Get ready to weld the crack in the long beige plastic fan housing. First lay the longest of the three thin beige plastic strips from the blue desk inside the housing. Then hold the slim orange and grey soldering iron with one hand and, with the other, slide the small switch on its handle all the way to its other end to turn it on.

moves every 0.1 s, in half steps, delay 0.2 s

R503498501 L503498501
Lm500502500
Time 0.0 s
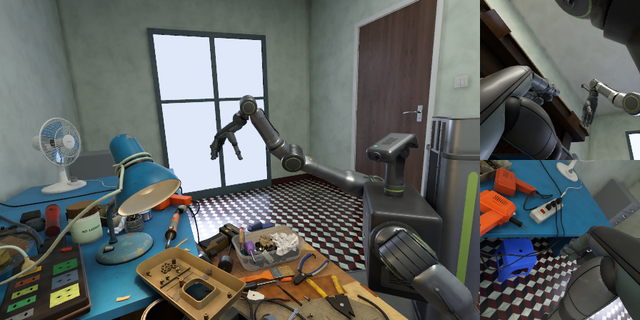C511 R481545504500600500410500543114t518487647i525624648m505625649r485625645l467623622e559553513 L567639418460465585524585546114t518513647i525376648m505376649r485375645l467377622e671686362

Li498500500m500523498r500512501l500503502
Li495500500m500552482r500549492l502526508
Li494500500m502564454r502570465l507563495
Li495500500m503546449r503560437l509572462
L500498500m502520464r503529448l505545444
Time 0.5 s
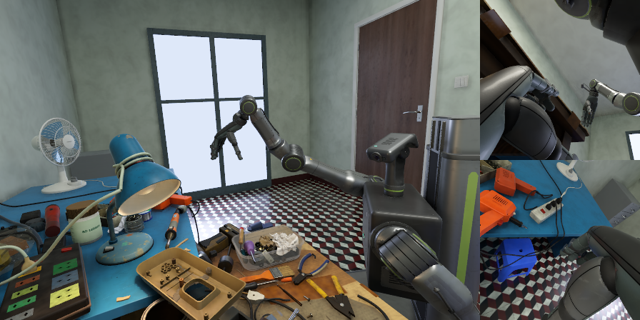C511 R481545504500600500410500543114t518487647i525624648m505625649r485625645l467623622e559553513 L567639418460465585524585546093t518513647i521376648m505428630r485425635l469408630e671686362

Ll502513455
Lm500502492l500500484
Li500502501m500500494r500499495l501500494
L512502500497500502500t500497501i500509501
L526508497491498505500t500493501i500512501l500499497
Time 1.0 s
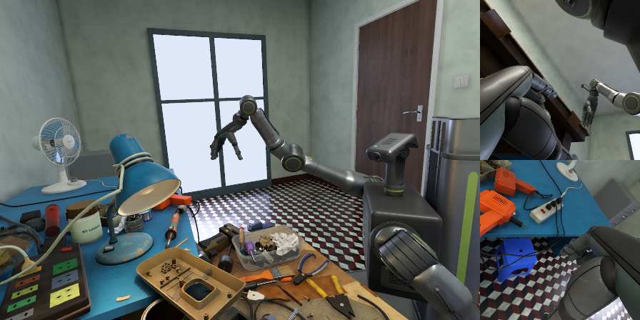C511 R481545504500600500410500543114t518487647i525624648m505625649r485625645l467623622e559553513 L567639418460465585524585546083t518513647i518376648m507448590r488453582l475454574e671686362

L545512495487496510500t500490501i500512500
L561514493485494513500t500489500i500510500
L567510492483494514500t500490500i500510500
L564504491484494516500t500490500i500511496
L551500492487496514500t500490499i500511489
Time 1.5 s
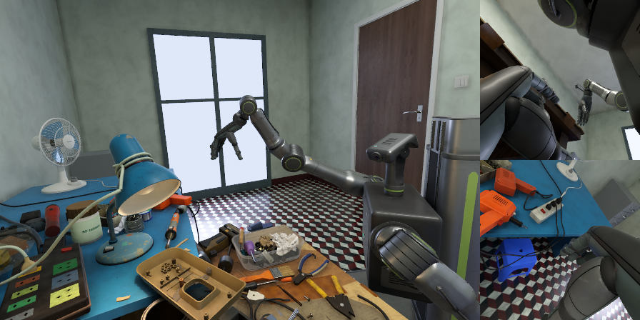C511 R481545504500600500410500543114t518487647i525624648m505625649r485625645l467623622e559553513 L576641417459470586518590540060t518499648i518395649m507448588r488452579l474453571e678679360

Lt500490495i500510484
L515498498t500489488i501509485
Lt500489484i500503492
L503498501t500493487i501502496
Lt500495491
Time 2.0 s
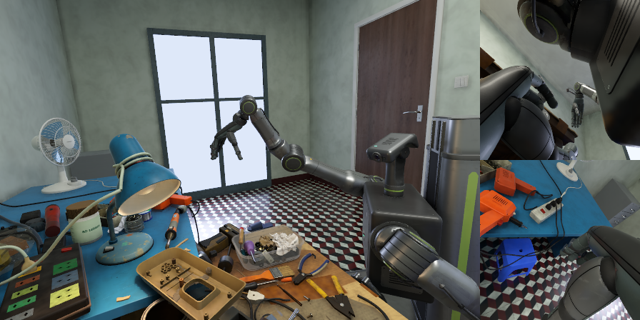C511 R481545504500600500410500543114t518487647i525624648m505625649r485625645l467623622e559553513 L582642416459472587512593535034t519482637i519412630m507448588r488452579l474453571e682673358

Lt500498500i501502499r500500499
Lt500493500i501507498m500500497r500500497l501500498
Lt501499498i500500501m501500500r500499500l501500500
L503498501t501497498i500503500m500500499r500499499l500500499
Lt500503498i499496501m500500502r500500501l500500501
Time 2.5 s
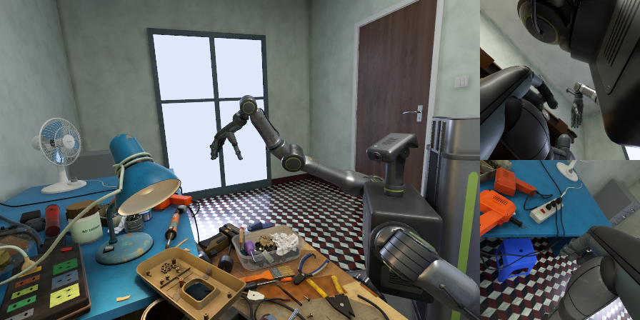C511 R481545504500600500410500543114t518487647i525624648m505625649r485625645l467623622e559553513 L582642416459472587512593535024t519474630i520416628m507448587r488452577l475453570e682674358

Lt500502499
hold
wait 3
R503494501 L501494502
R503488501e500490500 L501488502e500490500
R503478501e500482500 L503480501e500480500
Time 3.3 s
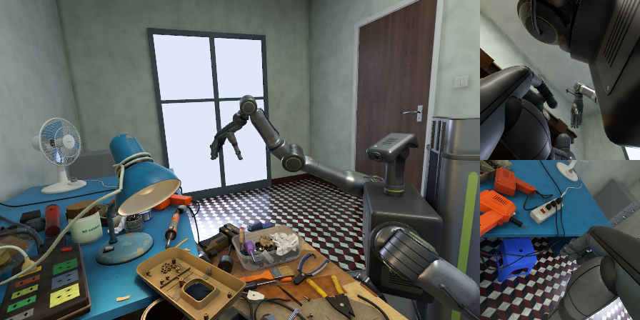C511 R481545504500600500410500543114t518487647i525624648m505625649r485625645l467623622e559552513 L582641416459472587512593535028t519476628i519412629m507448589r488452578l475453570e682673358

R503470501e498474501 L502472499e500470500
R503464501e498466501 L502464499e500464500
R503456501e498458501 L500454500e499456498
R503446501e500448500 L501446502e500450500
R503438501e503438498 L501438502e499444498
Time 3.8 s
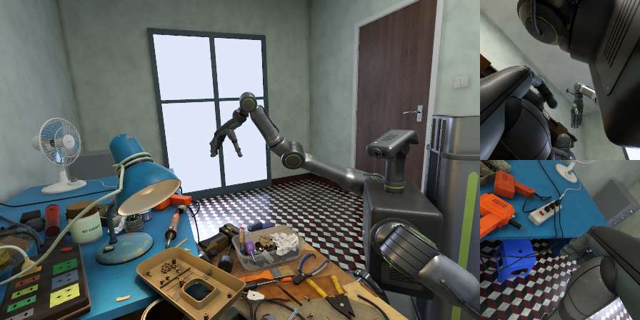C511 R481540504500600500410500543114t518487647i525624648m505625649r485625645l467623622e559547513 L582637416459472587512593535028t519476628i519412629m507448589r488452578l475453570e682668358

R503430501e507428496 L503432501e501442497
R503430501e509428495 L502430499e500442496
R503434501e505436497 L502436499e501444497
R503442501e500444500 L500442500e500446500
R501442502e500444500 L501442502e500444500
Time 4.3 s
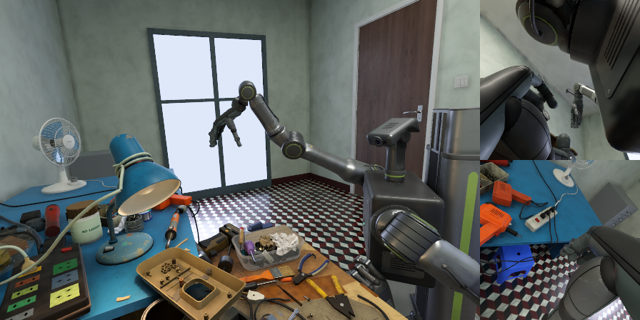C511 R481527503500600500410500543114t518487647i525624648m505625649r485625645l467623622e560533512 L582624416459472587512593535028t519476628i519412629m507448589r488452578l475453570e682656357

R503440501e500444500 L501442502e501444502
R503440501e500442500 L503440501e500442500
R503440501e500442500 L503440501e500442500
R503442501e498446501 L503444501e500444500
R503442501e500444500 L502442499e500444500
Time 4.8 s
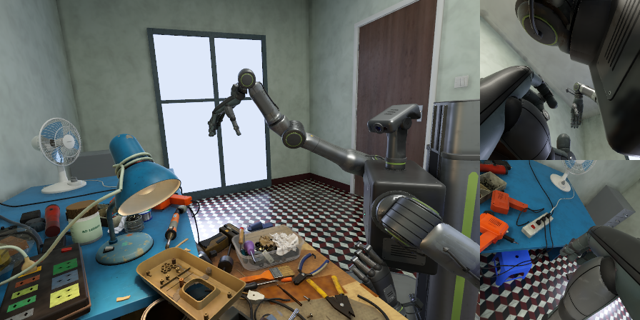C511 R481515504500600500410500543114t518487647i525624648m505625649r485625645l467623622e560521512 L582612416459472587512593535028t519476628i519412629m507448589r488452578l475453570e682644357

R503442501e498446501 L502444499e500446500
R503440501e500442500 L500440500e500444500
R503438501e500440500 L501440502e500442500
R504440502e498442501 L501440502e498442501
R504438502e500442500 L503440501e500442500
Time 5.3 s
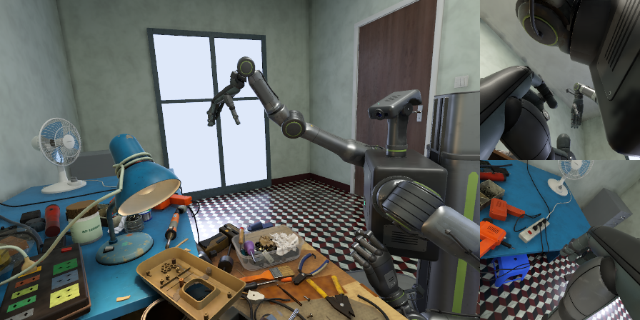C511 R481504504500600500410500543114t518487647i525624648m505625649r485625645l467623622e560510512 L582601416459472587512593535028t519476628i519412629m507448589r488452578l475453570e682633357

R504442502e500444500 L503442501e500444500
R503442501e500444500 L503442501e500446500
R503444501e500446500 L503444501e500446500
R503444501e498448501 L503444501e500446500
R503442501e500444500 L503442501e500446500
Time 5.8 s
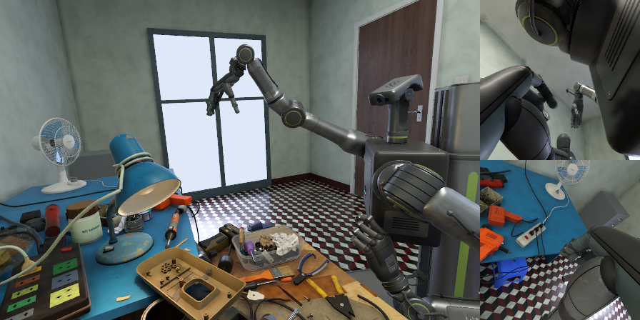C511 R481492504500600500410500543114t518487647i525624648m505625649r485625645l467623622e560498512 L582589416459472587512593535028t519476628i519412629m507448589r488452578l475453571e682621357

R503442501e500446500 L503444501e500446500
R504440500e502442499 L500442500e499446498
R504442500e500446500 L500444500e498446501
R503442501e500444500 L501442502e498444501
R504442502e498444501 L503442501e500444500
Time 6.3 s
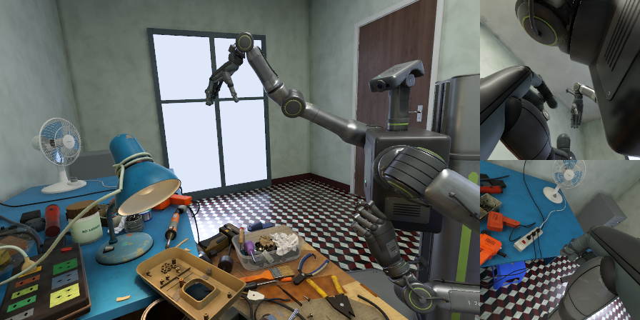C511 R481481504500600500410500543114t518487647i525624648m505625649r485625645l467623622e560487512 L582578416459472587512593535028t519476628i519412629m507448589r488452578l475453570e682610357

R504442502e500444500 L503442501e500444500
R504442502e500444500 L503442501e500444500
R503440501e502442499 L503440501e499444498
R503442501e500444500 L503442501e500444500
R504442500e500444500 L503442501e500444500
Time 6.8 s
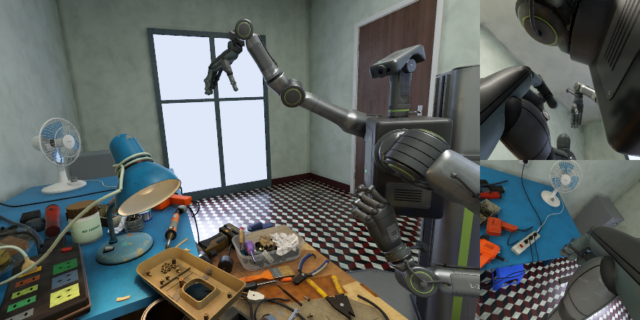C511 R481469504500600500410500543114t518487647i525624648m505625649r485625645l467623622e560476512 L582566416459472587512593535028t519476628i519412629m507448589r488452578l475453570e682598357

R504442500e498446501 L503444501e498446501
R504442502e500446500 L503444501e498444501
R504442502e500444500 L503442501e498444501
R504440502e502442499 L503440501e499444498
R503442501e500444500 L503442501e497446499
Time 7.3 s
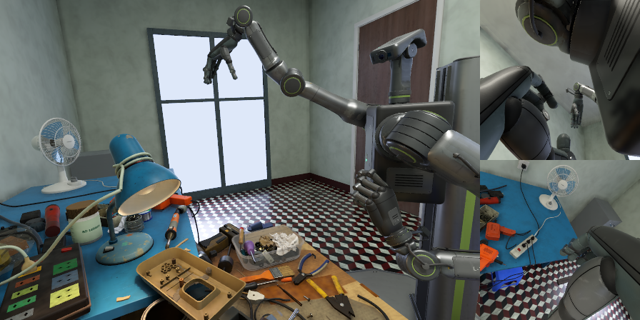C511 R481458503500600500410500543114t518487647i525624648m505625649r485625645l467623622e560464512 L582555416459472587512593535028t519476628i519412629m507448589r488452578l475453570e683587357

R503446501e497452502 L503448501e498446501
R503454501e491462505 L503456501e498448504
R504464502e491472505 L501464502e498458504
R504474502e495478503 L501474502e498470501
R505482501 L503482501
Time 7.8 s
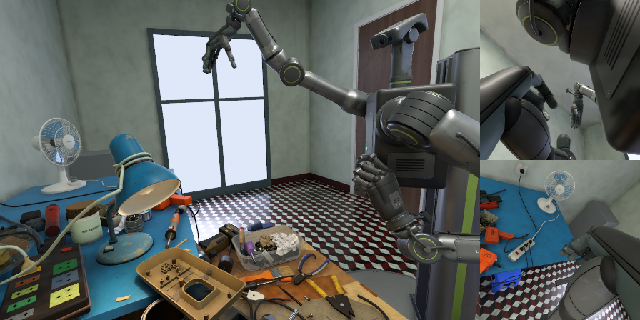C511 R481448504500600500410500543114t518487647i525624648m505625649r485625645l467623622e559455513 L582544416459472587512593535028t519476628i519412629m507448589r488452578l475453571e683576358

R504488500
hold
hold
hold
hold
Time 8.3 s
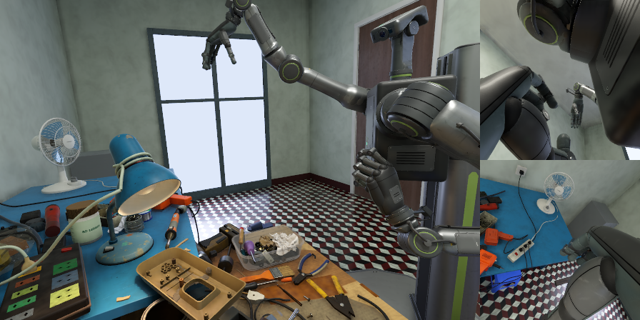C511 R481445503500600500410500543114t518487647i525624648m505625649r485625645l467623622e559453513 L582542416459472587512593535028t519476628i519412629m507448589r488452578l475453571e683574358

hold
L500498500
L497498499
L495498499499502498500
L492500498500502496500
L489500497499502494500
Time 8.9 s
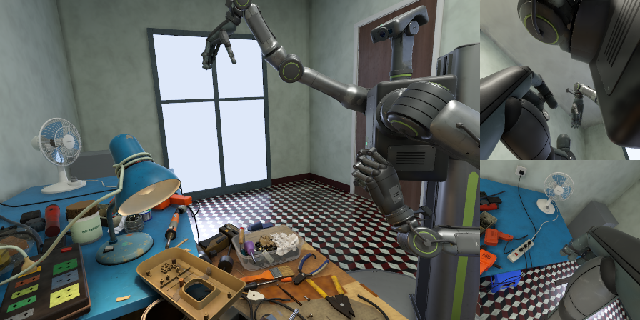C511 R481445504500600500410500543114t518487647i525624648m505625649r485625645l467623622e559453513 L581542416459472587512593535028t519476628i519412629m507448589r488452578l475453570e682574357

L484502496499504494500
L479502496499504494500
L475504496498504492500
L472504495497504490500
L469506495496504489500
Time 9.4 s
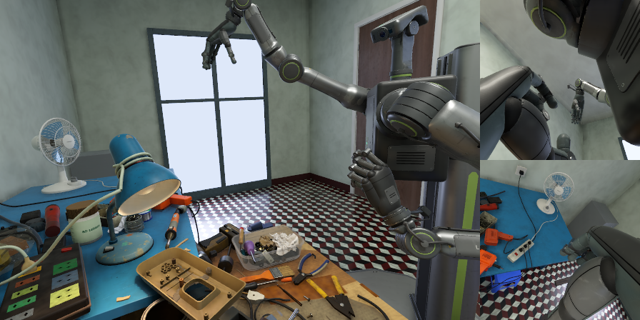C511 R481445503500600500410500543114t518487647i525624648m505625649r485625645l467623622e559453513 L578543415461475588517593534028t519476628i519412629m507448589r488452578l475453570e678575351

L465506495494506490500
L460508495493506488500
L456510495492506486500
L452510497492506486500
L449510499491506484500
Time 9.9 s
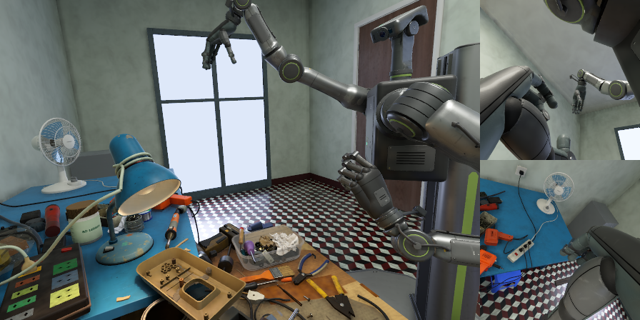C511 R481445503500600500410500543114t518487647i525624648m505625649r485625645l467623622e559453513 L570545414463482591526592529028t519476628i519412629m507448589r488452578l475453571e668576339

L448512502488508484500
L446512503486508483500
L445514504484508484500
L441514506484508484500
L440516509481508483500
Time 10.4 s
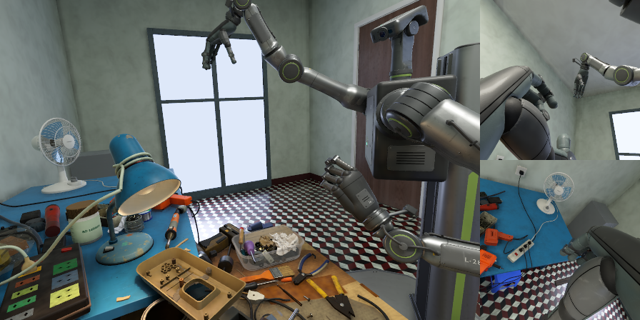C511 R481445503500600500410500543114t518487647i525624648m505625649r485625645l467623622e559453513 L559548414468493594538590519028t519476628i519412629m507448589r488452578l475453571e653575324

L440518511478506482500
L440518511477506483500
L441518510474506483500
L442518512474506483500
L442520512472506484500
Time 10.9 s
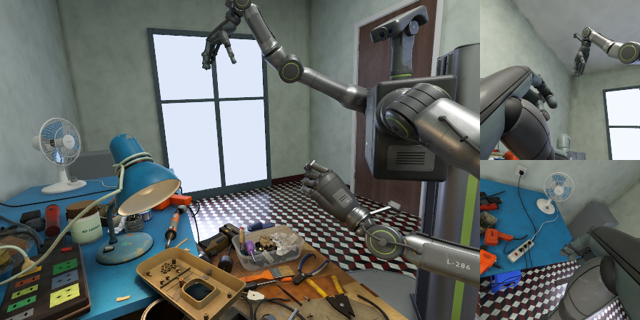C511 R481445503500600500410500543114t518487647i525624648m505625649r485625645l467623622e559453513 L546553416474511596549587504028t519476628i519412629m507448589r488452578l475453571e634570311

L442520512470506485500
L444520511469504486500
L446520510467504487500
L448520509465504488500
L448518506464502489500
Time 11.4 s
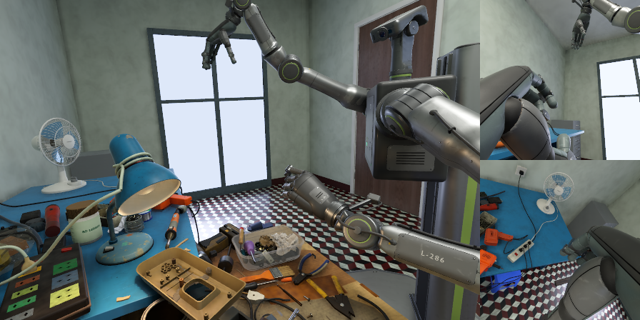C511 R481445503500600500410500543114t518487647i525624648m505625649r485625645l467623622e559453513 L535558418481533593558580484028t519476628i519412629m507448589r488452578l475453571e612561300

L452518504465502490500
L453516502463502491500
L456514500464500493500
L457512497464500493500
L459510493465498495500
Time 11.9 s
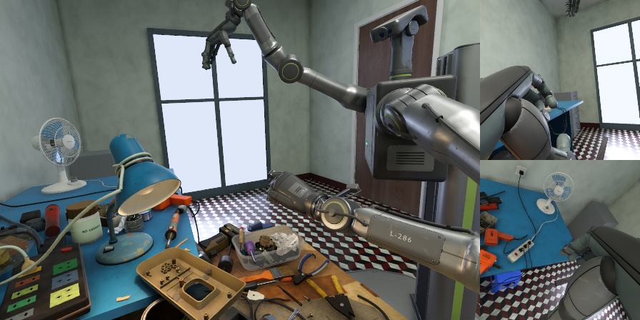C511 R481445503500600500410500543114t518487647i525624648m505625649r485625645l467623622e559453513 L524563418487556582563568464028t519476628i519412629m507448589r488452578l475453571e592547294

L460508491465498495500
L464504489466498496500
L467502487468498497500
L469500486468498497500
L470500485471498498500
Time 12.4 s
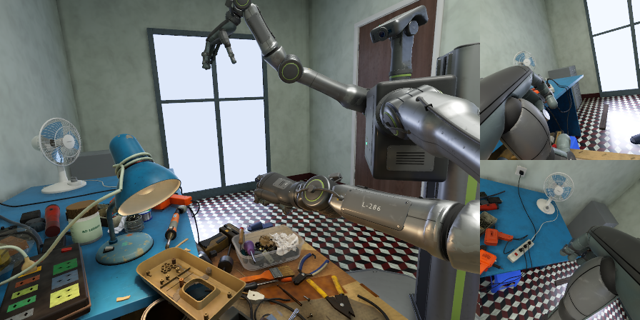C511 R481445503500600500410500543114t518487647i525624648m505625649r485625645l467623622e559453513 L516566416489574566566555449028t519476628i519412629m507448589r488452578l475453571e578532292

L475498484471498498500
L477496483474496499500
L479494484477496499500
L482492485479496500500
L485492486479498500500
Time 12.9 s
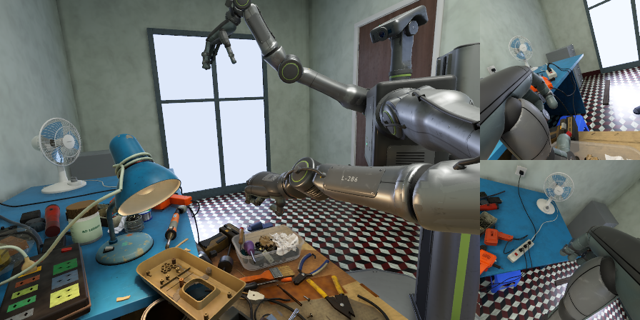C511 R481445503500600500410500543114t518487647i525624648m505625649r485625645l467623622e559453513 L510567412489586550568543441028t519476628i519412629m507448589r488452578l475453571e568519292

L488492486482498501500
L490492487485498502500
L492494491488498500500
L495494491491498500500
hold
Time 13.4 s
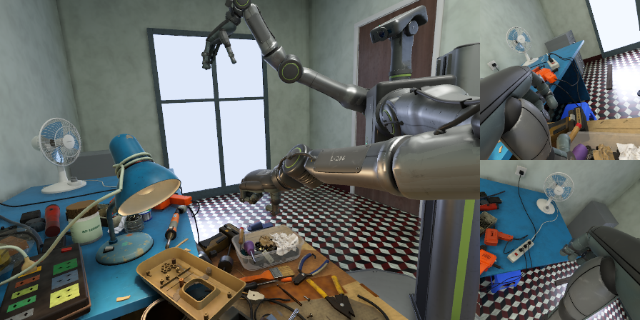C511 R481445504500600500410500543114t518487647i525624648m505625649r485625645l467623622e559453513 L507566409489591540569536437028t519476628i519412629m507448589r488452578l475453571e564510293

hold
L502496499498500501500
hold
hold
hold
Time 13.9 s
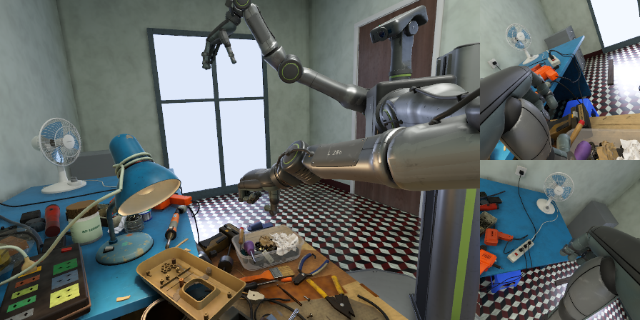C511 R481445503500600500410500543114t518487647i525624648m505625649r485625645l467623622e559453513 L506566408488592537569535437028t519476628i519412629m507448589r488452578l475453571e563509294

hold
hold
L506496499
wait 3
L503496498
hold
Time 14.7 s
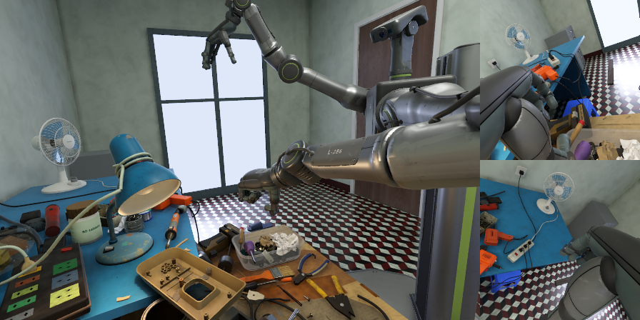C511 R481445504500600500410500543114t518487647i525624648m505625649r485625645l467623622e559453513 L506566408488592537569535437028t519476628i519412629m507448589r488452578l475453571e563508294

hold
L489496497494498501500
L472494495486496503500
L452494493480494502500
L441496490479492503500
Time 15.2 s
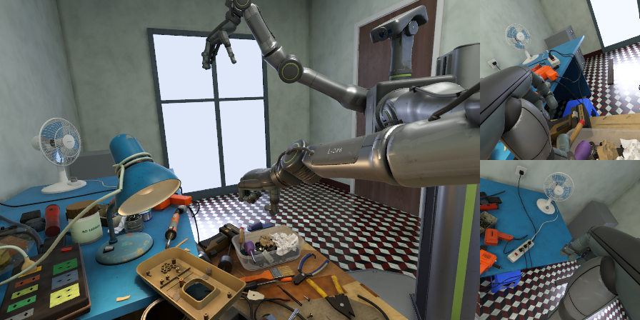C511 R481445504500600500410500543114t518487647i525624648m505625649r485625645l467623622e559453513 L505566407488593536569534437028t519476628i519412629m507448589r488452578l475453571e562510294

L430498490478492501500
L422498489479494503500
L413500489479494503500
L409504490477494504500
L405508492477492504500
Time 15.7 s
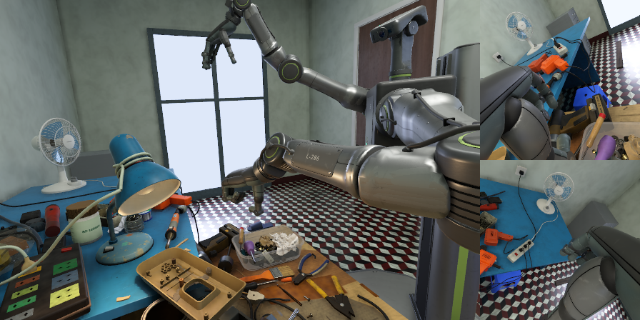C511 R481445503500600500410500543114t518487647i525624648m505625649r485625645l467623622e559453513 L491566405485597521572525436028t519476628i519412629m507448589r488452578l475453571e555527300

L405510492476492507500
L406514493474492508500
L409518494472492507500
L417520496470492508500
L427520498469490506500
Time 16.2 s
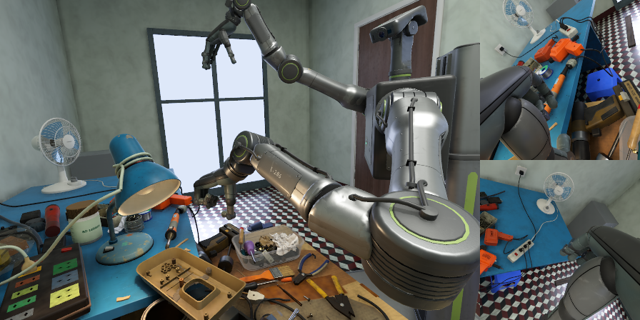C511 R481445504500600500410500543114t518487647i525624648m505625649r485625645l467623622e559453513 L472569402482598505575517436028t519476628i519412629m507448589r488452578l475453571e543548315

L444518499472490507500
L459514500475492505500
L478508501482494505500
hold
hold
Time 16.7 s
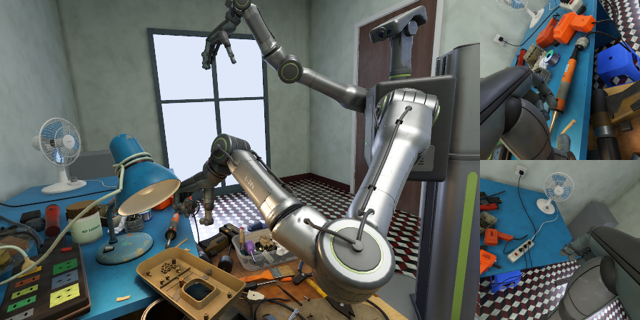C511 R481445504500600500410500543114t518487647i525624648m505625649r485625645l467623622e559453513 L458573401479597486578508437028t519476628i519412629m507448589r488452578l475453571e534561332

L500498500498500501500
hold
hold
L503496501
L502502499502502499500
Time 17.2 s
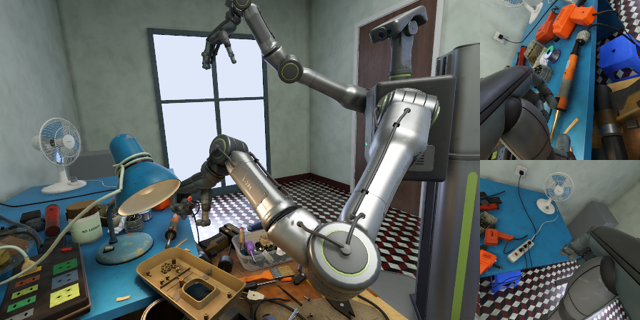C511 R481445503500600500410500543114t518487647i525624648m505625649r485625645l467623622e559453513 L457573400478596482578506438028t519476628i519412629m507448589r488452578l475453571e534562333

L499514494504508495500
L494528490507514492500
L491538484509518488500
L489544485509518488500
L491546489509516488500
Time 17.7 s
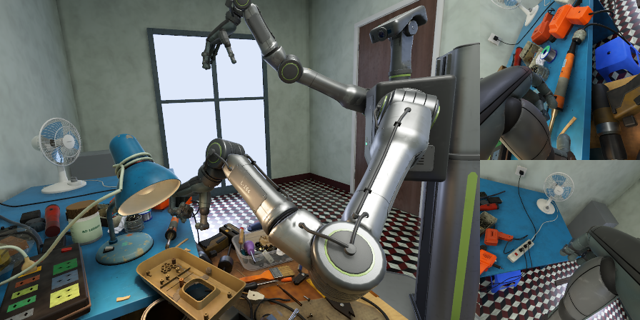C511 R481445503500600500410500543114t518487647i525624648m505625649r485625645l467623622e559453513 L457577399481597486574505433028t519476628i519412629m507448589r488452578l475453571e536561331

L493542495508512491500
L496534500505508493500
L499524503504504495500
hold
hold
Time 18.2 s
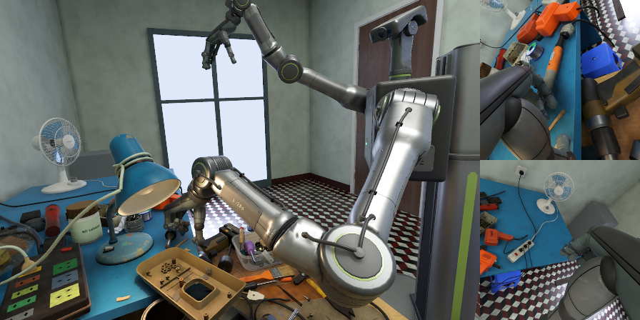C511 R481445503500600500410500543114t518487647i525624648m505625649r485625645l467623622e559453513 L455586398487599492569503428028t519476628i519412629m507448589r488452578l475453571e537562330

L503498501500500500500
hold
hold
hold
hold
L501498502
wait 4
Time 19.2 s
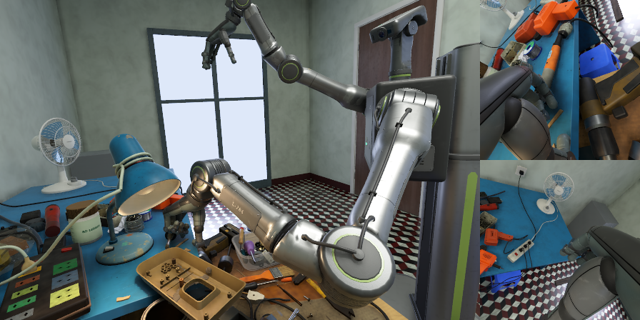C511 R481445504500600500410500543114t518487647i525624648m505625649r485625645l467623622e559453513 L455587398488599493569503427028t519476628i519412629m507448589r488452578l475453571e538563330

hold
L501500502
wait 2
L502500499
L502500499t500498500i500502500
Lt501495500i501505500
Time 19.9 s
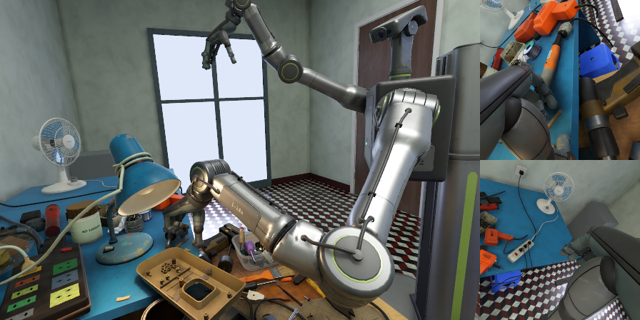C511 R481445504500600500410500543114t518487647i525624648m505625649r485625645l467623622e559453513 L455587399488599493569504427028t519476628i519412629m507448589r488452578l475453571e538563330

hold
Lt500496500i500505500
Lt500497500i500505500
L503498501i500505500
Lt500498500i500505500
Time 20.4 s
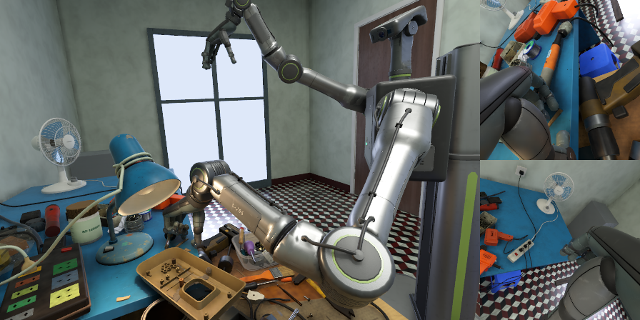C511 R481445504500600500410500543114t518487647i525624648m505625649r485625645l467623622e559453513 L455587398488599493569504427019t520471628i520419629m507448589r488452578l475453571e538563330

Lt500498500i500505500
Lt501497500i501505500
Lt501497500i501505500
L503500501t501496500i501505500
Li500505500
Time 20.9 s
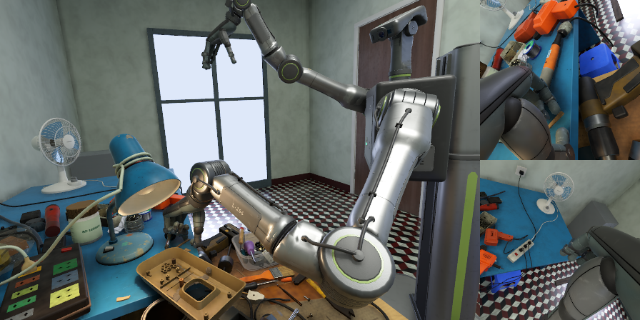C511 R481445504500600500410500543114t518487647i525624648m505625649r485625645l467623622e559453513 L455587398488599493569504427012t521467628i521426629m507448588r488452578l475453571e538563330

Lt500496500i500505500
Lt500497500i500504500
Lt500497500i501504500
Lt500497500i501504500
Lt500496500i501504500
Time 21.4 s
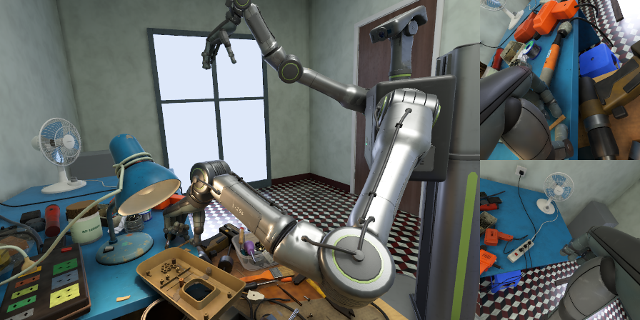C511 R481445504500600500410500543114t518487647i525624648m505625649r485625645l467623622e559453513 L455587399488599493569504427004t521462628i522432629m507448588r488452578l475453571e538563330

Lt500496501i500504501
Lt500496501i500504501
Lt500496500
Lt500499499i500500499
Lt500497498i500503498m500500498r500499498l500500499
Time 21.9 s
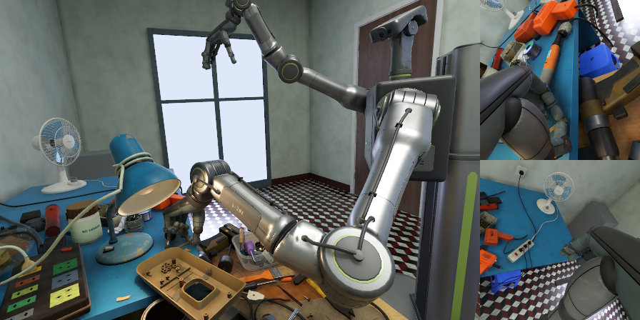C511 R481445504500600500410500543114t518487647i525624648m505625649r485625645l467623622e559453513 L455587399487599493569504427000t521457629i523437630m507448588r488452578l475453571e538563330

L502500499m500500496r500500496l501500497
Lt500496498
Lm500500496r500500496l501499497
Lm500500496r500500497l501499497
Lt501496498m500500496r500500497
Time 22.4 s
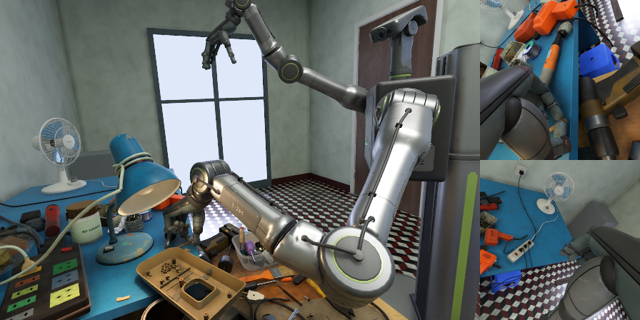C511 R481445504500600500410500543114t518487647i525624648m505625649r485625645l467623622e559453513 L455587399488599493569503427000t520457628i522437629m508448584r488452574l475453567e538563330

Lm500500496r500499497l500500497
hold
L502494499m500500497r500499497l500499498
L502486499
L505478497501498502500
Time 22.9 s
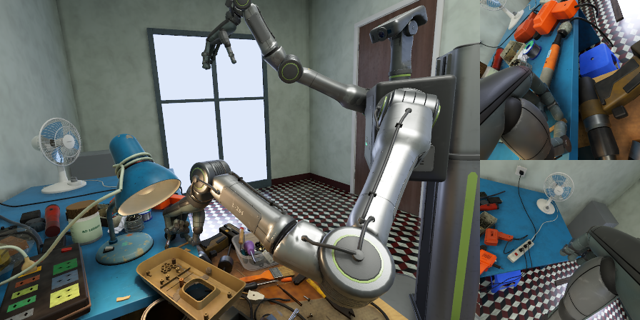C511 R481445503500600500410500543114t518487647i525624648m505625649r485625645l467623622e559453513 L455587398488599493569503427000t521457628i522437629m508448579r489451570l475452563e538563330

L515472494500494504500i501504498m500499499r499498499l500499499
L524468486501488506500
L533464481501484511500
L541460474502478512500
L550454467503474514500
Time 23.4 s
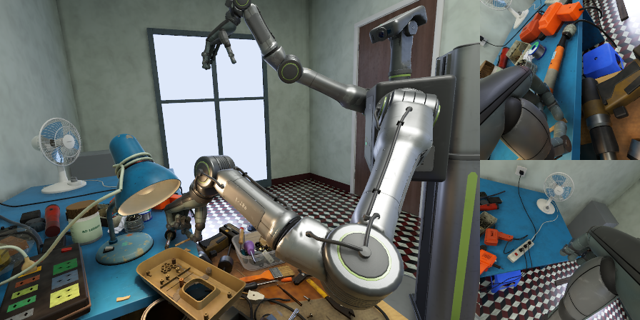C511 R481445504500600500410500543114t518487647i525624648m505625649r485625645l467623622e559453513 L457583396485599493572506431000t521457628i523437630m508447577r488450568l474451562e539559325

L552458450504474511500
L551468427506476506500
L545480410506480499500
L540486404506482494500
L537488408507486492500
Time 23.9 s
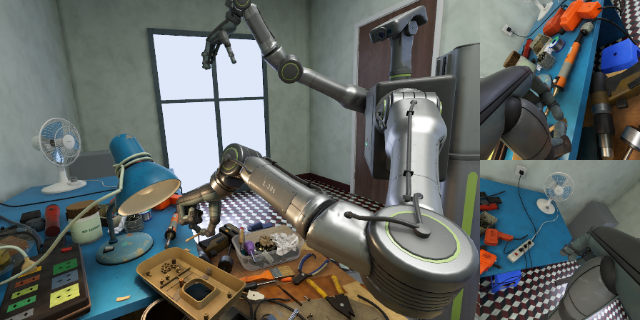C511 R481445503500600500410500543114t518487647i525624648m505625649r485625645l467623622e559453513 L466576385480598493583513445000t521457628i523437630m508447577r488450568l474451562e550542307

L527490413506490490500
L510496416506496487500
L486502423505502485500
L461506439507510484500
L447508459505514485500
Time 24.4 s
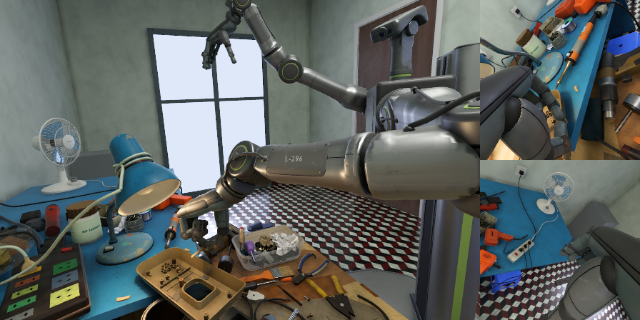C511 R481445504500600500410500543114t518487647i525624648m505625649r485625645l467623622e559453514 L470575367488599496586509450000t521457628i523437630m508447577r488450568l474451562e558508296

L445508476506516487500
L459506489504514491500
L477502497
hold
L500496500
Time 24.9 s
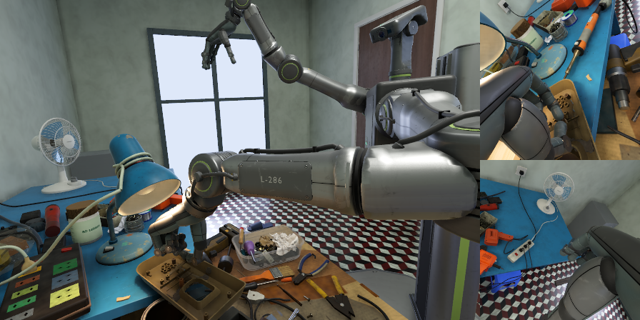C511 R481445503500600500410500543114t518487647i525624648m505625649r485625645l467623622e559453513 L461577362496600500582503443000t521457628i523437630m508447577r488450568l474451562e555519299

hold
hold
L503498501500500500500
hold
L503502501502500499500
L502512499505500497500
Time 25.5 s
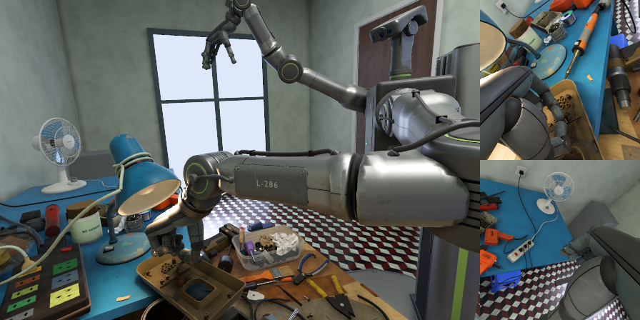C511 R481445504500600500410500543114t518487647i525624648m505625649r485625645l467623622e559453514 L461577362496600500582503442000t521457628i523437630m508447577r488450568l474451562e554520299

L502524499507500496500
L502530499507500496500
L502530499504500495500
L503526501
L503518501
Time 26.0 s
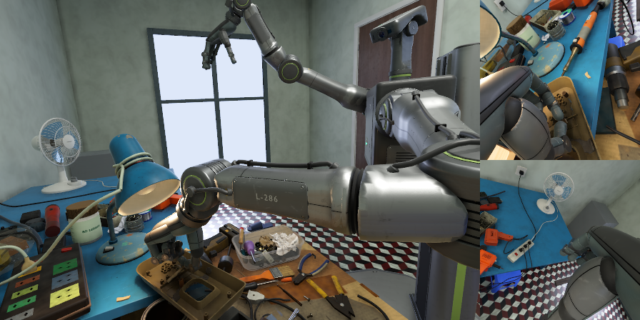C511 R481445503500600500410500543114t518487647i525624648m505625649r485625645l467623622e559453514 L461582362499600504582503443000t521457628i523437630m508447577r488450568l474451562e554525300

hold
hold
hold
hold
Lt500498499i500502499
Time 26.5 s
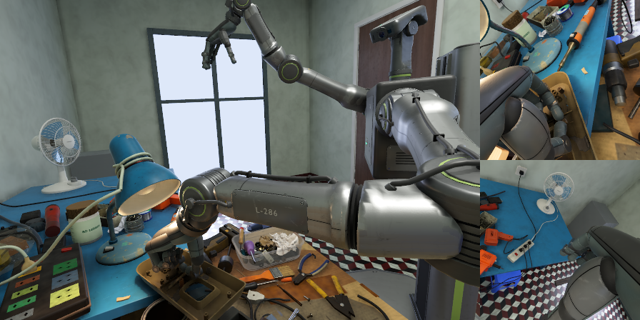C511 R481445504500600500410500543114t518487647i525624648m505625649r485625645l467623622e559453514 L461585362500600504582503443000t521457628i523437630m508447577r488450568l474451562e554528300

Lt500499500i500501500
Lt500501500i500499500
hold
Lt500502500i500498500
Li499495500m500500502r500502503l500501502
Lt500499500m500501507r500503504l501503504
Lm500502509r500503505l501503504
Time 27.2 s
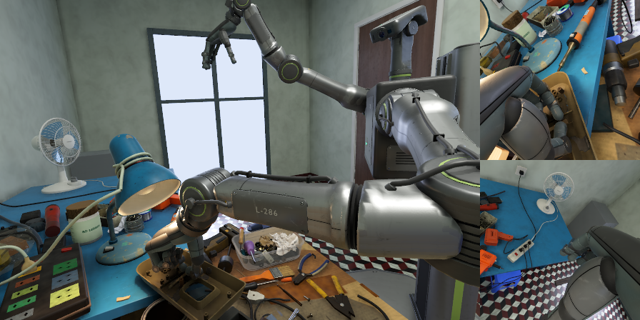C511 R481445504500600500410500543114t518487647i525624648m505625649r485625645l467623622e559453514 L461585362500600504582503443000t520459628i523436630m508447577r488450568l474451562e554528300

L503494501t500498500m500502505r501502504l500501502
L503486501m500501504r500500502l500500502
L503476501499500503500m500500503r500500503l500500502
L507464501498498504500l501501503
L516456504495494507500m499499502r500500502l501500502
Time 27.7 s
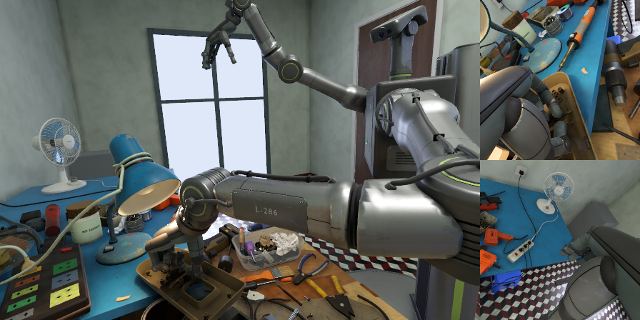C511 R481445503500600500410500543114t518487647i525624648m505625649r485625645l467623622e559453514 L461584362500600504582503443000t521457628i522431630m508449586r488453575l474453567e554527300

L531452514493488511500r500499502l501500502
L546456532491482512500l500500502
L561468550491478512500l500500502
L570482566491476512500r500500501
L573488576492474514500
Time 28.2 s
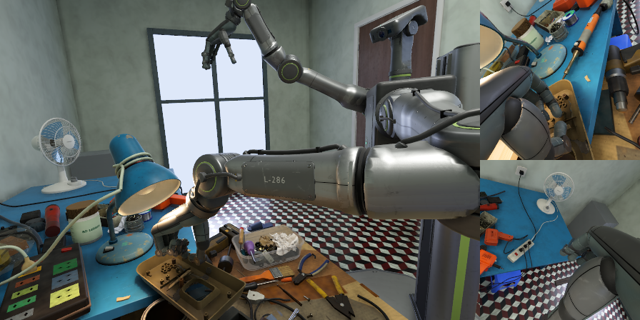C511 R481445503500600500410500543114t518487647i525624648m505625649r485625645l467623622e559453514 L465576364493600499585505448000t521457628i522431630m507449588r488452578l475454570e557513297

L573490580493472516500
L552484583495474515500
L520482583497480511500
L491480586499484507500
L470480593502488503500
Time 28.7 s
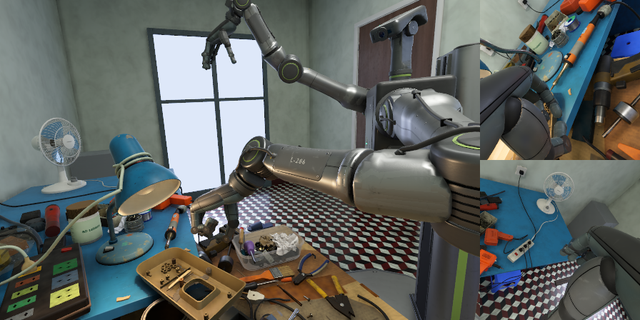C511 R481445503500600500410500543114t518487647i525624648m505625649r485625645l467623622e559453513 L477574379484598492593512464000t521457628i522431630m507449588r488452579l474454571e554531301

L461478601504488502500
L456474608504490502500
L452474613502490503500
L452474610502490503500
L455474606502490503500
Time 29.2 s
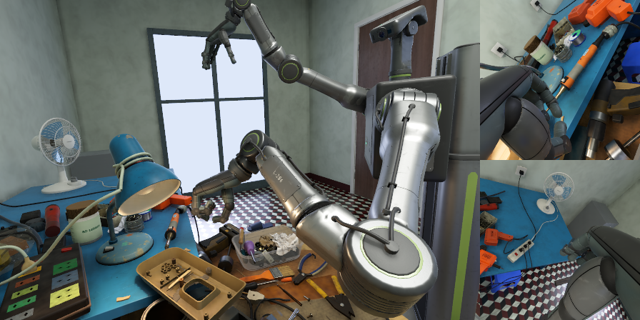C511 R481445504500600500410500543114t518487647i525624648m505625649r485625645l467623622e559453513 L470570398482598493595516473000t521457628i522431630m507449588r488452579l474454571e538563331

L459476594502492503500
L466478582502492503500
L475484558
hold
hold
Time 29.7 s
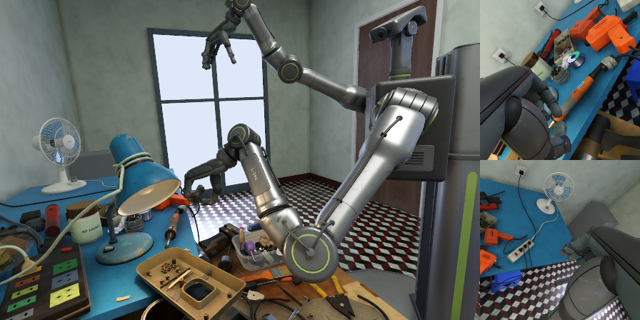C511 R481445504500600500410500543114t518487647i525624648m505625649r485625645l467623622e559453513 L461565417480598494596518480000t521457628i522431630m507449588r488452579l474454571e527575362

hold
hold
L504498502
hold
Lt500505506i499493508m500499505r500500502
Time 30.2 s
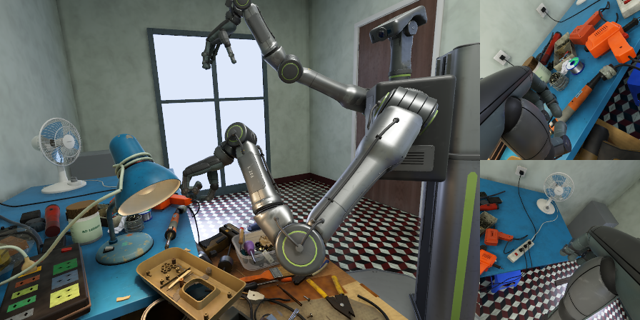C511 R481445503500600500410500543114t518487647i525624648m505625649r485625645l467623622e559453513 L460564420480598493596519481000t521457628i522431630m507449588r488452579l474454571e526576365

Lt500520517i496475518m499495526r499501517l501502507
Lt499540520i499458519m498469552r498487547l501498533
Lt500542513i501455509m498441553r496446562l496469555
Lt499534502m499433532r498422545l491434546
Lt498518498i505488498r499444518l492432519
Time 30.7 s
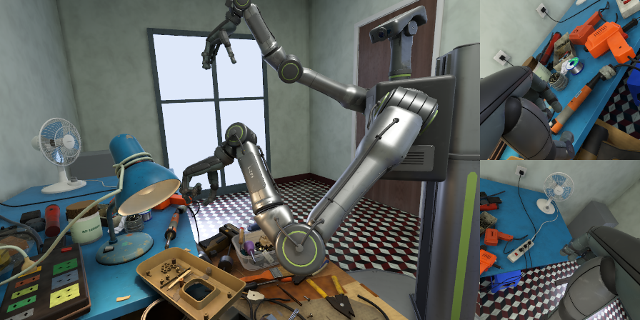C511 R481445503500600500410500543114t518487647i525624648m505625649r485625645l467623622e559453513 L460565420480598494596519481054t520486648i519396651m505434630r487449613l476456593e526576365

Lt498509498i504496499m500480500r501476500l497459498
Lr500490499l500483494
Ll500491496
L501498502t500496501i500504501m500501500r500500499l499497499
L493498504501496497500t500492501i500507501m500505500r500508499l500503502
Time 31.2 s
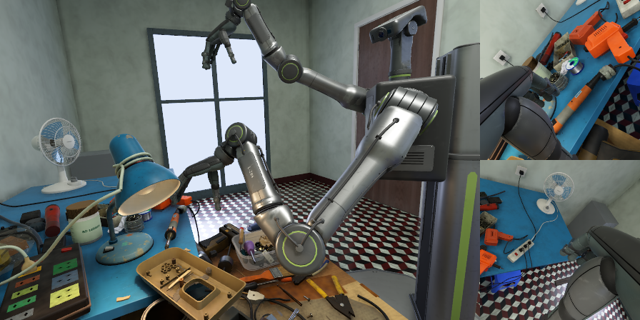C511 R481445504500600500410500543114t518487647i525624648m505625649r485625645l467623622e559453513 L460565420480598494596519481114t518512647i525376648m505375649r485378645l467382625e526576365

L482500508501490495500t500489501i500510501m500508500r500511500l500507504
L468500513504484491500t500489500i500510500m500510500r500510500l500509504
L460502518506480490500t500489500i500510500m500510500r500510500l500509504
L452502521507478489500t500489500i500510500m500511500r500511500l500507503
L450504522506476487500t500489500i500511500m500511500r500511500l500508502
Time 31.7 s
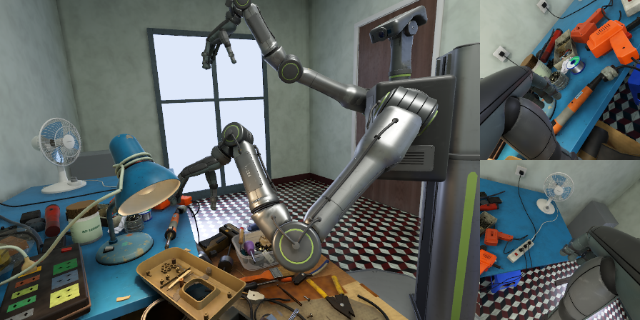C511 R481445503500600500410500543114t518487647i525624648m505625649r485625645l467623622e559453513 L457565421484598494598515486095t518499648i525389649m505385649r485389645l467388628e524575370

L448504523506474487500t500489500i500511500m500511500r500511500l500509501
L450502522506476487500t500490500i500511500m500511500r500511500l500510500
L455504521506478487500t500491500i500511500m500511500r500511500
L460502518506480490500t500491500i500511500m500511500r500505500l500506499
L468502516505482493500t500493500i500505500m500510500r500505500l500503500
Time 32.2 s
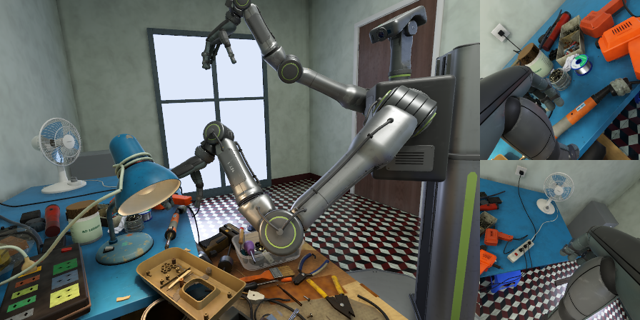C511 R481445504500600500410500543114t518487647i525624648m505625649r485625645l467623622e559453513 L446567425494600497600506504061t518483648i525406649m505402649r485406645l467404631e517570381

L473502513503484494500t500498500i500503500m500505500r500504500l500504500
L483502510t500502500i500501500m500501500l500504500
Lt500496499i500504499m500501499
Lt500499500i500501500m500501500l500499500
Lt500498500i500501500m500501500l500501500
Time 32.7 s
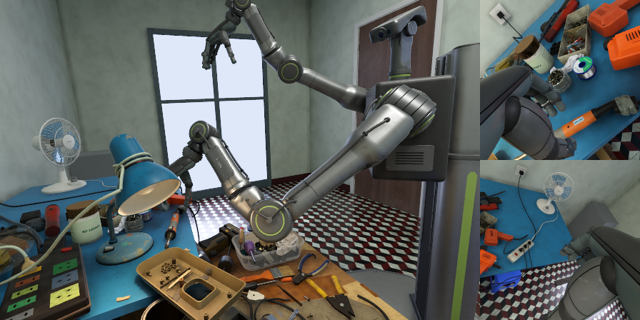C511 R481445504500600500410500543114t518487647i525624648m505625649r485625645l467623622e559453513 L440568428501600500599499514046t518477648i525414649m505412649r485414645l467410630e514567387

Lt500493499i500503500m500502500
Lt500499500i500499500m500501500
L499504503
L492522507
L487542510501500502500
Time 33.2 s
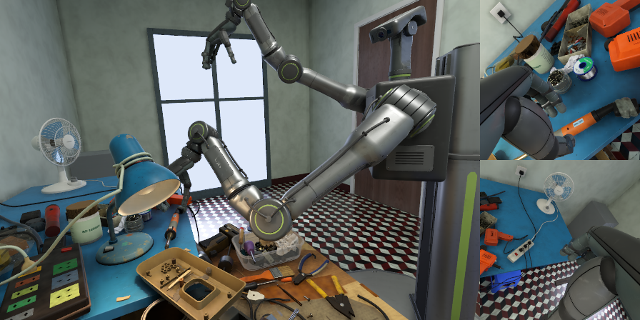C511 R481445503500600500410500543114t518487647i525624648m505625649r485625645l467623622e559453513 L440568428501600500599500515039t518472648i525416649m505414649r485414645l467411630e515567387

L488558511
L494560510
L499552505
L501538502
L501520502
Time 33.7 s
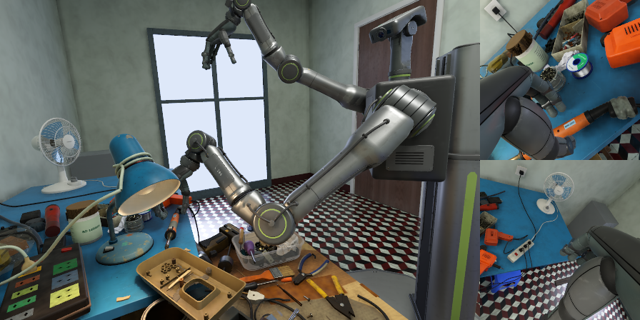C511 R481445504500600500410500543114t518487647i525624648m505625649r485625645l467623622e559453513 L438577430500600500599500515042t518474648i525414649m505414649r485414645l467411630e518573389

hold
hold
Lt500498500i500503500m500503500r500503500l500502500
Lt500495500i500505500m500505500r500505500l500505500
Li500505500m500505500
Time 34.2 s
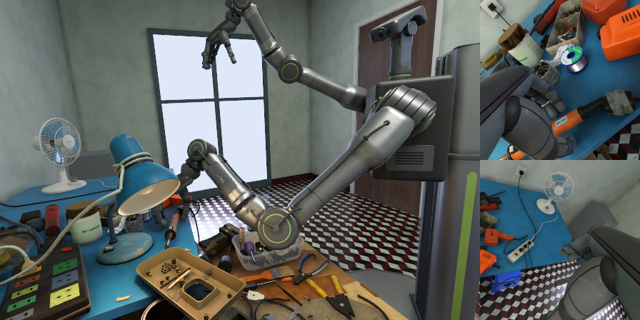C511 R481445503500600500410500543114t518487647i525624648m505625649r485625645l467623622e559453513 L437581430500600500599500515042t518474648i525414649m505414649r485414645l467411630e520574389

Lt500496500i500505500m500505500r500505500l500505500
Lt500496500i500505500m500505500r500505500l500505500
Lt500496500i500505500m500505500r500505500l500506500
Lt500496500i500505500m500505500r500505500l501506500
Lt499496500i500505500m500505500r500505500l501506500
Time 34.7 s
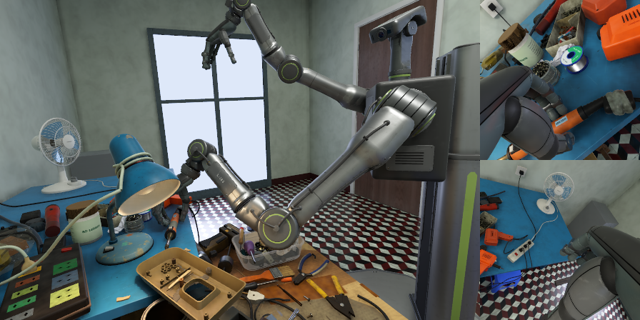C511 R481445503500600500410500543114t518487647i525624648m505625649r485625645l467623622e559453513 L437581430500600500599500515027t518467648i525422649m505422649r486422645l467419630e520574389

Lt499496500i500505500m500505500r500505500l500506500
Lt500501500i500506500m499500500r499500500l500506500
Lt500495499i500502499m500501499r500501500
Lt501484495i500506497m500503498r500502499
Lt502474491i500510495m501507497r500503499
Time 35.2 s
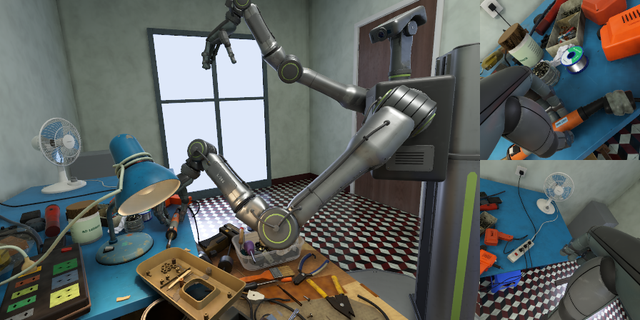C511 R481445503500600500410500543114t518487647i525624648m505625649r485625645l467623622e559453513 L437581430500600500599500515021t518466649i525428650m505427650r485426645l467429630e520574389

Lt503472490i500513495m500507497r500504499
L503496501t502474491
Lm500508497
Lr501504498
hold
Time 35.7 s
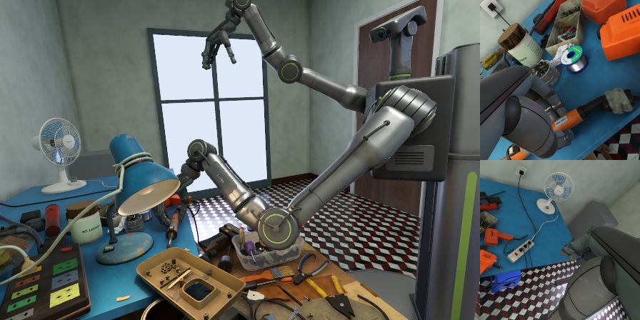C511 R481445503500600500410500543114t518487647i525624648m505625649r485625645l467623622e559453513 L438581430500600500599500515018t518463648i525428649m504427649r485427645l467430630e520574389

Rt513508502i501506498m500502500
Rt551538498i502517492m500513498r499507498l499501499
Rt570574480i504534480m500537489r498514495l496507495
Rt553600455i506541469m500549477r496534483l490517487
Rt501601444i504528478m501535481r496532482l488520484
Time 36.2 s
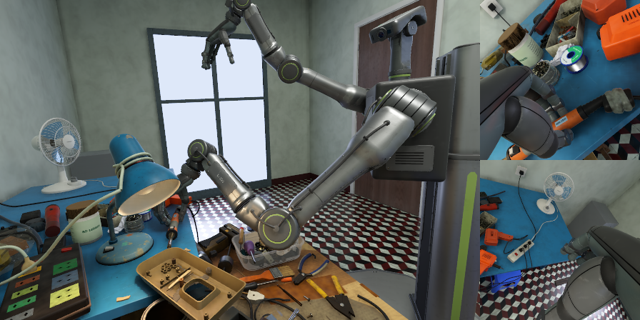C511 R481445503500600500410500543108t552508649i526633645m505633648r485629644l466622623e559453513 L438581430500600500599500515018t519463648i526428649m505427649r485427644l467430630e520574389

Rt476567459i503512488m501517487r496528479l490516485
Rt481527484i501505495m500508493r498509493l495509490
Rt494503500i498499501m500501499r499501499l498504495
Rt498487509i490467523m499466520r501478515l499498501
Rt489472514i489425532m500402516r504426519l504463518
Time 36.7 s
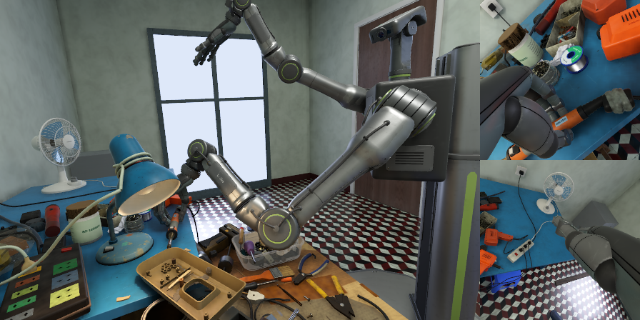C511 R481445503500600500410500543035t572620590i531666621m505679625r479667621l454642607e559453513 L438581430500600500599500515018t519463648i526428649m505427649r485427644l467430630e520574389

Rt476457511i493410523m502382470r507391483l514418503
Rt463448498i498430505m503416443r507409445l518412467
Rt469460492i501457494m503469450r504456443l512445449
Rt479476492i500484496m501495481l507484465
Rt492491498i501491497m500499495r501499492l504499488
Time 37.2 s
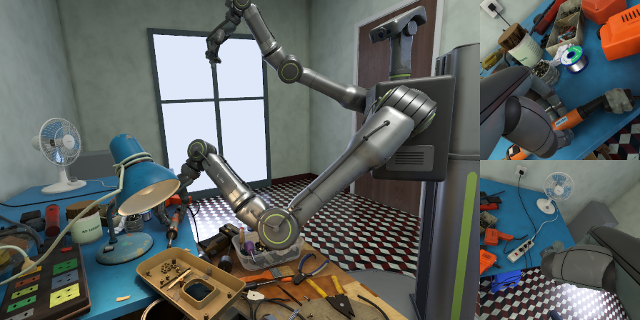C511 R481445503500600500410500543000t541570602i520569651m507554599r487549598l468550597e559453513 L438581430500600500599500515018t519463648i526428649m505427649r485427644l467430630e520574389

Rt495496498r500501495l501500494
Rr500501496 L507492505500504500500
R504500502l500501497 L516488507500510500500
R501508497501492502500i500499500 L526486508501518502500r500502499
R495520491501484502500 L533488509499524503500
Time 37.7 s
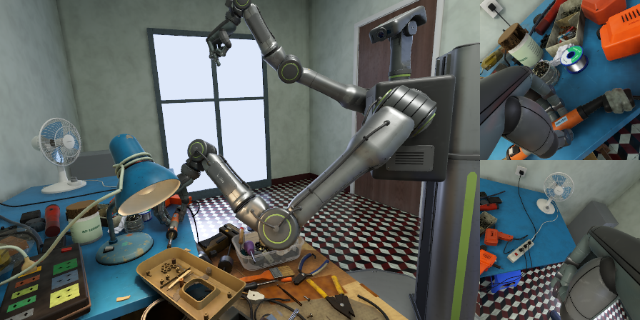C511 R481445503500600500410500543000t525553596i521555647m507552589r488548579l473546572e559453513 L438581430500600500599500514018t519463648i526428649m505427649r485427644l467430630e520574388

R487534482502472503500i500500501 L541488507500532504500
R483544478503464505500i500502501 L548484507499538507500
R478552473501458506500 L557460500497540511500
R477556472501454506500 L565426497494538517500
R476560470501454506500 L567402508490536522500
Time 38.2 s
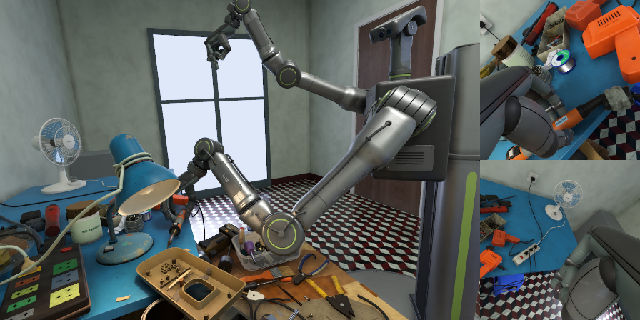C511 R478450501498600502404498528000t525552596i521556648m507552589r488548579l473546571e555462516 L445579432497600500600503494017t519463648i526428649m505428649r485428644l467430630e523577382

R476562470503452505500 L563394531486536524500
R474562471504452507500 L554402566484534525500
R472562472504452507500 L546414596482534524500
R471560473502454508500 L539422616480534525500
R471560473501454506500 L535426625480534525500
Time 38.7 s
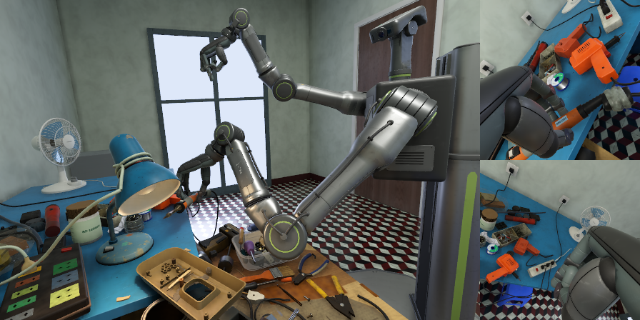C511 R472463494494600503400494495000t525552596i521557648m507552589r488548579l473546571e551476518 L456561437480598495593518468017t519463648i526428649m505428649r485428644l467430630e522576388

R472558472501454506500 L534428628478534526500
R474556471501452506500 L534430628478532526500
R476556470502452508500 L534430628478532526500
R476558470502452508500 L532428629480532525500
R474560471502454508500 L533430626480532525500
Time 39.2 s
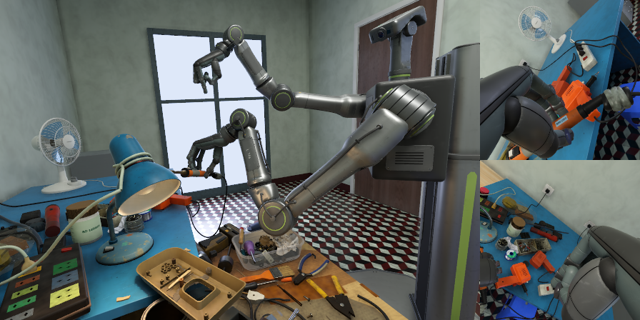C511 R465475488489599502408491463000t525552596i521557648m507552589r488548579l473546571e550484518 L461547462461591488579527445017t519463648i526428649m505428649r485428644l467430630e525576421

R474562471503454505500 L531434623480532525500t499475491i498514495r500501500
R480570477503462505500 L528442610482530524500
R487578482500472504500 L528450597484528521500
R495578491500482504500 L524460578487522517500
R498568497 L521466564490518515500
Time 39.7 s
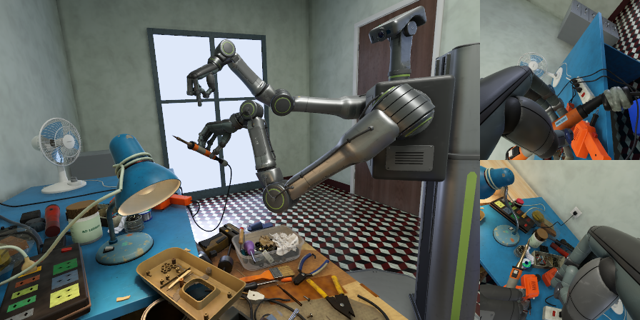C511 R459488483485599501424489436000t525552596i521557648m507552589r488548579l473546571e549491517 L466534486443581486560529425017t519463648i524427649m504428649r485428644l467430630e534570446

R502548499 L515478542494512510500
L510486522
hold
hold
hold
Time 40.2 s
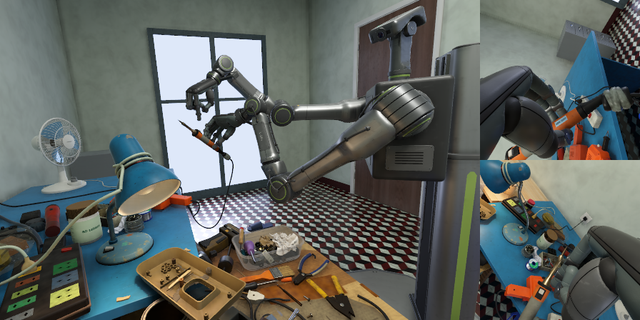C511 R458500482483599499428487432000t525552596i521557648m507552589r488548579l473546571e548500518 L468529496435575487550529418017t518463648i524427649m504428649r485428644l467430630e537568453

hold
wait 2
R507496501
hold
R507496501
hold
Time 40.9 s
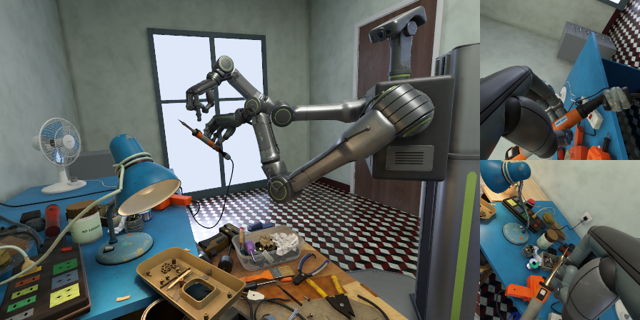C511 R459500482483599500428488432000t525552596i521557648m507552589r488548579l473546571e548500518 L468529496435575488549529418017t518463648i524427649m504428649r485428644l467430630e537568453

hold
R503508501
R503516498
R503526498
R504528495
R505528497
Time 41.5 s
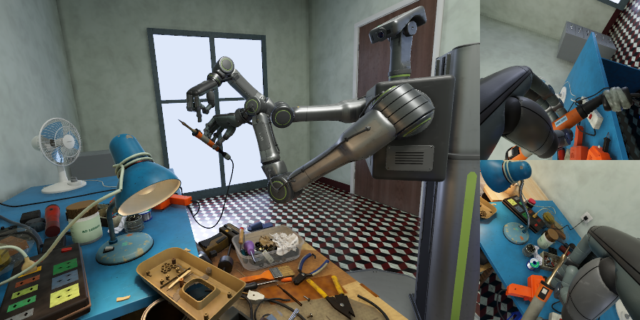C511 R459502482483599500428488432000t525552596i521557648m507552589r488548579l473546571e548503518 L468529496435575488549529418017t518463648i524427649m504428649r485428644l467430630e537568453

R505526497
R503522501
R499518503
R497512502
R497510502
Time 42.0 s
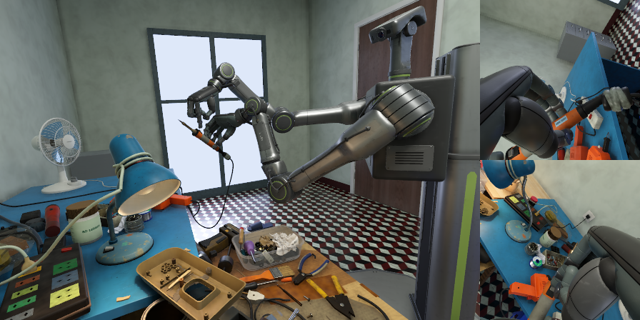C511 R459507481483599500428487432000t525552596i521557648m507552589r488548579l473546571e549508517 L468529496435575488549529418017t518463648i524427649m504428649r485428644l467430630e537568453

hold
Lt499475491
hold
hold
Ri499500500
R504500500
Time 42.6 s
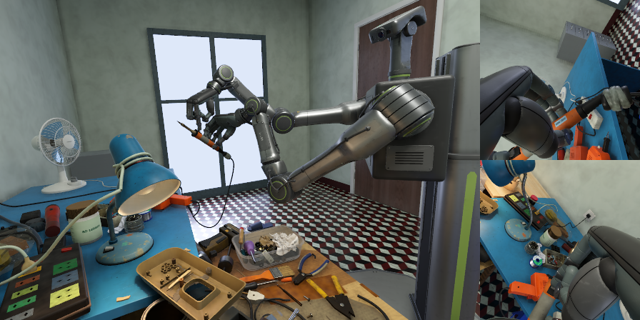C511 R458509481483599500428488432000t525552596i521557648m507552589r488548579l473546571e549508517 L468529497435575488549529418017t518463648i524427649m504427649r485427644l467430630e537568453

R505502501
R506504503
R507504505
R508504507
R508504507
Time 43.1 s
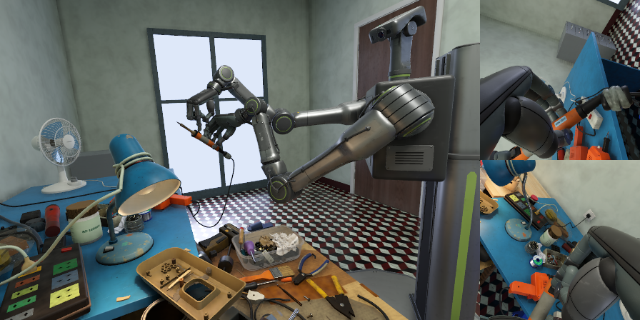C511 R458509482483599500428487432000t525552596i520558648m507552589r488548579l473546571e549509517 L468529497435575488549529418017t518463648i524427649m504427649r485427644l467430630e537568453

R508504507
L503496501498500501500
R505496501
R504486500
R505474497
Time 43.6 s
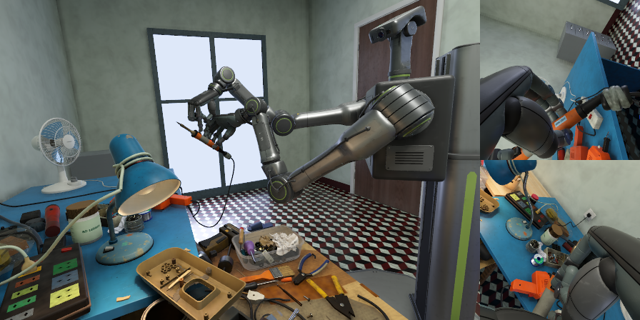C511 R459510483483599500428488432000t525552596i520558648m507552589r488548579l473546571e549511518 L468529497435575487549529418017t518463648i524427649m504427649r485427644l467430630e538568453

R505454493i500499500
R505446488
R504456491
hold
hold
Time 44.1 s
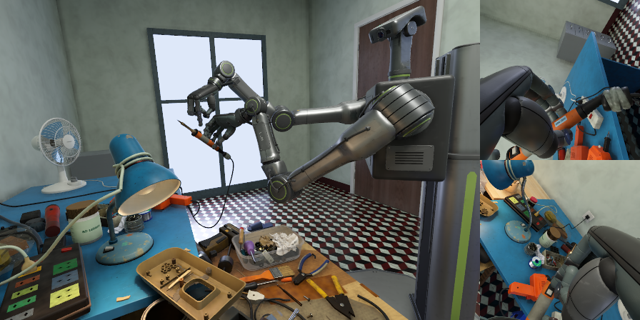C511 R459503481483599500428488432000t525552596i521556648m507552589r488548579l473546571e548504517 L468528496435575487549529418017t518463648i524427649m504427649r485427644l467430630e537568453

R503496501 Lt499475491i501514495m501509496
hold
hold
hold
hold
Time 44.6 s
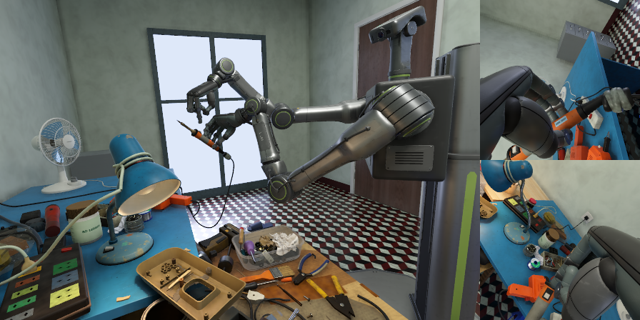C511 R459502481483599500428488432000t525552596i521556648m507552589r488548579l473546571e548503517 L468529497435575487549529418017t518463648i526428649m505427649r485427644l467430630e537568453

R508466507
R516436516 L503498498502500499500
R533412538 L499504482502496496500
R552412558 L494514465505490493500
R562424568 L485526442509484488500
R562438568 L481536426512480484500
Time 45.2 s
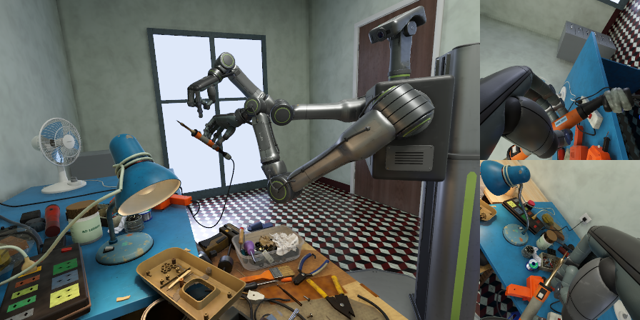C511 R462492484483599500428487432000t525552596i521556648m507552589r488548579l473546571e549496521 L468529495436576487551529419017t518463648i526428649m505427649r485427644l467430630e536568452

R554452559 L475546408517476481500
R545462546 L472552394518472478500
R528476530 L470556383520468475500
R518488515 L471558376520468475500
L472560373520466475500
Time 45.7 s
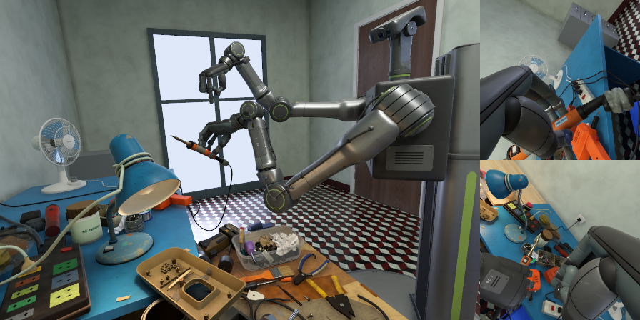C511 R472481496482598499428487432000t525552596i521556648m507552589r488548579l473546571e550494531 L464538478448584486566529431017t518463648i526428649m505427649r485427644l467430630e529574434

L469560373519466473500
L469558373521466472500
L467556374521466472500
L467558374522466474500
L464560380520466475500
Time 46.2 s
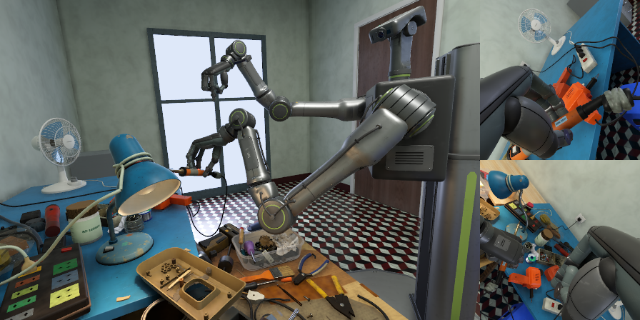C511 R473481498483599500428487432000t525552596i521556648m507552589r488548579l473546571e550494532 L458551453468594490585524453017t518463648i526428649m505427649r485427644l467430630e521576402

L450568397519466473500
L437574418516466472500t500475491i499513496
L424578444512466472500
L425576465509468476500
L435568479506470483500
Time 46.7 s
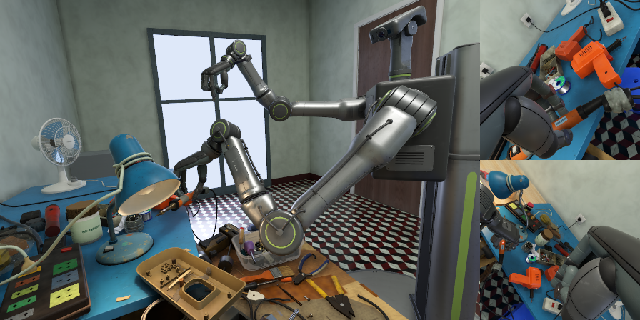C511 R473481497483599500428488432000t525552596i521556648m507552589r488548579l473546571e550494532 L449566432488599498597511477018t518463648i526428649m505427649r485427644l467430630e520572378

L452558488503474489500
L467544494501478495500
L478530498499484498500
L488516500
hold
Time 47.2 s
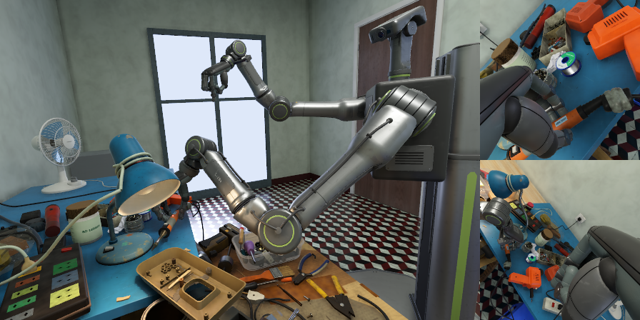C511 R473481498483599500428488432000t525552596i521556648m507552589r488548579l473546571e550494532 L438579428500600501600500496018t518463648i525428649m505427649r485427644l467430630e519572381

hold
hold
hold
Lt500487496i499507498m500505498r500501500
Lt501500500i500501500m500501500r500501500
Lt500501500i500499500m500499500r500499500l500499500
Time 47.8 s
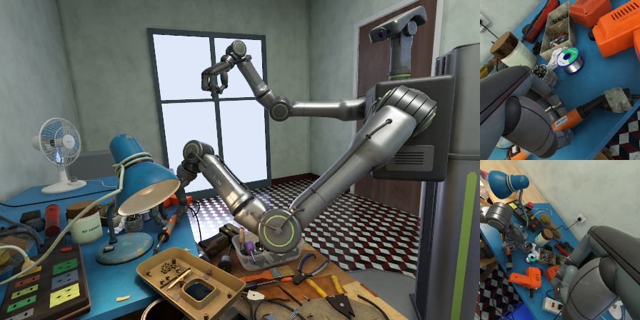C511 R473481498483599500428488432000t525552596i521556648m507552589r488548579l473546571e550494532 L436581427500600500600500499018t518463648i525428649m505427649r485427644l467430630e519573381

hold
Lt499500500i500499500m500499500r500498500l500498500
Li500499500m500499500r500498500l500498500
Lt499504500i500495500m500495500r500495500l500494500
L503498501t500508500i500491500m500491500r500491500l500489500
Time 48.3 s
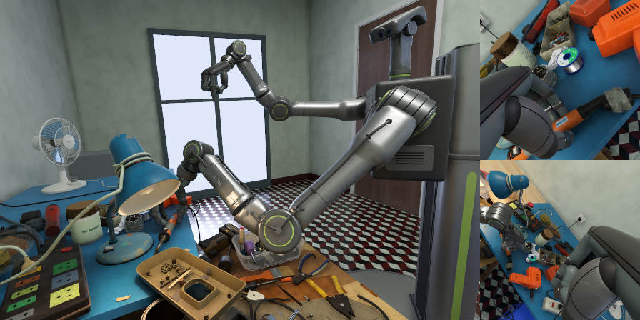C511 R473481498483599500428488432000t525552596i521556648m507552589r488548579l473546571e550494532 L436581428500600500600500499022t518466648i525426649m505426649r485426644l467428630e519573382

Li500491500m500491500r500491500l500487500
Ll500490500
Lt500501500l500494500
hold
hold
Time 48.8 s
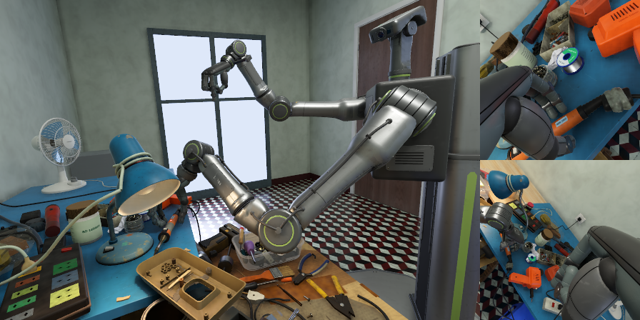C511 R473481498483599500428488432000t525552596i521556648m507552589r488548579l473546571e550494532 L436581428500600500600500499040t518473648i525416649m505416649r485415644l467414630e519573382

hold
L503486501501498502500
L504470500500498504500
L511448499500500509500
L519430501500500512500
L534420504501500518500
L551418505499500523500
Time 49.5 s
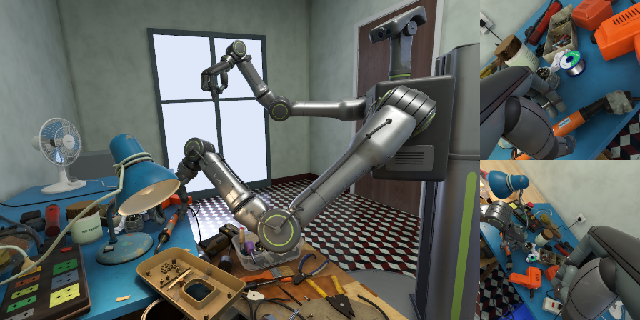C511 R473481498483599500428488432000t525552596i521556648m507552589r488548579l473546571e550494532 L437576427497600500600503499040t518473648i525415649m505416649r485415644l467412630e518571381

L562422508500500528500
L565430509500500528500
L559442510499500523500
L549454509499500519500
R503498501 L536468507501500513500
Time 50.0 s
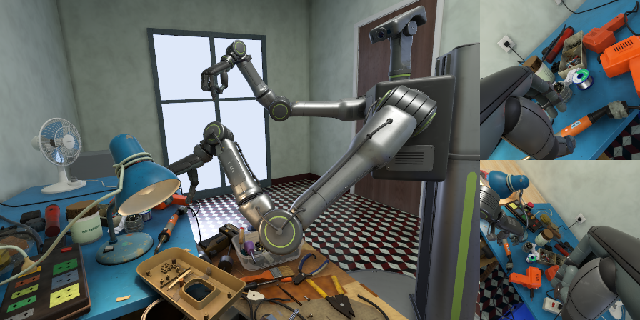C511 R473481498483599500428488432000t525552596i521556648m507552589r488548579l473546571e550494532 L446561429480598501598520499040t518473648i525415649m505416649r485415644l467412630e520574380

L522480506
hold
hold
hold
hold
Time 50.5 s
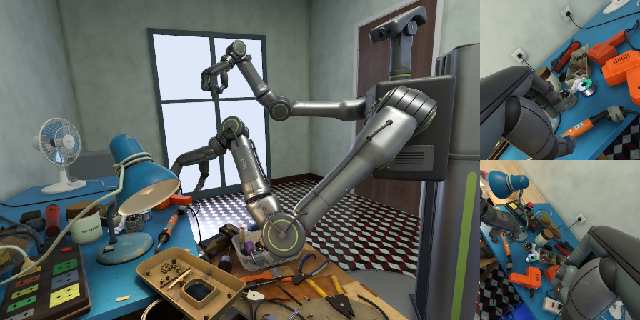C511 R473481498483599500428488432000t525552596i521556648m507552589r488548579l473546571e550494532 L451556430472596501596528500040t518473648i525415649m505416649r485415644l467412630e522575382

hold
hold
hold
hold
hold
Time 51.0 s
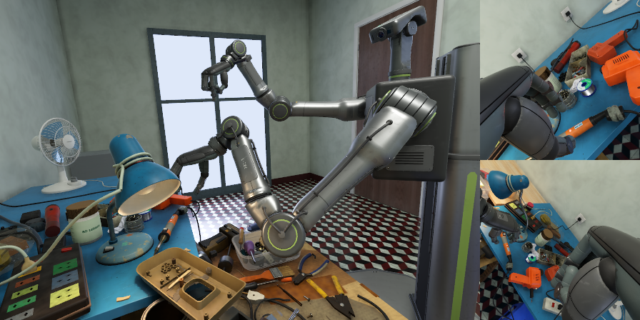C511 R473481498483599500428488432000t525552596i521556648m507552589r488548579l473546571e550494532 L451556430473596501596527500040t518473648i525415649m505416649r485415644l467412630e522575382

hold
hold
hold
hold
hold
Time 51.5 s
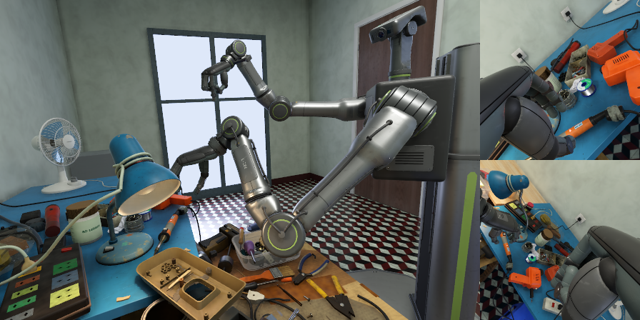C511 R473481498483599500428488432000t525552596i521556648m507552589r488548579l473546571e550494532 L451556430473596501596527500040t518473648i525415649m505416649r485415644l467412630e522575382

done
